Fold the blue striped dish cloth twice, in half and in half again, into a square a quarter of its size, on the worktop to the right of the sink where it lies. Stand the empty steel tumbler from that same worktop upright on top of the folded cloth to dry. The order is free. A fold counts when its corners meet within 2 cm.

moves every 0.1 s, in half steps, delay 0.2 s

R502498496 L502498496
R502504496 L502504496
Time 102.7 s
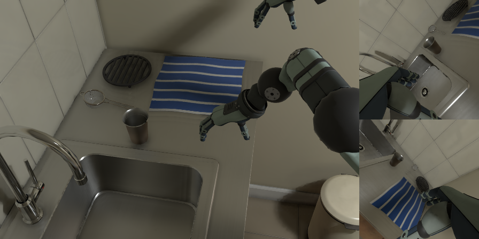C545 R555650485500600500402500521081t513490603i518589604m503590605r489590602e588581423 L515674409499600500598501479081t513510603i518411604m503411605r489410602e551599344

R503518498e497520502 L500518497e498520501
R502534499e497538502 L502536499e500538503
R502546499e498548501 L502548499e498548501
R500548497e497546502 L502548499e497548502
R502544496e498544501 L502544496e498546501
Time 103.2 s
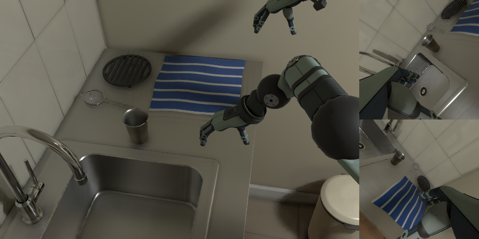C545 R555655485500600499402501521081t513490603i518589604m503590605r489590602e588585424 L515679409500600500598500479081t513510603i518411604m503411605r489410602e551602344

R502530496e502540499 L502530496e502540499
Re502524499 L502512496
hold
hold
hold
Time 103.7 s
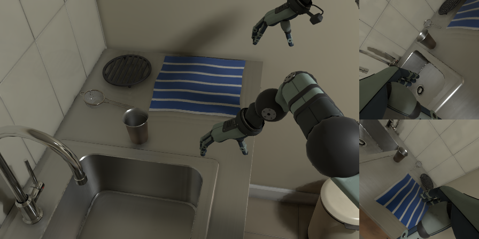C545 R555664485500600499402501522081t513490603i518589604m503590605r489590602e589595423 L515688409499600500598500479081t513510603i518411604m503411605r489410602e551613344

hold
R492514513502502506500t500501500i500499500m500499500r500499500 L506506518506508505500t500499501i500502501m500502500r500502500
R485528529503502510500t500505502i500497501m500498500r500497500 L509512538513516508500t500496501i500505501m500505500r500505500
R479538541504502515500t500501500i500499500m500499500r500499500 L509518556518522511500m500505500r500505500
R475542549505504516500t500503501i500497501m500496500r500497500 L511520564520524513500t500494501i500505500m500505500r500505500
R471544552505504516500t500507502i500495501m500498500r500497500 L512522566521526514500t500493500i500505500m500505500r500505500
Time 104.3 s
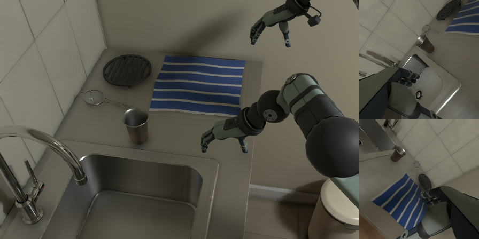C545 R553666488497600500403497522081t513491604i518588605m503589605r489588602e587595427 L516689413497600504596504474081t513509604i518414605m503413605r489412602e550613344

R472544549506504518500t500516503i500491502m500496500r500495500 L512522566522526513500i500505500m500505500r500505500
R471544547506504518500t500499500i500497500m500498500r500498500 L511520564524526515500t500496500i500505500m500505500r500505500
R473544548506504518500t500499499i500499499m500495500r500496500 L511520564524526515500t500494500i500505500m500505500r500505500
R472544549506504518500t500497499i500502499m500499500 L511522564522526513500t500494500i500505500m500505500r500505500
R472544549506504518500t500509501i500496501m500497500r500496500 L509522566522526513500t500495500i500505500m500505500r500505500
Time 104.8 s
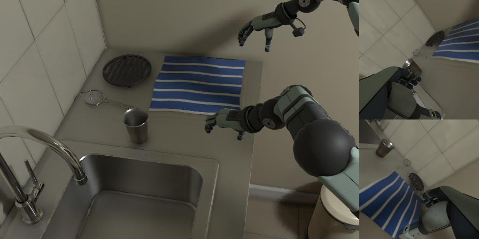C545 R545678502482598505405481525068t513502606i518580606m503584605r490584602e584601443 L518695432488596524586522455066t513500604i518422605m503421605r490420602e548619349

R472544549506506518500t500498499i500499500r500499500 L509522566522526513500t500495500i500505500m500505500r500505500
R473544551506506518500t500499499i500497500m500495500r500497500 L511522564522526513500t500495500i500505500m500505500r500505500e484552522
R472542549506504518500t500498499m500495500r500497500 L509522566522526513500t500495500i500505500m500505500r500505500e479564518
R472542549506504518500t500502499i500497499m500495500r500495500 L509522566522526513500t500495500i500505500m500506500r500505500e476576515
R473542548505504516500t500503500i500497500m500496500 L507522562522526513500t500495500i500505500m500505500r500505500e477586512
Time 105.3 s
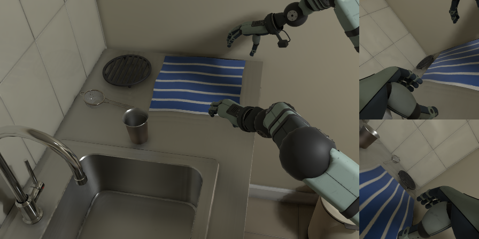C545 R537691516467594511410466528067t513500605i518578606m503580605r490580602e583611459 L520700450485588545570542442051t513492604i518430605m503428605r490428602e544630354

R475540544505504516500t500504500i500496500m500496500r500496500 L506522558522526513500t500495500i500505500m500506500r500506500e485588516
R483530533506504518500t500505500i500497500m500497500 L505518544522526513500i500505500m500505500r500505500e491580514
R488526524508504517500 L504516532522524513500t500496500i500505500m500505500r500505500e494576509
R482536526504504512500t500507500i500496500m500497500 L502526539514516509500t500496500i500505500m500505500r500505500e506588521
R475552529t501514499i500491499m500495499 L500540550506508505500t500496500i500504500m500505500r500505500e524598535
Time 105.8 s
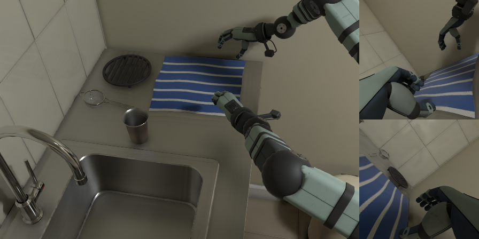C545 R529702528454587516417452529057t513504605i518573605m503573605r490573602e584625473 L522706467488576564549561438035t513485604i518438605m504437605r490436602e539650358

R475558524t500501500i500499500m500499500 L498548544t500496500e530596533
R486548511t500496500i500503500m500502500 L494544525t499500500m500501500e525584516
R494524499 L496526505t500493499i500505499m500502499e515554506
R500504493t500496500 L499508496t500499500i500501500m500501500
Ri500501500 Lt500497500i500501500m500501500
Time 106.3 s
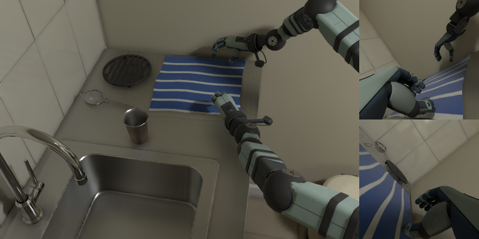C545 R524714535450585518420447529047t513510605i518570605m504571605r490573602e583638480 L521716478490571570541567438025t513480604i518443605m504443605r490443602e543672363

Lt500501500i500498500m500499500
hold
hold
R502496496 L504496495
hold
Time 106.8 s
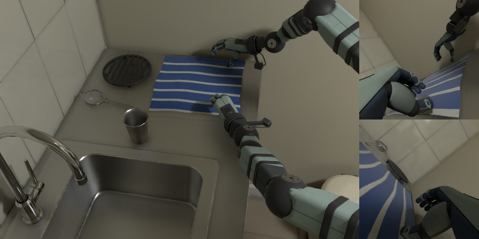C545 R524715535450585518420447529053t513507605i518572605m503572605r490573602e583639480 L521717478490571570541567438022t513478604i518444605m504443605r490443602e544674363

hold
hold
hold
R502500496 L503500498
R502504496 L502506496
R502508496 L502508496
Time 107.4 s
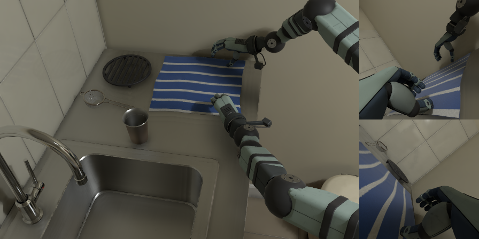C545 R524715535450585518420447529053t513507605i518572605m503572605r490573602e583639480 L521717478490571570541567438023t513478604i518444605m504443605r490443602e544674363

R502510499 L502510496
R502510499 L502510496e507520502
R502496496 L502496496e502502503
Lt499503501
R500492497 L502494499
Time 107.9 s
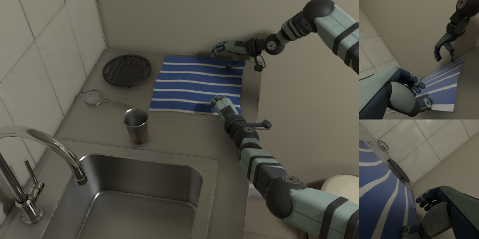C545 R524717534450585518420447529053t513507605i518572605m503572605r490573602e583641480 L521719478490570570541567439020t513476603i518444605m504443605r490443602e544676363

hold
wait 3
R503498498
R503500498 L499500496
R502502496 Lt500501501
R502502496 L500500497
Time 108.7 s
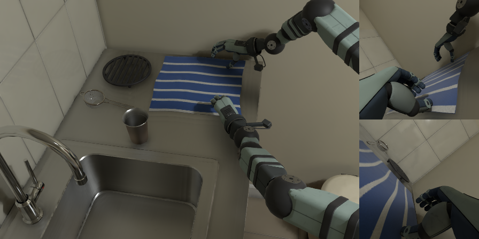C545 R524717534450585518420447529053t513507605i518572605m503572605r490573602e583640480 L521718478490571570541567438022t512478604i518444605m504443605r490443602e544675363

R502502496
R502502496 L503502498
R509502488 L509500488t499503500
R519502478 L516500478
R529502463 L526500465t499505500
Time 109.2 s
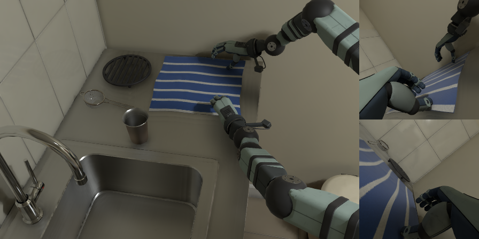C545 R524718534450585518420447529052t513507605i518572605m503572605r490573602e583641480 L521718478490571570541567438020t513476605i518444605m504443605r490443602e544675363

R539500453 L536500455
R548498444t500496500 L542500446
R550498440 L545502443t499506501
R549498443t500496500 L545504443
R546498448t501496500 L541504449
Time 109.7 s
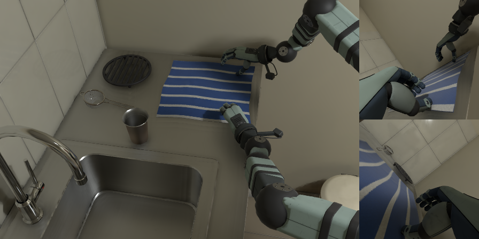C545 R533718523450585518421447529051t512508605i518572605m503572605r490573602e583637479 L528719467490571570541567438020t513476604i518444605m504443605r490443602e538671355

R536498458 L531504459t499507501
R526498468 L523504470
R515500484 L514504482t499508501
Lt499509502
L503504498t499510502
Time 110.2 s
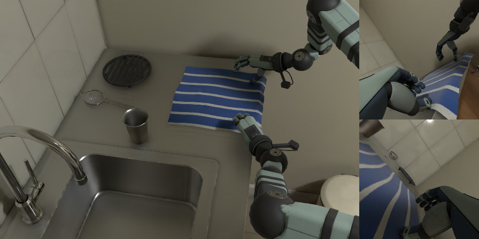C545 R542717513450585519421447529053t513506605i518572605m503572605r490573602e584634479 L536719457490571570542567439019t513475604i518444605m504443605r490443602e534668349

hold
Lt499511501
Lt499512501
hold
Rt500498499 Lt498513502
hold
Lt498513502
R502498496 Lt498515501i500498500m500499500r500499500
R512486499501500502500e514492505 L510492497t498520500i500495500m500495500r500495500
R524472502502500503500e537480512 L522472496500500503500t498518501i500498500m500498500r500498500
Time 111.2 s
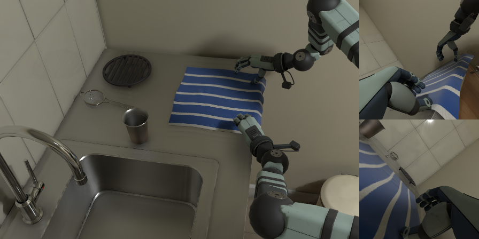C545 R542718513450585518420447529053t513506604i518572605m503572605r490573602e585634479 L537719457490570570542567439020t513476604i518444605m504443605r490443602e534668348

R545474506504500509500t500501501e570490533 L536472495503496508500t499519500i500497500m500497500r500497500
R567486509508502517500e601516551 L548484494506492511500r500498500
R579498515508502521500e632536558 L554498495505488514500t501498499i500494500m500495500r500495500
R579504518510502523500t500501500e645546549 L552504496505488516500t501496500i500492501m500492501r500492500e526520541
R554504509506500518500e606540528 L536504495504492512500t501498500i500491500m500491500r500491500e517540520
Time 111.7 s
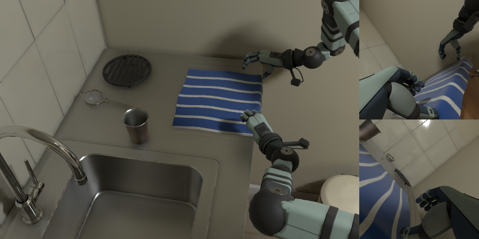C545 R551714514445581521424441528054t513505604i518572605m503572605r490573602e598633485 L543715456485569571540570441044t511496605i518439605m503439605r490439602e534665350

R522502499e547522509 Lt501500500m500493500e503560488
R501498494 L498500494e496570468
Le500574467
L500498497i500499500e506576465
Le513574468
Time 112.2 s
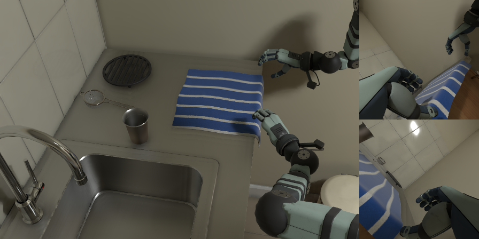C545 R561714516436573524432432526053t513506604i518572605m503572605r490573602e619640492 L550716455475566571538574445051t513493604i518429605m503429605r490429602e537676352

R504498499 Le520574470
L500500497501500502500e525572473
Le532570476
R504516499503500508500 L502514496504496505500r500499500e538562491
R514544502507502520500e573594517 L510540497507490512500e545550516
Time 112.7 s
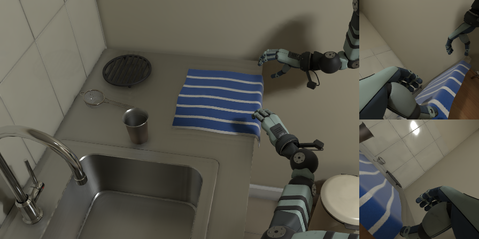C545 R562714517436573524432432526053t513506604i518572605m503572605r490573602e619640492 L550716456475566571538574445052t513493604i518428605m503428605r490428602e540695343

R515564504511504527500 L513558500506486518500e549542531
R507566500512504526500 L508558501506484518500
R503546498508502517500 L503542498506488511500
R499518496503500508500 L499516496504494505500
hold
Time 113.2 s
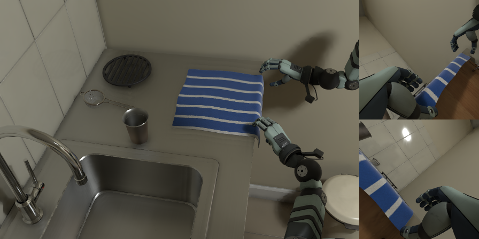C545 R563726517426560530444420522053t513506604i518572605m503572605r490573602e634663494 L551726456462559571534580451052t513493604i518428605m503428605r490428602e552708346

hold
L503500498
hold
hold
L503500498
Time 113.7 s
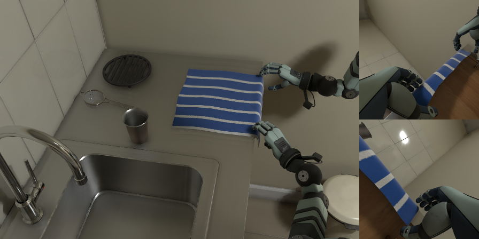C545 R562728517424557531447418521053t513506604i518572605m503572605r490573602e637668493 L550728455459557571534582454052t513493604i518428605m503428605r490428602e554710347

R503496498
hold
hold
hold
R500498497
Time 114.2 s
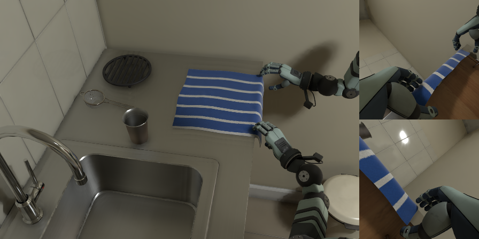C545 R563728517424558531447418521053t513506604i518572605m503572605r490573602e637668493 L551728455459557571534582454052t513493604i518428605m503428605r490428602e554710347

hold
hold
hold
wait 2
R496500491t500497500i500503500m500503500r500503500 L501502502t500503500i500497500m500497500r500497500
R492504486t500499500i500502500m500502500r500501500 L501504504t500502500i500498500m500499500r500499500
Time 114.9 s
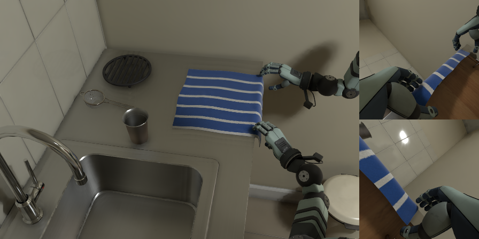C545 R563728517424557531447418521053t513506604i518572605m503572605r490573602e637668493 L551728455459557571534582454052t513493604i518428605m503428605r490428602e554710347

R487504490t500496500i500505500m500504500r500504500 L495506506t500505500i500496500m500496500r500496500
R483502498t500496500m500503500 L485506506t500506500i500494500m500494500r500495500
R475500504 L473506508i500495500m500494500r500494500
R469500506 L469502506
R469498506e508514497 L470500503
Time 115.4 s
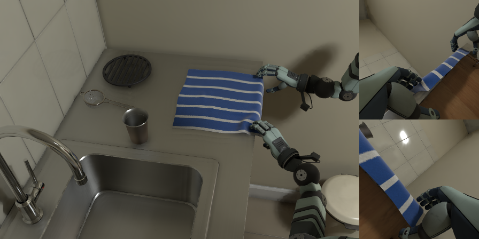C545 R559729516424557531447418521062t513502604i518577605m503576605r490577602e637670493 L549729457459557571534582454065t513499604i518422605m503421605r489422602e555710348

R475496504t500502500i500498500m500498500r500498500e509512496 L474498502t500498500i500503500m500502500r500502500
R492494499t500504500m500499500 L487494500t500498500i500502500m500501500r500505500
R500490497t500509500i500495500m500497500r500496500 L499492496t500494501i500505501m500502501r500506500
R509494496t500502500i500497500m500497500r500498500 L508492494t500499500i500503500m500502500r500501500
R509494496t500503500m500498500r500495500 L511492494t500496500i500505500m500505500r500502500
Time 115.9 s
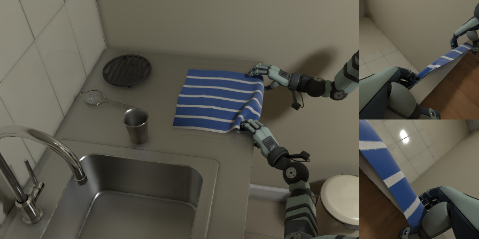C545 R553729517424557531447418521059t513504604i518576605m503576605r490576602e638672492 L542729458459557571534582453065t513499604i518422605m504420605r489423602e553708348

R511492494t500507500i500495500m500497500r500494500 L511494494i500504500m500505500r500504500
R509492496t500503500i500497500r500498500 L510494493t500496500i500505500m500505500r500505500
R509494496t500502500i500496500m500495500r500497500 L510494493t500496500i500504500m500505500r500505500
R509494496t500502500m500499500r500496500 L508494494t500496500i500505500m500505500r500505500
R510494493t500507499i500496500m500499500r500495500 L508494494t500496500i500504500m500505500r500505500
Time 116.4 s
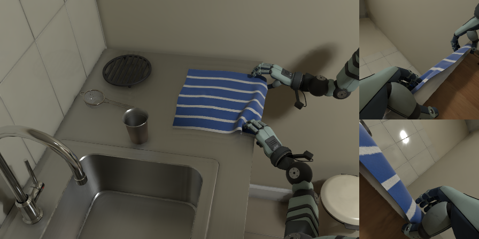C545 R555728517424557531447418521047t513511605i518570605m503571605r490570602e637670493 L544728457459557571534582453054t513494605i518429605m504426605r490428602e552708347

R508492494t500502500i500498500m500498500r500498500 L508492494t500496500i500505500m500505500r500505500
R509492496t500503500i500495500m500495500r500497500 L510492493t500496500i500505500m500505500r500504500e503506498
R509494496t500503500i500495500r500496500 L508494494t500496500i500505500m500505500r500505500
R509494496i500495500m500495500r500495500 L508494494t500496500i500504500m500505500r500504500
R508494497t500504500i500495500m500495500r500495500 L508494494t500496500i500505500m500505500r500504500
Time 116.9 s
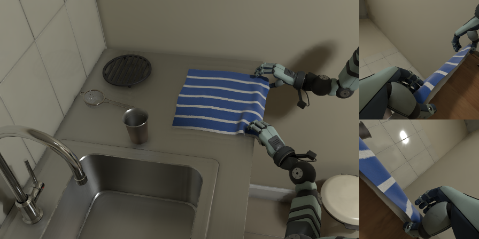C545 R557727516424558531447418521038t513515604i518565605m504567605r490565602e636668493 L546727456459557571534582453041t513488605i518435605m504434605r490435602e552708347

R506494495i500496500m500495500r500496500 L508494494t500496500i500504500m500505500r500504500
R508494494t500503500i500495500m500495500r500496500 L506494495t500496500i500505500m500505500r500504500
R508492494t500503500i500496500m500495500r500497500 L505494494t500495500i500504500m500505500r500504500
R508492497t500504500i500496500m500495500r500496500 L507494492t500495500i500504500m500506500r500504500
R508494497t500504500i500496500m500495500r500496500 L508494494t500495500i500504500m500506500r500504500
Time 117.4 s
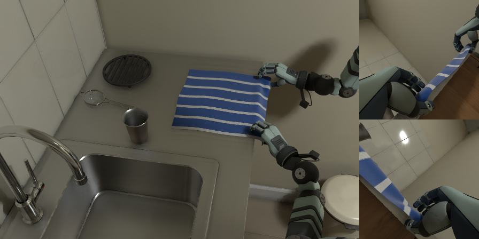C545 R559726515424558531446418521026t513520604i517557605m504559605r490558602e635666493 L548725455459557571534582453028t513482605i518442605m504440606r490441602e552708346

R508494497t500504500i500496500m500495500r500496500 L506494495t500495500i500504500m500506500r500505500
R506494495t500504500i500496500m500495500r500496500 L506494495t500495500i500504500m500505499r500504500
R505494496t500504500i500496500m500495500r500496500 L505494494t500495500i500505500m500506499r500505500
R505494496t500504500i500496500m500496500r500496500e509498498 L505494494t500494500e499500498
R508492497t499504500i500496500m500496500r500496500e513498500 L504494495t500495498i500503499m500502499r500506500
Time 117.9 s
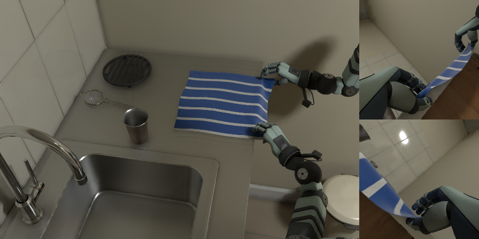C545 R560724515424558531447418521013t513525604i517551605m504552605r490552602e634664494 L549724454459557571534582453014t513475605i518448605m504448606r490448602e552708346

R506490495t499504500i500494500m500495500r500495500e506496498 L504494495t500490497i500506498m500503499r500507500
R505492496t500504500i500494500m500495500r500495500e504496499 L506494495t501486495i499508497m500505498e501500502
Rt500505500i500494499m500495500r500495500 L505496496t501489496m500504499
R500496497t500505500i500493498m500495500r500494500
Rt500505500m500495500r500494500 Lt501492497r500503499
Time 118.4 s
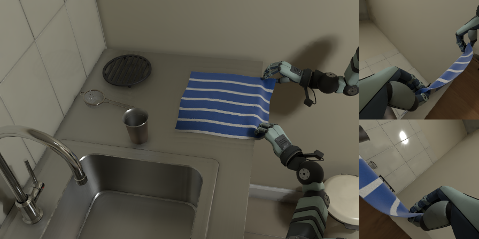C545 R561723515424558531447418521001t513531604i518544606m504544605r490545602e635663494 L550723454459557571534582453000t513465603i517454604m504454604r489455603e551708346

Rt500506500m500495500 Li500506498m500501500
Rt500508499 Lt501491497r500503499
Ri499498499m500499499
Rt501512496i499494498m500497498 L500498497i500507498
R501498494t502516494i499491496m500495497 L499496496m500502500
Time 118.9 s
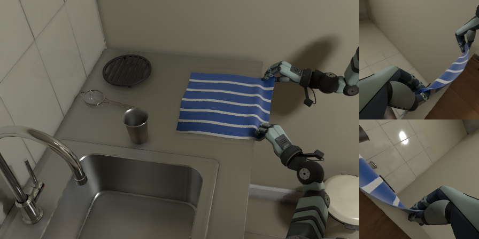C545 R561723515424558531447418521000t512533606i518543606m503539606r490538603e636663493 L550723454459557571534582453000t513465603i517454605m504455604r489458602e551708346

Rt502518492i499489495 Lr501501499
Rt502518493 L500498497t501490496
Ri498489496 Li499508497m500502499
Rt502516494 Lr500499500
hold
hold
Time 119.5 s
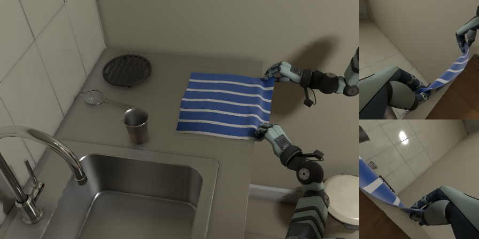C545 R561723514424558531447418521000t512537605i519543606m502538605r490538602e636663493 L550723454459557571534582453000t513465603i517454605m504456604r490460601e551708346

hold
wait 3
Le493488508
Le483466520
L502498499e476448531
Le476438538
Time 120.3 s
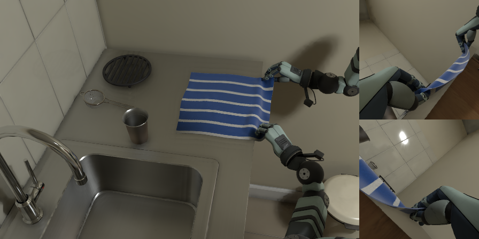C545 R561723514424558531447418521000t511537605i518543606m502538605r490538602e636663493 L550723454459557571534582453000t512465603i517454605m503456604r490459601e551707346

L503500498e483438540
Le489436541
Le494436542
R502492499500500497500 L500494497498500497500e494440532
R503474498497498492500 L499474498496500491500e483448508
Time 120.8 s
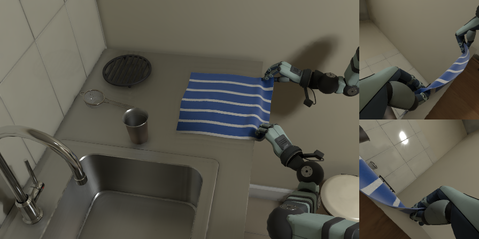C545 R561723514424557531447418521000t511537605i518543606m502538605r490538602e636663493 L550723454459557571533582454000t512465603i517454605m503456604r490459601e546692356

R502452496494498485500 L496452498493498488500e470458480
R499434496493498480500e452384493 L493434498492498483500
R495426496492496476500e437368480 L494424499492500479500
R490432497489492473500e433370465 L494426499492498473500
R492436499490494470500 L492434499494496469500
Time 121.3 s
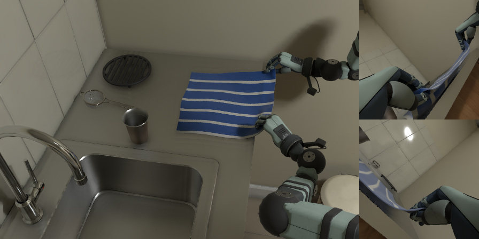C545 R562713514431567527437426524000t511537605i518543606m502538605r490538602e631647493 L549713454465565568543575450000t512465603i517454605m503456604r490459601e540679356

R494436499489496468500 L492434499494496469500
R493434500489496466500 L487434500494496469500
R487442502489494466500e420418425 L480442500495496471500
R472456503490494467500e410448430 L468458501495496471500
R450478507493496468500e411474442 L449480506495492474500
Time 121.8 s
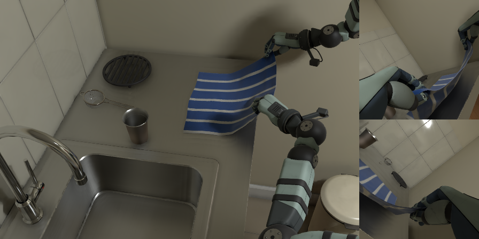C545 R560697515452586516418449526000t511537605i518543606m502538605r490538602e614615479 L547697455483576563564557448000t512465603i517454605m503456604r490459601e539692344

R434494512496496468500e419492453 L434498509498492477500
R431504512498498471500e429506466 L433508511498492481500
R443508508499498478500e445514477 L446510508498492484500
R471504502500500487500e470510490 L474504505
R494498499e489504498
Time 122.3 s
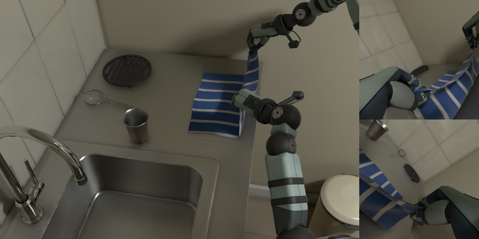C545 R546695518477597510406475525000t511538605i518543606m502538605r490538602e593608464 L533695457497580559578539451000t512465603i517454605m503456604r490459601e551704350

Re497504502
hold
hold
hold
hold
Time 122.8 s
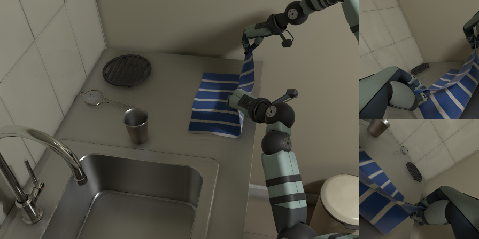C545 R544695518481598510406479525000t511538605i518543606m502538605r490538602e589609462 L531695458498581559579537452000t512465603i517454605m503456604r490459601e551704352

L502498496
L502498496
hold
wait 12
R499500498 L499500498500500497500
R483514500498498491500 L483512500501498492500
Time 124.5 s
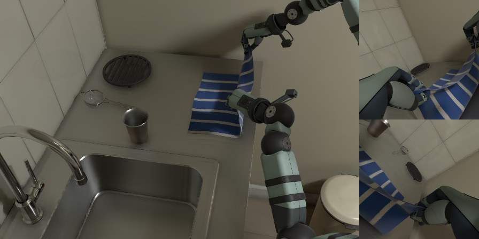C545 R544695518481598511406479525000t511538605i518543606m502538605r490538602e589609462 L531695458498581559579537452000t512465603i517454605m503456604r490459601e551704352

R464530505498496481500 L468528504502494486500
R448540507501496474500 L456538505501492482500e489486498
R443542508499496473500 L452542506501490482500e479476498
R446544505501496474500 L452542503501490482500e476472498
R454548505500498477500 L461546505501492484500e479474498
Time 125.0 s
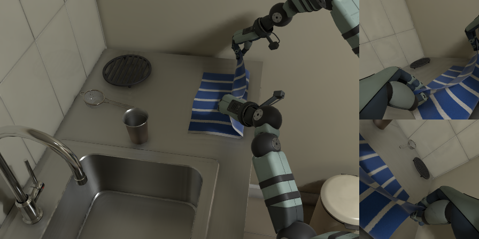C545 R536702520494599510403492523000t511538605i518543606m502538605r490538602e582614462 L524701459504580560585529456000t512465603i517454605m503456604r490459601e551703352

R462552506500498487500 L468548504500496490500e482478499
R469556506 L472552503
R475554504 L477550502
R481544502 L484542502
R492526499 L493524498
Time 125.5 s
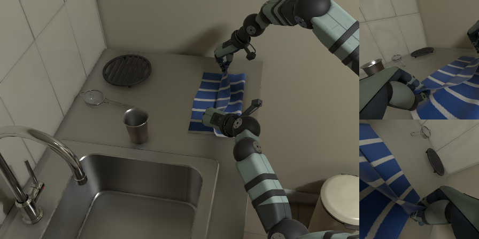C545 R525716522508599509402506521000t511538604i518543606m502538605r490538602e573627464 L514715461509579560589520460000t512465603i517454605m503456604r490459601e546698351

L499508496
hold
hold
hold
hold
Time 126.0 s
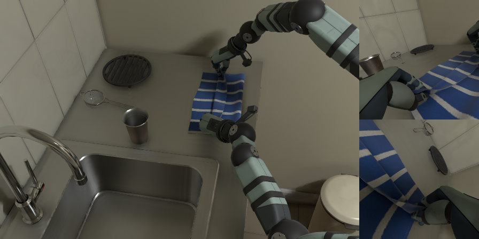C545 R523721522507599509402505521000t511538604i518543606m502538605r490538602e571632466 L512719461509579560589521460000t512465603i517454605m503456604r490459601e546699351

hold
R502496499494500495500 L502496496509498488500r500499500
R500496503487502490500 L499496496516496478500
R499496506484502485500 L498498494519496473500e499502496
R502496506484502485500 L499498496518498471500
R504496505484500485500 L498498494518498471500e492494493
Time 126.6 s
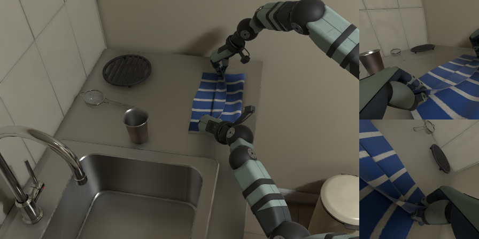C545 R523721523512599503403511521000t511538604i518543606m502538605r490538602e572634467 L512719461516574566592514463000t512465603i517454605m503456604r490458601e547700350

R502496503484500485500 L501498494518496471500e491494494
R501496502490500483500 L499498496511496469500t502494498i500505498m500501500r500499501
R502496499494500479500 L500498497505498466500t501497499i500504499m500499500e490476510
R500498497499500478500 L500500497502498466500t501496499
R503500498500500477500 L498500497499496466500i500505499m500501500e488464517
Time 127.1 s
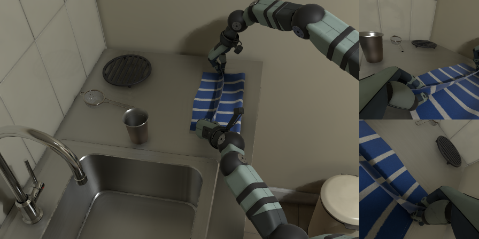C545 R523720524527596491406529519000t511538604i518543606m502538605r490538602e576642475 L512718461532557576594493466000t512465603i517454605m503456604r490458601e546699348

R502500496500498477500 L500502497499496466500m500501500
R502498496500498477500 L500502497497498467500t502493498i500506498e490458520
R503498498502498479500 L503502498499498468500t502492497m500502499r499500500
R504498495501498482500 L502502496497498472500t502490496i500507497e494462519
L503502498500498483500t502489496i500508497m500503499
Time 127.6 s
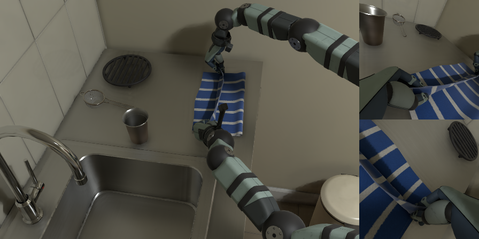C545 R523720524547588491414548518000t511538604i518543606m502538605r490538602e575654477 L512718461545546576588465469000t512465603i517454605m503456605r490458601e543691352

R504498492500500497500 Lt502489496i499508497
L505504496r500499501
hold
R505498494 Lt502489496
Li500509497
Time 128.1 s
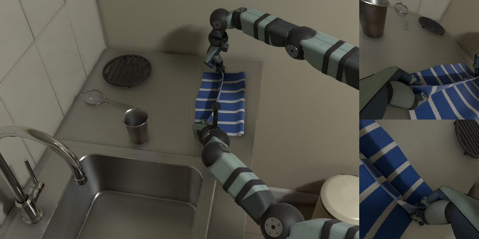C545 R524720524552585491417553517000t511538604i518543606m502538605r490538602e574660477 L512718461549541577585456470000t512465603i517454605m503457604r490460601e542687354

hold
Lr499498501
Lt502488496m501503499
R505498496500504500500
R506498498497516500500 Lt502488495
R508496497497526500500 Li498510496m500504498r500499501
R509496496497530500500
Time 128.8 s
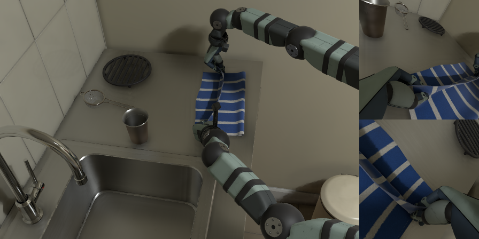C545 R523720525552585491417553518000t511538604i518543606m502538605r490538602e574660477 L512718461549541577585456470000t512464604i519455606m504456605r490461601e542687354

R509496498497530500500
R509496498497530500500
R509496498497528500500
R508496497497526500500
R508498497497520500500
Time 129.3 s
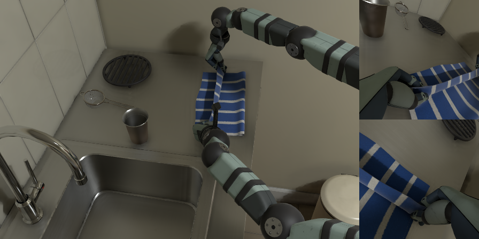C545 R524720525548584475425554537000t511538605i518543606m502538605r490538602e574659477 L512718461549541577585456470000t512465604i517455606m503457605r491462601e542687354

R506496495500510500500
hold
hold
hold
hold
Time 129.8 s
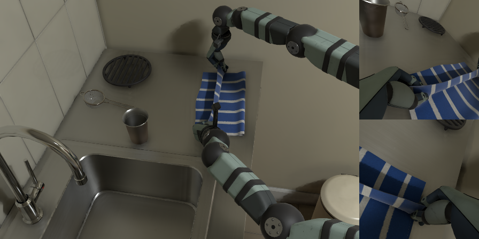C545 R525720525544583467431555546000t511538605i518543606m502538605r490538602e574658477 L512718461549541577585456470000t512465604i517455606m503457605r491462601e542687354

R501498494500500503500 L503496498
R498498494501500504500 L502490496
R495498496502500509500 L500490497500502500500e497480502
R492496496503500510500 L499492498t502492497i500507497m500502499e496476505
R492496496503500510500 L496494498t502496499i500505499m500501500r499499500e499478508
R492496496503500510500 L496496498e502484509
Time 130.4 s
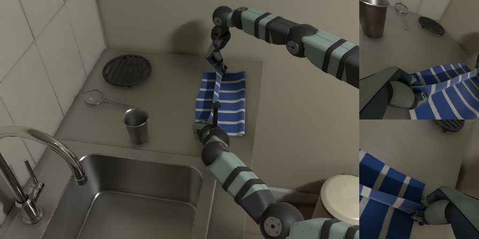C545 R523720525542585468429553546000t511538605i518543606m502538605r490538602e574658477 L511717461549541577584455470000t512465604i517455606m503457605r490460601e541686354

R495498496 L498498497i500505498e499484508
R499498496501500504500 L499498498t501494498i500505498m500502499e502486509
R501498494 Le502488506
hold
R505498494501500502500 L504498495
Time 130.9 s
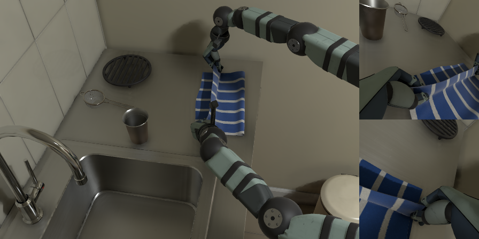C545 R520720526536588469425547547000t511538605i518543606m502538605r490538602e575657477 L510717461549541577584456470000t512465604i518455606m503457605r489460601e540682355

hold
hold
hold
hold
L504498495
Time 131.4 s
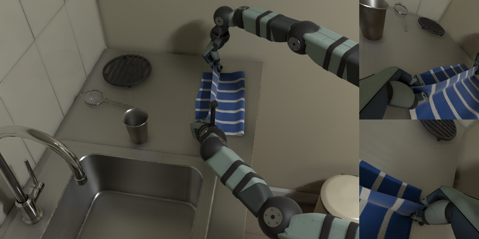C545 R520720526535589469425546547000t511538605i518543606m502538605r490538602e575656477 L510717461549541577584456470000t512465604i518455606m503457605r489460601e540682355

hold
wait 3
R501498494501500504500 L498496497
R496496495500500507500 L493494498
R495496496502500509500 L490496500
R495496496503500510500 L490498500
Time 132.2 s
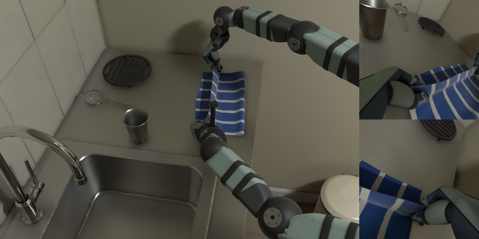C545 R519720526534589470424545547000t511538605i518543606m502538605r490538602e575656477 L509717461549541577584455470000t512465604i518455606m503457605r489460601e540682355

R496494495503500508500t503510496i499493497m501498498r500503500 L493494498t501497499i499503499m500500499r500498501
R499492496502500506500t502505498i499496498m501500499 L496490495t501500500i499501499m500498500r500496501
R498490494502500506500t502497500i500504501m501506500r500507500 L498490497t500506500i500496499m500494500r500493500
R498488494502500506500t502500500i500499500m501503500r500502500 L496490498t500503501i500499500m500497501r500495500
R495486496503500508500t503497500i500504500m500505500r500504500 L496488498t500505501i500495500m500495501r500494500
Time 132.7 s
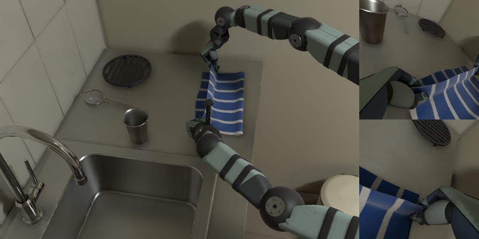C545 R517720527528592471421539548000t511536605i518542605m502539605r490540602e576653478 L507716462549541577584456470000t512465604i518454606m503456605r489458602e541678358

R493482498504500509500t503500500i500501499m500501500r500501500 L493486498i500498500m500498500
R490476497507500510500t503497499i500507499m500504500r500504500 L492480496t500505500i500495500m500495500r500494500e512464526
R489472498510498513500t503501499i500504498m500501500r500501500 L489474496t500501500i500499500m500500499r500499500e510462520
R489468498511498514500t502497499i500511498m500504500r500504500 L487470492t500503500i500497500m500497500r500497500e505466514
R490464497511498512500t500498500i500503500m500502500r500502500 L490468490499500498500t500501500i500499500m500499500r500499500e503470508
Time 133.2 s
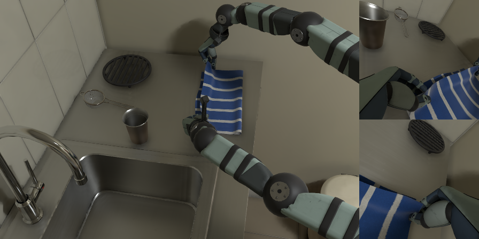C545 R514716527521594474419532549000t512533605i518544606m503545605r490545602e576648477 L504713463549541577584456470009t512472605i518450605m503450605r489449602e543671363

R492462496511500512500t499495500i500503501m500505500r500505500 L494464492t500504500i500496500m500496500r500496500e500474503
R498464494512500513500i500500501m500504500r500504500 L500466493500500503500t500501500i500499500m500499500r500499500e496480498
R503476490512502513500t499493500i500504500m500507500r500507500e494462479 L506476495500504513500t500504500i500497500m500497500r500497500e488488487
R507488490511504512500t499498500i500501500m500502500r500503500 L513490498499508526500t500501500i500499500m500499500r500499500e481498474
R508496487511504512500t499496500i500504500m500504500r500504500 L514498499499510531500t500504500i500496500m500496500r500496500e483500478
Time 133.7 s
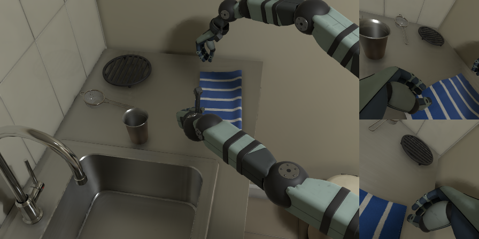C545 R511708528510598484416517551009t513529604i518551605m503550605r490550602e577637474 L500704462549542576585456470016t512475605i518446605m503446605r489446602e543664363

R509494488512504513500i500502500 L514498502498510534500t501500500i500499500m500499500r500499500
R510496487512506513500t500494500i500505500m500505500r500505500 L514496502498512534500t500504500i500497500m500496500r500497500
R510496487512506513500t500498500i500502500m500502500r500502500 L516498501499512536500t500501500i500499500m500499500r500499500
R509496488513504510500t500496500i500504500m500504500r500504500 L516498501499512536500t500504500i500496500m500496500r500496500
R508496487513504510500t500498500i500502500m500502500r500502500 L514498502498512534500t500501500i500499500m501500500r500499500
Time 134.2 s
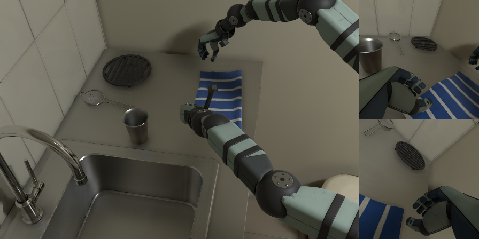C545 R512707526498600495417501555020t512523604i518556605m503556605r490556602e576626467 L502704463543556571590479462022t513478605i518443605m503443605r489443602e538662357

R508496487512506513500t500495500i500505500m500505500r500505500 L512496503498510534500t500504500i500497500m500497500r500497500
R509496488512506513500t500498500i500502500m500502500r500502500 L514498502498510534500t500501500i500499500m500499500r501500500
R509496488512506513500t500495500i500504500m500504500r500504500 L514498502498512534500t500504500i500496500m500496500r500496500
R508496487512504513500t500498500i500501500m500502500r500501500 L514498502498512534500t500501500i500499500m500499500r500499500
R508496487512504513500t500495500i500504500m500505500r500504500 L514498502498512534500t500504500i500497500m500497500r500496500
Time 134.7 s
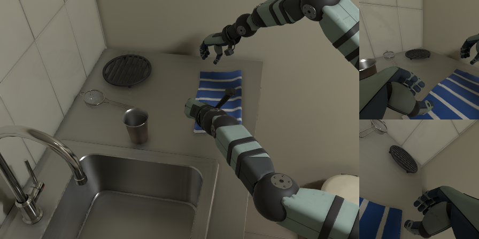C545 R513706524487599506420486558031t512518604i518561605m503561605r490562602e576621462 L505704465530569566588507453030t512482605i518440605m503440605r489439602e536661354

R509496488512506513500t500498500i500502500m500501500r500502500 L514500502498512534500t500501500i499500500m500499500r500499500
R509498488512506513500t500495500i500505500m500504500r500505500 L514500502498512534500t500504500i500497500m500496500r500497500
R506500488511504512500t500498500i500502500m500501500r500501500 L514500502498512534500t501500500i500499500m500499500r500499500
R507500490511504512500t501496500i500504500m500504500r500504500 L511500502498510534500t501504500i500496500m500497500r500497500
R507500490512506513500t501499500i500501500m500501500r500501500 L512502503498510534500t500501500i500499500m500499500r500499500
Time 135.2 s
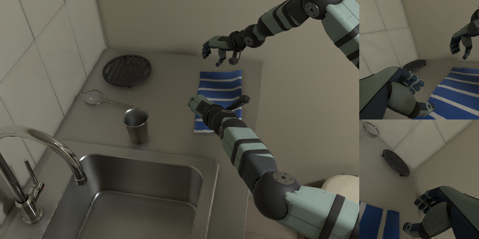C545 R515706522476595518426469559039t512513604i518565605m503565605r490566602e575618459 L507705466514577562576532444036t512485605i517437605m503436605r490436602e536658354

R508500491512506513500t500496500i500504500m500504500r500504500 L511502502498512534500t500504500i500496500m500497500r500496500
R507502490512504513500t500499500i500501500m500501500r500501500 L511502502498512534500t500501500i500499500m500499500r500499500
R509508488511504512500t500496500i500503500m500504500r500504500 L515510504500510530500t500504500i500496500m500496500r500496500
R509516486509504508500 L520522510500508523500t500505500i500495500m500495500r500495500
R512530489504502505500 L518536511500504513500e510534520
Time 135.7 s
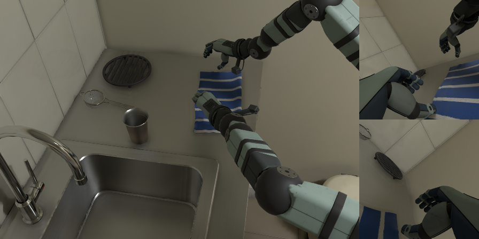C545 R516706520466589530433455558048t513509604i518570605m503570605r490570602e574618457 L509705467495580560557552436043t513488605i518433605m503433605r490432602e537656355

R510540493 L514542509e512542516
R508530497 L508530504
L504510499500500500500
hold
hold
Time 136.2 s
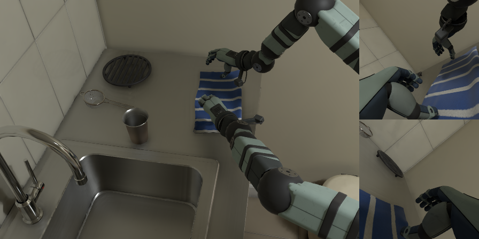C545 R518713519463587533435450558052t513507604i518571605m503572605r490573602e571623459 L512713470489579560548557434052t512493605i518428606m503428605r490427602e539662358

hold
hold
L500498500
R500498500
hold
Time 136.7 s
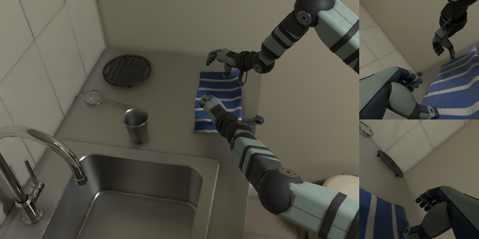C545 R518713519463587533435450558052t513507604i518571605m503572605r490573602e571623459 L512714470489579560548557434053t512493605i518428605m503428605r489427602e539662358

hold
hold
R502500496 L500500497
R502512496 L500508497
R500524497 L503516498
R502520499 L503514498
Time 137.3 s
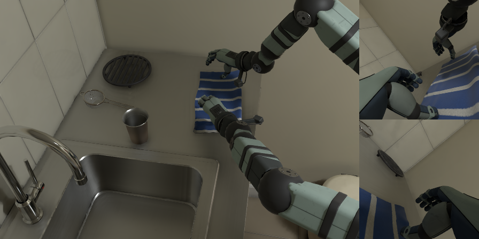C545 R518714519463587533435450558052t513507604i518571605m503572605r490573602e571623459 L512714470489579560548557434053t512493605i518428605m503428605r489427602e539663359

R502508499 L502508499
R502502496
R500502497
R492502499500502500500 L505502496t500502499
R480502500 L508500497
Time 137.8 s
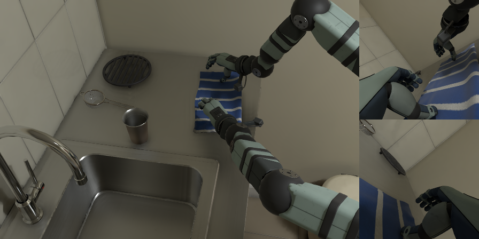C545 R518718519463587533435450558052t513507604i518571605m503572605r490573602e570626461 L512716470489579560548557434051t513492605i518428605m503428605r489427602e540665359

R470502500500504500500 L510500497500500503500t500504500
R462502499500506500500 L515500496t500504500
R456502495500508500500t501499501 L520500497t500504500
R453502491501508502500 L522500499498500501500t500505500
R451500485501508502500t501498501 L524500499
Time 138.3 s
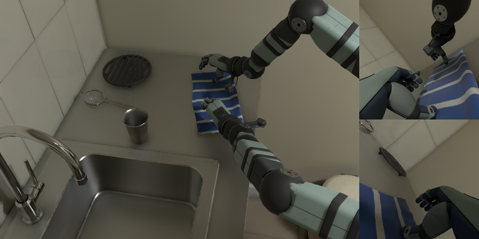C545 R510718519464587534437450560051t512508604i518571605m503572605r490573602e568628460 L515716470488579560547558433051t513491604i518428605m503428605r490427602e540664359

R452500479500508500500 L526500498498500501500
R455502474500508500500 L528500497t500505500
R459502469500508500500t502497500 L529500498500500503500t500506500
R464500462500508500500 L529500498
R467500457501508502500 L528500497498500501500t500506500
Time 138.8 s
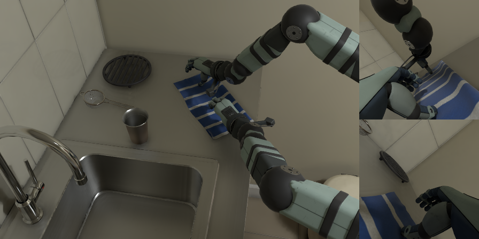C545 R498718515467587537442450564052t512507605i518571605m503572605r490573602e564632457 L521716470487580559547557433051t513492604i518428605m503428605r490427602e540662360

R468500451501508502500 L530500497498502501500t500506500
R473500448500508500500 L532500496t500506500
R479500443500508500500t502498499 L532500496498500501500
R484500439502508499500 L533500497497500502500
R489500436503508500500 L534500499t501506500
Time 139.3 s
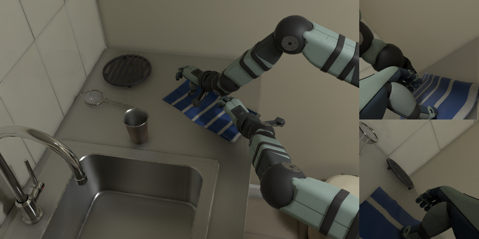C545 R490718504469587539446450568053t512506605i518571605m503572605r490573602e559635450 L528716470486580558546557432052t512493605i518428605m503428605r490427602e540660360

R493500435501508502500 L534500499500500503500
R499500436500508500500t502500500 L533500497
R503500440500506500500 L530500497
R505500451500504500500 L523500498498500501500t502506499
R506500465500504500500t501500501 L516500498
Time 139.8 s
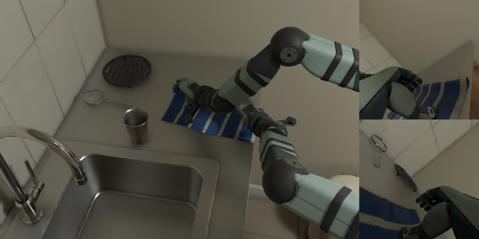C545 R488718488472587541451450572054t513506604i518571605m503572605r490573602e555636440 L535716470484580557545558432053t512494605i518428605m503428605r490427602e541659362

R504500482t501500501 L512500499
R501500492
Lt502504500
hold
Lt502503500e499508498
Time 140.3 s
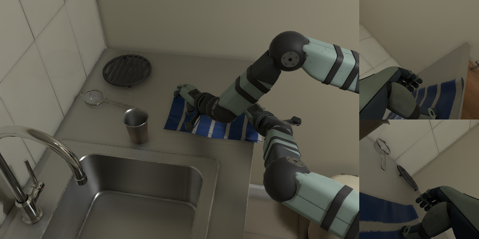C545 R489718482473587542453450573052t513507605i518571605m503572605r490573602e554636436 L538716470484581557545557431054t512495604i518428605m503428605r490427602e542658362

Le488534484
Le483562475
Rt502498500 Lt502503500e485574471
Rt502497500 Le493578470
L499498498t502502501e501580474
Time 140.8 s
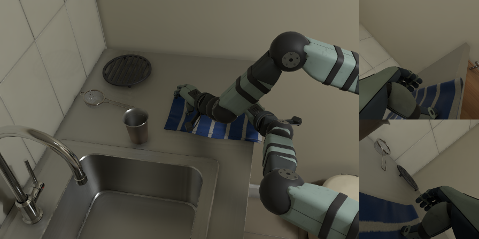C545 R489718482473587542452450573052t512508605i518571605m503572605r490573602e554636436 L538716470484581556545557431054t513495604i518428605m503428605r490427602e540665360

L499498498501500502500e508578477
L498500497t501501500e516578481
Lt501500500e522576483
L498500497e529574488
Le537570492
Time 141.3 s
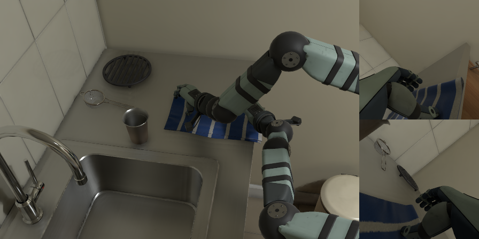C545 R489718482473587542452450573052t513507605i518571605m503572605r490573602e554636436 L538716470484581556545557431055t514495605i518428605m503428605r490427602e541684354

Re500508517 Lt499500500e529550495
R502500499e506514541 L500500497
Rt501497499e510518553
Re512522556
Re514526555 Lt498500499
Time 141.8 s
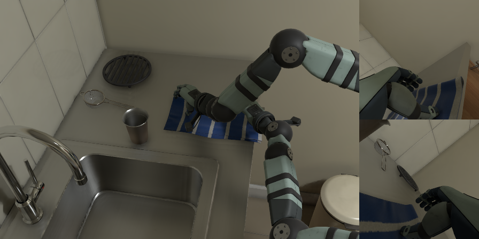C545 R488718482473587542452450573052t513507605i518571605m503572605r490573602e555637440 L538716470484581557545557431054t514494605i518428605m503428605r490427602e547699352

Re514530552
R503498500t500498500e515532549 Lt498500499
Re515536546 L500498497
Re517540545 Lt499500500
Re515542539
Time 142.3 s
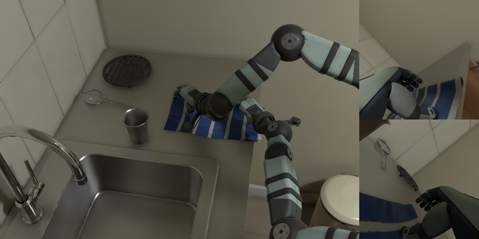C545 R488718482473587542452450573053t514506604i518571605m503572605r490573602e558643453 L538717470484581557545557431053t512494604i518428605m503428605r490427602e547699352

Rt499499501e514542535
Re513542530 Lt500500501
Re513542528
Re515542524
R507500500t499499500 L506500498t501500500
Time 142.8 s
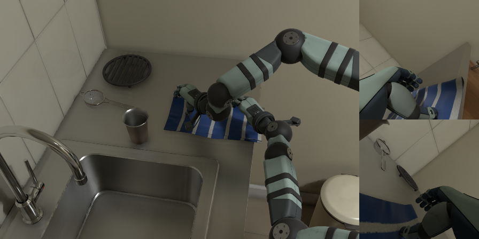C545 R488718482473587542452450573053t513506605i518571605m503572605r490573602e562653464 L538716470484581557545557431053t512494604i518428605m503428605r490427602e547698352

R513500498 L512500496
R514496495t498499500 L514494495e494492499
R509488496 L509486496e493490500
R518468504 L507480492e494494499
R533448517t500501499 L510478487
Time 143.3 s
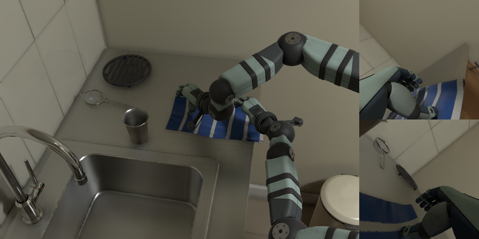C545 R490718482473587542452450572053t512506605i518571605m503572605r490573602e565658468 L540716469484581557545557431053t513493605i518428605m503428605r490427602e547698352

R547450522501492502500 L511480482
R554466519502482503500t501501500 L514486479
R559482515505474504500 L514492479
R562490513505468504500 L514496482
R560494510504468505500 L512498483
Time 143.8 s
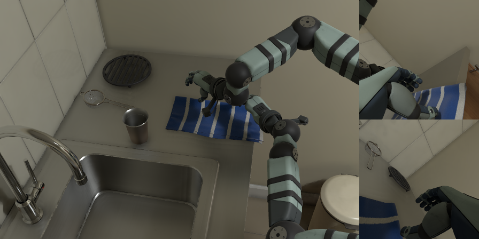C545 R500708486468586540447449567053t512507604i518571605m503572605r490573602e575652477 L542712466484581557545557431053t513493605i518428605m503428605r490427602e545697349

R556496508504472505500 L510498483
R551496504502474503500 L510498483
R551496504502472503500 L510498483
R558496507504468505500 L511500482
R570500503505466506500 L514500482501500502500
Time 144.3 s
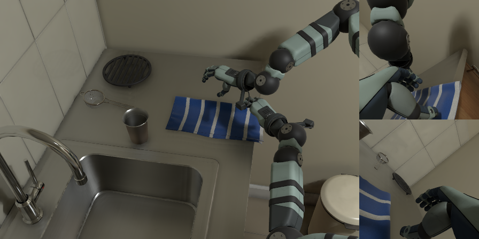C545 R514708489456584533433445551052t513507605i518571605m503572605r490573602e607650492 L545712462484581557545557431053t513493605i518428605m503428605r490427602e544698346

R585510486508464511500 L513494480506498505500e495502486
R596516468512460516500 L513488478510496507500e493498488
R601518461514464519500 L522492476510496507500e494492495
R601512461510468520500 L522506476509494508500e494490499
R598514461509470518500 L519512478510494510500
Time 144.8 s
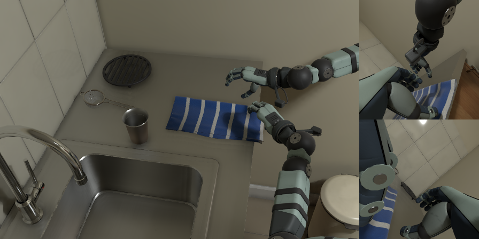C545 R534709485443580520426440530052t513507605i518571605m503572605r490573602e645675490 L549712457479577560543562435053t513493605i518428605m503428605r490427602e542698343

R588524464508472517500 L516522481511494512500
R564544469506480521500 L514538485515494514500e518514521
R538564474505486526500e523536458 L509554488519492516500e535534526
R513570480505494526500e490542487 L502560493520492517500e544542525
R502564486504498522500e475538504 L499554496516492515500
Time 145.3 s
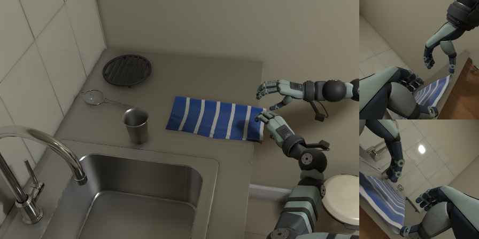C545 R555718475425565510436424509052t513507605i518571605m503572605r490573602e674687467 L552719453466565568538575446053t513493605i518428605m503428605r490427602e544699346

R498536491e481524504 L500532497509496508500
Re492506503
R502498496500500500500
hold
R500498497t500501500i500498500m500498500r500498500 L499498498t500498500i500502500m500502500r500502500
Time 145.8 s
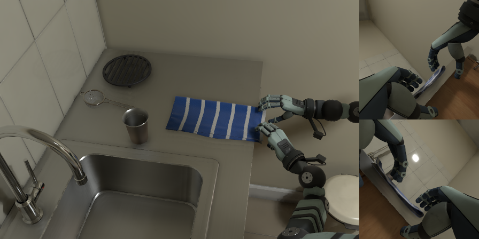C545 R555726473419557510443418507052t513507605i518571605m503572605r490573602e671692467 L552726453460557572534582454053t513493605i518428605m503428605r490427602e550705349

R494496495t500502500m500499500r500497500 L496496498i500501500m500501500r500503500
R490494493t500499500i500499500r500498500 L490494497t499500500i500499500r500502500
R484492495t500502500i500497500m500497500r500498500 L483492498t500497500i500502500m500503500r500503500
R480492500t500504500i500495500m500495500r500495500 L477492500t500495500i500504500m500505500r500505500
R478492504t500504500i500495500 L478494501m500505500r500505500
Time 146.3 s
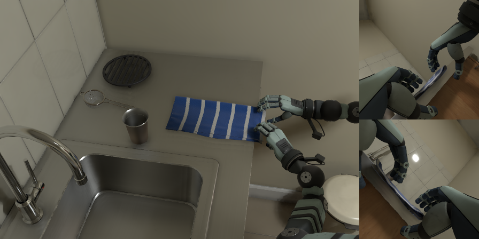C545 R554726473419557510443418507051t513507605i518570605m503571605r490570602e670692467 L551726453460557572534582454051t513492605i518428606m503429605r490430602e549704348

R478492504t500504500i500495500m500495500r500495500 L478494501t500496500i500505500m500505500r500505500
R484494502t500504500i500496500m500495500r500495500 L484492499t500496500i500505500m500505500r500504500
R492494499t500504500i500495500m500495500r500495500 L490492497t500496500i500505500m500505500r500505500
R496492498t500504500i500496500m500495500r500495500 L496494495t500496500i500505500m500505500r500504500
R500492497t500505500i500495500m500495500r500495500 L499494496t500496500i500506500m500505500r500505500
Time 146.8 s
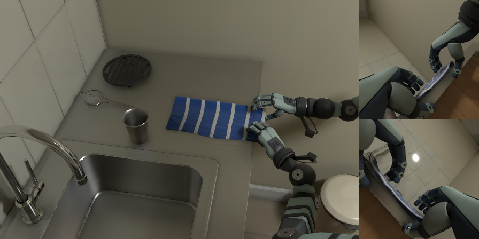C545 R548725474419557510443418507037t513513605i518563605m503563605r490563602e666694470 L545724453460557572534582454037t513486605i517436606m503437605r490437602e546701347

R503492498t500505500i500496500m500495500r500496500 L502492496t500496500i500506500m500505500r500504500
R506494498t500505500i500495500m500495500r500495500 L504492495t500495500i500506500m500505500r500505500
Rt500506500i500496500m500496500 Lt500495500i500505500m500504500r500504500
R505496496t500506500i500495500m500495500r500495500 L504496495t500495500i500506500m500505500r500505500
R505496496t500506500i500496500m500496500 L504496495t500495500r500504500
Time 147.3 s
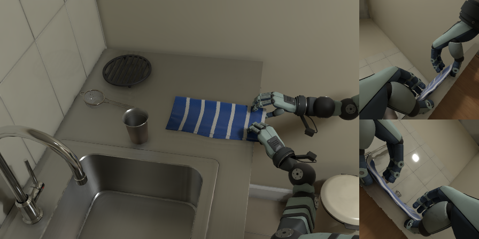C545 R548723474419557510443418507023t513520605i518555605m503556605r490556602e666693471 L545723453460557572534582454023t513480605i517444606m503445605r490444602e545701346

R506496498t500506500i500495500m500495500r500495500 L504494495t500495500i500505500m500505500r500505500
Rt500506500m500496500 L504494495t499495500
R505496496t500505498i500497499m500498499r500494500 L504496495t499495500i500505500m500505500r500505500
R505496496t500510497i500494498m501497499r500493500 L504496495t500494500i500506500m500505500r500505500
Rt501515494i499491497m501495498 L504496495t500494500i500507500m500506500r500505500
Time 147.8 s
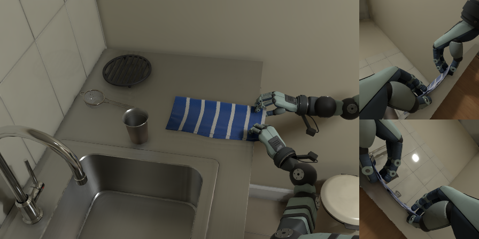C545 R549723474419557510443418507008t513529605i518549605m503549605r490549603e667693470 L545722452460557572534582453009t513472605i517451606m503451605r490451602e545700346

R503498498 Lt500494500i500507499m500506500r500505500
Lt500494500i500507498m500506500r500505500
Lt500492499m500507499r500506500
Lt501490497i499506498m500504498
Rt501511496 Lt501483494i499510496m501506496
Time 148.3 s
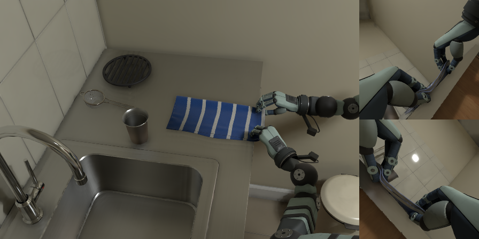C545 R550722474418557510443418507000t513534603i517547605m504546604r490543603e667692470 L545722451460557572534582454000t512469606i518457606m503457607r490458603e545700346

Lt502477491i498513494m501508495
Ri500492497
Rm500497499r500499500 Li496512495e495482514
L503502498e489458528
Le487444540
Le491440542
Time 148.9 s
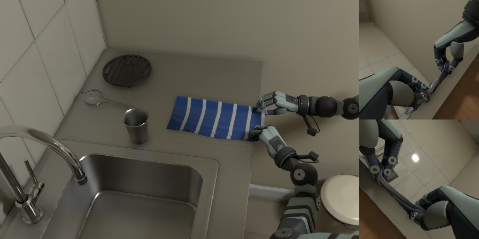C545 R550722474419557510443418507000t513534603i518547605m504546604r490543603e667692470 L546721451460557572534582454000t511467605i520459605m503457607r489460603e544699347

L500504497e497440542
R502496499 L500502497499498498500e501440542
R503480500500498493500 L502484496496498495500r501504498e494440525
R504458499498498487500 L502462496494498489500e480444493
R504438499497496482500 L502438493492498483500
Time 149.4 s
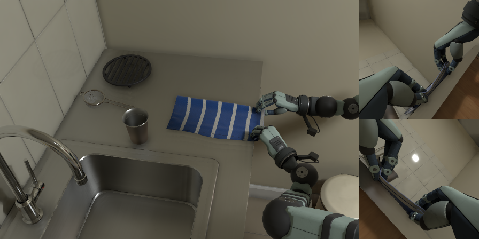C545 R550722474419557510443418507000t513534603i518547605m504546604r490542603e667692470 L546721452460557572534582454000t508466605i514458605m502456607r489460603e542683357

R505426496496496478500e512426519 L504424492493500480500
R502424496495496474500 L502422493492498476500i502513495
R500428497494496469500 L502426496494498472500
R499430498495494466500e495446516 L499426496494496469500
R497428500495494464500e481460524 L495426496493496468500
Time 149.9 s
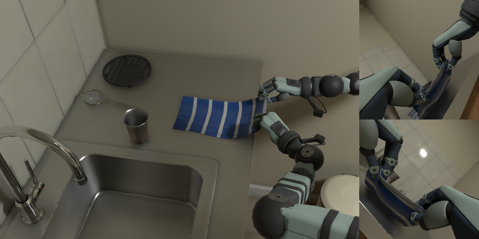C545 R551708474430571505430429507000t513534603i518547605m504546604r490542603e670675475 L546708451469567567547572449000t508466605i514458605m502456607r490464601e535674349

R492434503495496464500 L483434498493494468500e545610496
R482446506493496465500 L469446499494494469500e562594526
R458466511492500466500 L450468503495492471500
R438486514491502469500 L432494506496492475500
R428502514494502472500 L427508510497492480500
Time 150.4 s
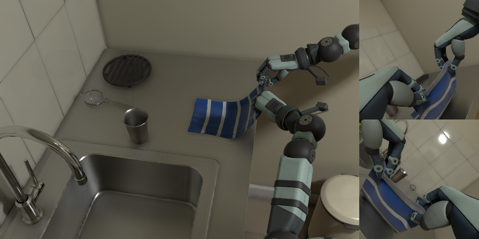C545 R549692474455589498411455506000t513534603i518546605m504546604r490542603e662663484 L545691452488577562568552448000t508466605i514458605m502456607r490464601e542697344

R431508512495502474500 L432512509497492482500
R456508508498502484500 L457508503
L484500499500498497500
hold
R508496501500500500500 L505494496
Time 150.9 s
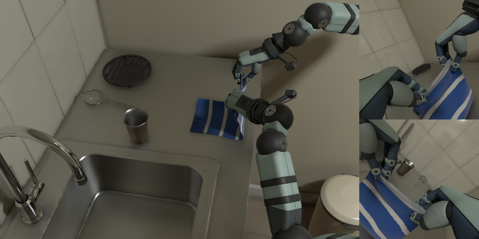C545 R533693477477597493403478509000t514534603i518547605m504546604r490542603e634658494 L529693455499580560579537451000t508466605i515458605m502456607r490464601e548702349

hold
hold
hold
R503500500
hold
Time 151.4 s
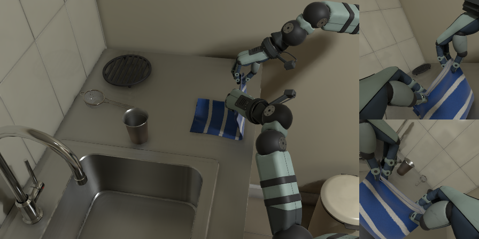C545 R534693477478597492403478509000t514534603i518547605m504546604r490542603e633658494 L529692455499580560579537452000t508466605i515458605m502456607r490464601e548702349

hold
R501502502502500499500 L498500497500500500500
R482516506499500488500 L480512503497498490500e498492507
R462532513495502476500 L462526509496494478500e492478513
R450542517493502468500 L448536514495494471500e488468517
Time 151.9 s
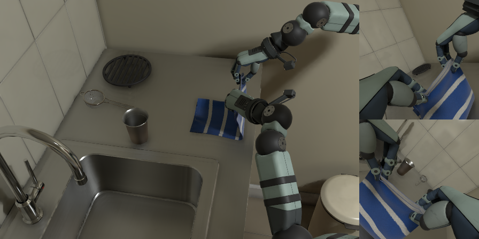C545 R533693477478597493403479509000t514534603i518547605m504546604r490542603e633658494 L529692455500580560580537452000t508466605i515458605m502456607r490464601e548702349

R446548518492502463500 L445542514496494468500e483460518
R449548516491502464500 L450542513496492468500e482456516
R457548513493502468500 L456542511495492471500e483452518
R466552511495502474500 L462548509496494475500e484452515
R470558510496502478500 L469552509497496480500e489458516
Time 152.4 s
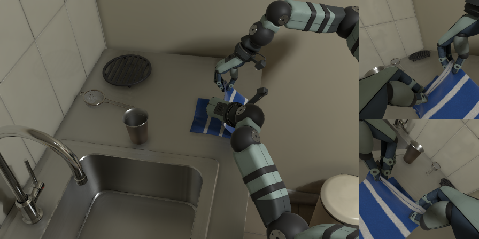C545 R522704481505599486401507511000t513534603i518547605m504546604r490542603e609657493 L517703459517580557588513455000t508466605i515458605m502456607r490464601e545694353

R473556508496502481500 L474550505498496484500e495466516
R481546504496500485500e443496475 L478542504499496486500e499470518
R491526502498500491500 L487524500e499478516
hold
hold
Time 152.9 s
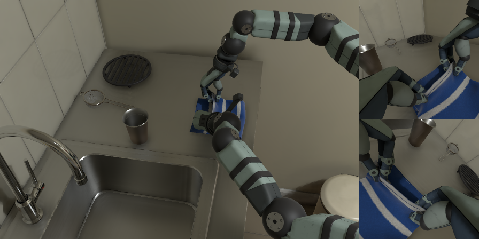C545 R514718484525595481405528511000t513534603i518546605m504546604r490542603e590657487 L510717461530577556591494459000t508467605i515458605m502456607r490464601e543685357

R503498498 L502496496
hold
hold
hold
hold
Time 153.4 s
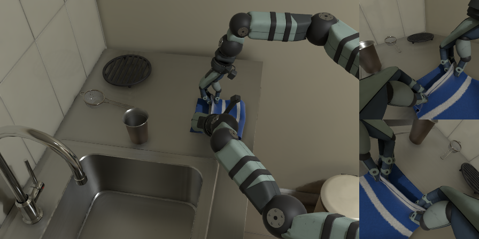C545 R514719484526595481405529511000t513534603i518546605m504546604r490542603e589656487 L509717461530577556591494459000t508467605i515458605m502456607r490464601e543684357

hold
hold
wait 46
R499494498 L498494497501500502500
R492492499 L493492498504500505500
R486492501 L489492498506500508500
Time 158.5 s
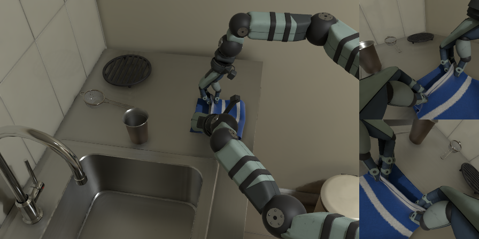C545 R514719484526595481405529511000t513534603i518546605m504546604r490542603e589656487 L509717461530577556591494459000t508467605i515458605m502456607r490464601e543684357

R481494502 L486494498507500510500e492490496
R481496502 L484496499507500510500e493490498
R483498500 L484498499506500508500e500498500
R487500500 L490504500505500506500e504504502
R493502500 L494502499504500505500
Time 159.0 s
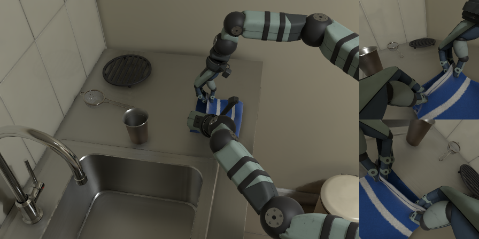C545 R510718485526594481405529511000t513534603i518546605m504546604r490542603e584655484 L505716462525576560591502459000t508467605i515458605m502456607r490464601e542683356

R497500500 L498502497502500503500
hold
R502498496
hold
hold
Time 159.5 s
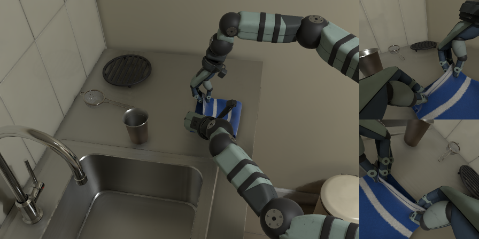C545 R507719485526595481405529511000t513534603i518546605m504546604r490542603e581655482 L503717462522575562591506459000t508467605i515458605m502456607r490464601e542685355

hold
L505496496
R505498496
L504498495
hold
hold
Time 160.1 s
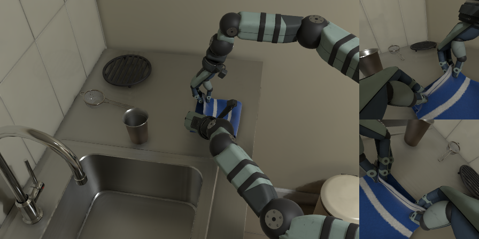C545 R507719485526595481405529511000t513534603i518546605m504546604r490542603e582655482 L503717462522575562591506459000t508467605i515458605m502456607r490464601e542685355

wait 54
Lt506481493i502512495m501508496r500499500
Rt500506498i500496499m500499500r500502500 Lt506488496i502506498m501504497r499495501
Rt500499501i499500500m500502501r500506500 Lt505498499i502498500m501498498r500494500
Rt499496501i500502500m500503501r500507500 Lt504503499i502493500m501495498r500491501
Rt499495501i500502500 Lt504503499i501491500m501495499r500493500
Lt504503499i501491499r500493501
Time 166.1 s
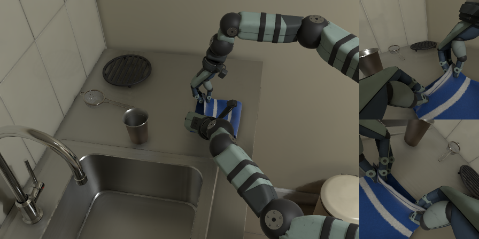C545 R507719485526595481405529511001t513533604i517547605m504547605r490546602e582655482 L503717462522575562591506459000t509468605i517458605m503455605r490459601e542685355

Rt500499500 Lt501501500i500496500
Li500500501
Rt500497500i500503500m500503500r500503500 Lt499503500i500499500m500497500r500496500
R500496497 L502496496
R499494498 L500494497501500502500
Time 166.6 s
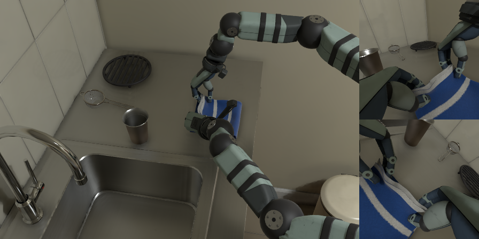C545 R507719485526595481405529511006t513530604i518549605m504549605r490549603e582655482 L503717462522575562591506459007t513470604i518450606m504451605r490451603e542685355

R496492498t500496500i500504500m500504500r500504500 L496492498t500504500i500496500m500496500r500496500
R493488498t500497500m500503500r500503500 L492488499504500502500
R489484498t500495500i500506500m500505500r500505500 L489484498507500502500t500506500i500494500m500494500r500494500
R487478500t500498500i500502500m500502500r500502500 L485478496508498504500t500503500i500498500m500498500r500498500
R484470499t500496500i500504500m500504500r500504500 L484472495509498506500t500505500i500495500m500495500r500495500
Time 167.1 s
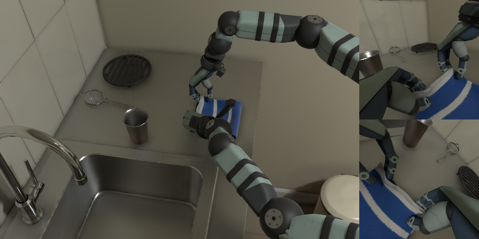C545 R506717486526595481405529511017t512524604i518554605m504554605r490555603e580654481 L501715463522574563591508459018t512476604i518446605m504446605r490445602e542684355

R487464500t500498500i500502500m500502500r500502500 L486464495512500506500t500502500i500498500m500498500r500498500
R493458498t500495500i500505500m500505500r500505500e480466477 L492458493515500506500t500505500i500495500m500495500r500495500
R499456498500504503500t500498500i500502500m500502500r500502500 L504458482512498506500t500506500i500495500m500495500r500495500
R502460499496512508500t500495500i500504500m500504500r500504500 L522466456508498504500
R502466499492522513500t501498500i500502500m500502500r500502500 L538472434e484540429
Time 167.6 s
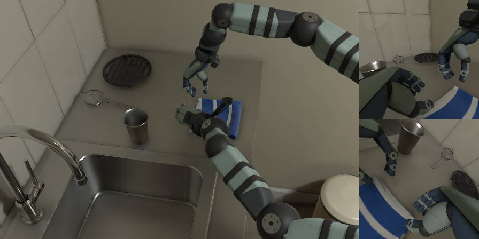C545 R502709486526595481405529511028t512520604i518560605m504560605r490560603e575649476 L498707462518569571591516461030t512482604i518440605m504439605r490439602e540684353

R498464497492528516500t501495500i500505500m500505500r500505500 L546474418i500499500e486540422
R492460493490528517500t500498500i500502500m500502500r500502500 L548472411e489534423
R486460485490528517500t500495500i500504500m500504500r500504500 L546474405498502501500e492526423
R484466479490528517500t500498500i500501500m500502500r500502500 L541480411497504502500e490510427
R486476478490528517500t500495500i500504500m500505500r500505500 L528486431492506509500
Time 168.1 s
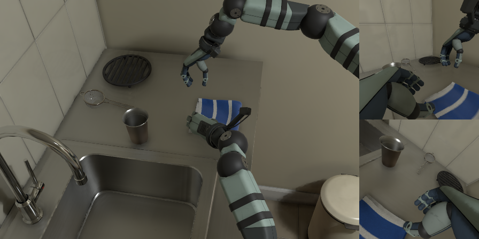C545 R500699486509595470406518530037t513515604i518564605m504564605r489565603e583647482 L507700444516567573591518463037t512486604i518436605m504436605r490436602e536693334

R490486480490530517500t500498500i500502500m500502500r500502500 L519490448488510514500
R490488480489530518500t500495500i500505500m500504500r500504500 L516492455488512517500
R489488478490530520500t500498500i500502500m500501500r500501500 L517492452488512517500
R484484469490530520500t500495500i500504500m500504500r500504500 L518490444486512515500
R482484463489530518500t500498500i500501500m500501500r500502500 L517490440486512515500
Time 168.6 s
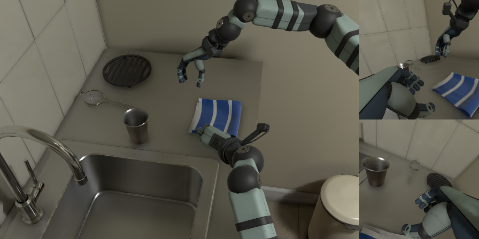C545 R495694480485591463415507553047t512510604i518569605m504569605r489570603e590650486 L513697428514574566586525455037t512486604i518436605m504436605r490436602e533692319

R481484462489530518500t500496500i500504500m500505500r500505500 L517490440488512517500e489464448
R479484463489530518500t500499500i500502500m500502500r500502499 L518490441488514517500e489454446
R479484463490530520500t500496500i500505500m500505500r500504499 L520490440486512518500
R479484463492530519500t500498500i500502500m500501500r500501500 L521492442485512516500
R481486464490530517500t500495500i500504500m500504500r500504500 L519492443486512515500
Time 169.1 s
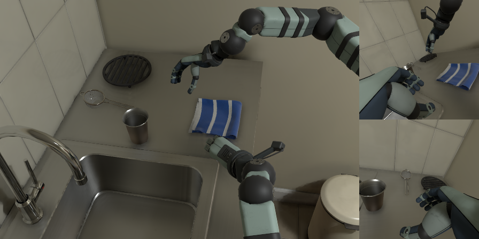C545 R489690472459583462433500574055t512506604i518573605m504574605r489574602e591652487 L517695413509583556576531442037t512486604i518436605m504436605r490436602e531684306

R482486466489530518500t500498500i500501500m500501500r500501500 L518492444488512517500
R484490469489530518500t500495500i500504500m500505500r500504500 L516492448488512517500
R485492474490530517500t500498500i500502500m500502500r500502500 L513492455486512515500e504486469
R486494475490530517500t500495500i500505500m500505500r500505500 L513492460486512515500
R479500473492524516500t500498500i500502500m500502500r500502500 L515490454490510513500
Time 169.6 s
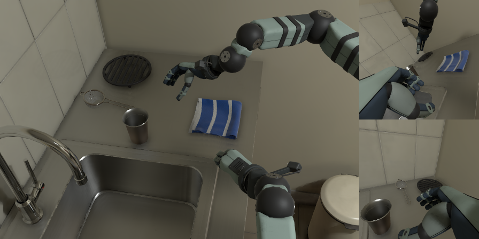C545 R483687464436571470456499590065t512500605i518578605m504578606r489578602e585653484 L521693398501589545564534431037t512486604i518436605m504436605r490436602e531677295

R466514468496514508500t500495500i500505500m500505500r500505500e454516469 L518484431e521462429
R457528467t500498500i500502500m500502500r500502500 L520478414e537462409
R462536473t500495500i500505500m500505500r500505500 L518476418500500500500e543464417
R474534485t501494499i500506499m500507500r500506500 L514480442e537466439
R488522497r500506500 L508488471
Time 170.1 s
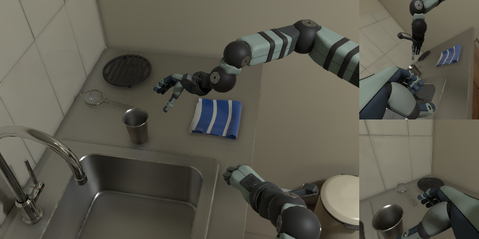C545 R474690457427564477469500595076t512495605i518584605m503583606r489584602e575655477 L525690381496592540558535426037t512486604i518436605m504436605r490436602e536670280

Rt500497499
hold
R503498500
hold
hold
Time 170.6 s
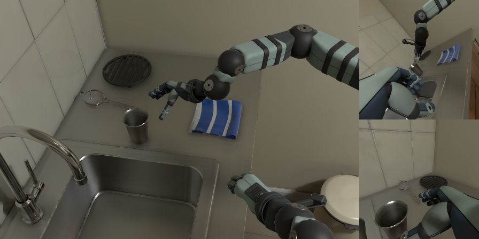C545 R471694456427564477469500595081t513489603i518589604m503590606r489590602e572657475 L526688376496592540558535426037t512486604i518436605m504436605r490436602e541666272

L503498500
L502498503
hold
hold
hold
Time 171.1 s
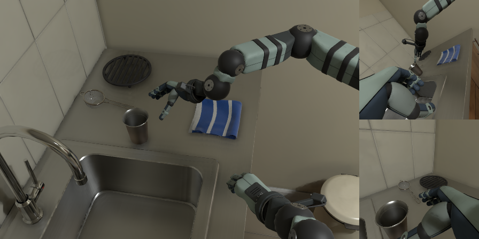C545 R471694456427564477469500595081t512489603i518589604m503590606r489590602e572657475 L526687376496592540558534426037t512486604i518436605m504436605r490436602e541666272

R480514497
R459532496
R448544491
R447542490
R453538488 L502500499
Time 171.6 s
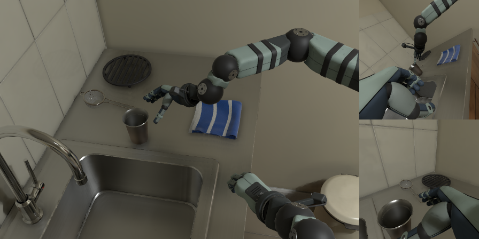C545 R465699456427564477469500595081t512489603i518589604m503590606r489590602e569658472 L526687376496592540558534426037t512486604i518436605m504436605r490436602e541666272

R464532489
R481520492
hold
hold
Rt500507502i500498501m500498500r500498500
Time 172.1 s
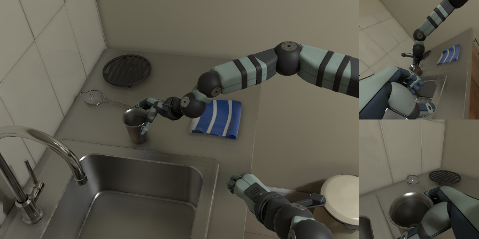C545 R455707453427564477469499595081t512489603i518589604m503590606r489590602e562662464 L526688376496592540558534426037t512486604i518436605m504436605r490436602e541666272

Rt500510501i500495501m500495499r500495500
Rt500509501m500495500
Ri500495500m500495500r500495500
Rt500505500i500494500m500495500r500495500
Rt500505500i500494500m500495500r500495500
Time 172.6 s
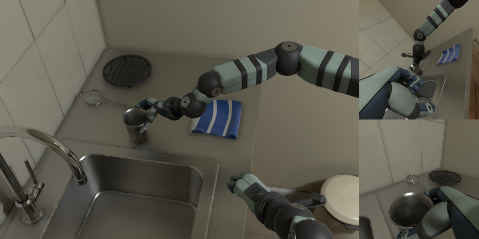C545 R455707453427564477469499595073t513499604i518584605m503585605r489585602e562662464 L526688376496592540558534426037t512486604i518436605m504436605r490436602e541666272

Rt500505500i500494500m500495500r500495500
Rt500499500i499500500m500495500r500495500
Rt500499500i500501500m500495500r500495500
Rm500495500r500495500
Rm500495500r500495500
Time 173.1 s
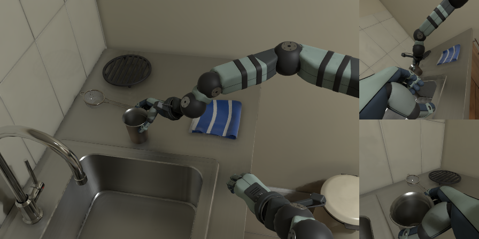C545 R455707453427564477469499595064t512501604i517579605m504577605r489577602e562662464 L526688376496592540558534426037t512486604i518436605m504436605r490436602e541666272

Rt500502500i500498500m499500500
Rt500509501i500495501m500499500
Rt501516501i500491501m500497500
Rt501520500i500490501m501495500
Rt501518499m500494499
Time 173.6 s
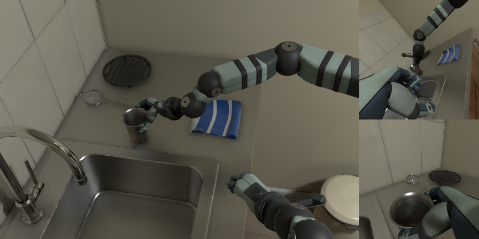C545 R456707453427564477469499595061t512502605i518577605m503575605r489572602e562662464 L526688376496592540558534426037t512486604i518436605m504436605r490436602e541666272

hold
hold
Rt500517499
hold
R501498502
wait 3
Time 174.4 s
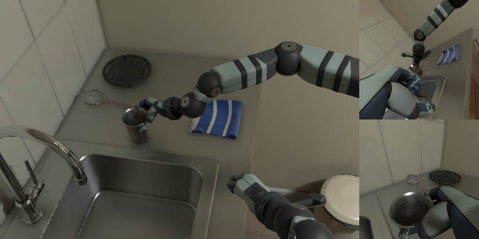C545 R455707453427564477469500595059t512504605i518576606m503575605r489572602e562662464 L526688376496592540558534426037t512486604i518436605m504436605r490436602e541666272

R514472502
R528446507
R544430512
R562434516
R577454522
R589476525e561502554
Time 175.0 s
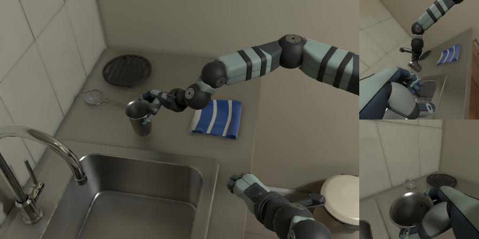C545 R460698455427564477469499595059t512504605i518576606m503575605r489572602e565658468 L526688376496592540558534426037t512486604i518436605m504436605r490436602e541666272

R593494527
R596500528
R595502526
R595500523
R595502523
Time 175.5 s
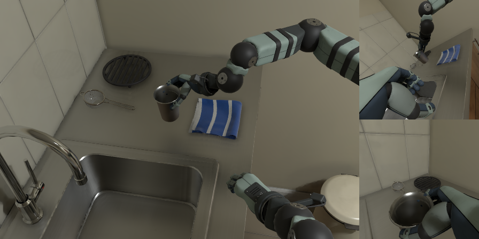C545 R482692461427564477469499595059t512504605i518576606m503575605r489572602e581657482 L526688376496592540558534426037t512486604i518436605m504436605r490436602e541665272

R594510524
R584528524
R570544520
R552550513
R533544507t502517499i499491500
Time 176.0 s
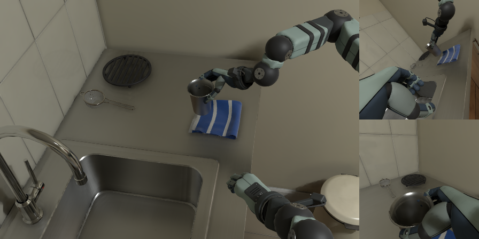C545 R506695468427564477469500595059t512504605i518576606m503575605r489572602e602658492 L526688376496592540558535426037t512486604i518436605m504436605r490436602e541665272

R517526502
hold
hold
R500498497
hold
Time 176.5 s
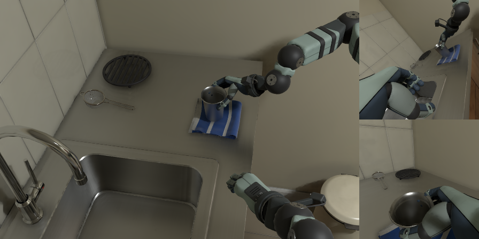C545 R514704470427564476469500595059t512504605i517576605m503575605r489572602e611661494 L526688376496592540558534426037t512486604i518436605m504436605r490436602e541666272

R502502499
R502508499
R502510499
R502510499
R502510499
R502512499
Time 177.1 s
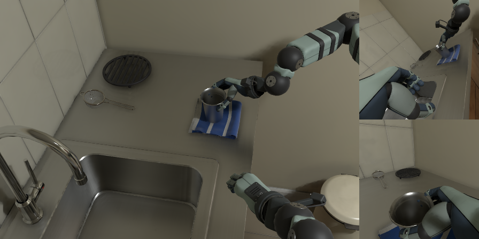C545 R514706470427564476469500595059t512504605i517576605m503575605r489572602e612661494 L526688376496592540558534426037t512486604i518436605m504436605r490436602e541665272

R502496499
R502494499t498517499i500492500m501494500
hold
hold
hold
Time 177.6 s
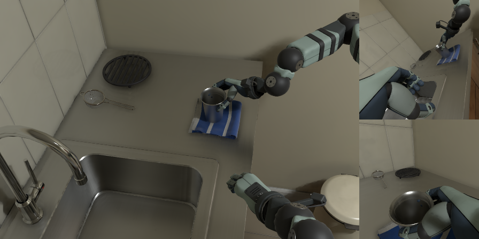C545 R514706470427564476469500595059t513504605i517576605m503575605r489572602e612662494 L526688376496592540558534426037t512486604i518436605m504436605r490436602e541666272

hold
Rt500510500i500494500m500495500r500498500
Rt500502500i500499500m500499500r500499500
Rt500499500i500501500m500501500r500501500
hold
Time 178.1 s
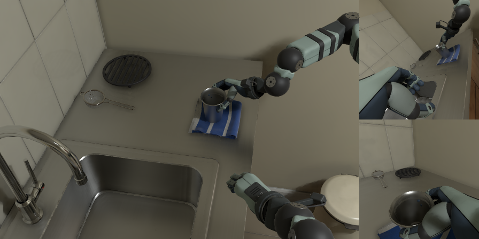C545 R514706470427564476469500595059t512504605i518576605m504576605r489572602e612662494 L526688376496592540558534426037t512486604i518436605m504436605r490436602e541665272

Rt501500500i500501500m500501500r500502500
Rt500499500i500501500m500501500r500502500
Rt500497500i500504500m500504500r500504500
Rt500492500i500506500m500506500r500509500
Rt500494500r500509500
Rt500497500
Rt500499500i500502500m500502500r500504500
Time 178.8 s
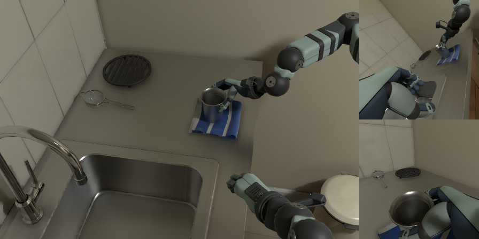C545 R514706470427564476469500595070t512498605i518582605m504581605r489578602e612662494 L526688376496592540558534426037t512486604i518436605m504436605r490436602e541665272

Rt500496499i500504499m500505500r500505500
Rt501494499i500504499m500506500r500506500
hold
hold
hold
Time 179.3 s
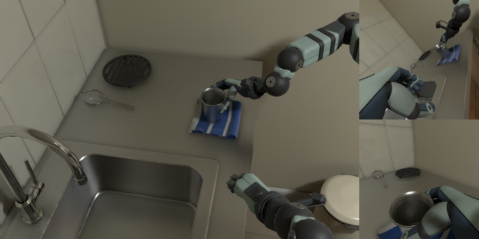C545 R514706470427564476469500595081t513490603i518588604m504588605r489589602e612662494 L526688376496592540558534426037t512486604i518436605m504436605r490436602e541665272

R507494500
R520482503
R534468509
R551456514
R559444515
R562436516
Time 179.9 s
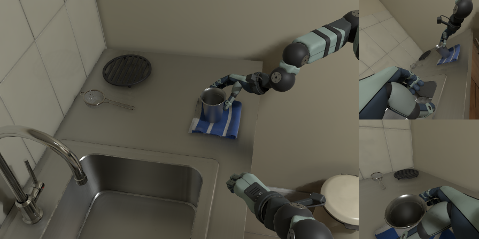C545 R518702472427564476469500595081t513489603i518589604m504589605r489590602e615660494 L526688376496592540558534426037t512486604i518436605m504436605r490436602e541665272

R558430517
R552430516
R547434512
R539444508
R529458505
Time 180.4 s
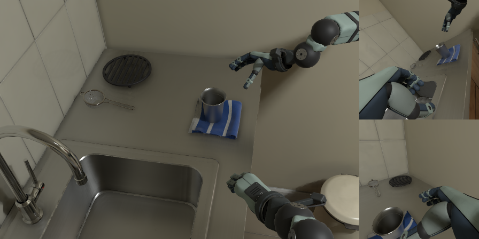C545 R533685476427564476469500595081t513489603i518589604m504589605r489590602e630658494 L526688376496592540558534426037t512486604i518436605m504436605r490436602e541666272

R515476504
hold
hold
hold
hold
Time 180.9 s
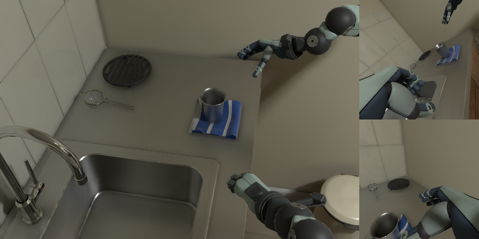C545 R537678478427564476469500595081t513489603i518589604m504589605r489590602e634657494 L526688376496592540558534426037t512486604i518436605m504436605r490436602e541666272

hold
R502498496
hold
hold
R500498497
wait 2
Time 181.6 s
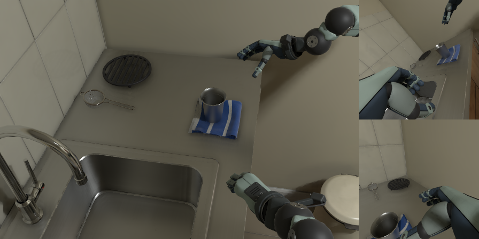C545 R537678478427564476469500595081t513489603i518589604m504589605r489590602e634657494 L526688376496592540558534426037t512486604i518436605m504436605r490436602e541666272

hold
hold
hold
hold
hold
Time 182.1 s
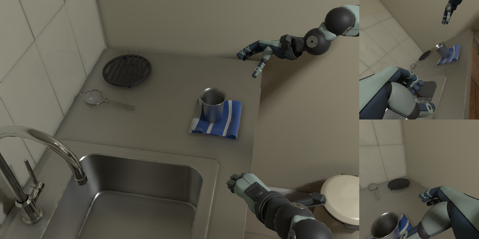C545 R537678478427564476469500595081t513489603i518589604m504589605r489590602e633657494 L526688376496592540558534426037t512486604i518436605m504436605r490436602e541666272

hold
hold
hold
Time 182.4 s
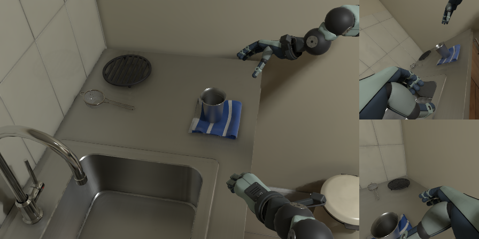C545 R537678478427564476469500595081t513489603i518589604m504589605r489590602e633657494 L526688376496592540558534426037t512486604i518436605m504436605r490436602e541666272

hold
hold
hold
hold
hold
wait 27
done
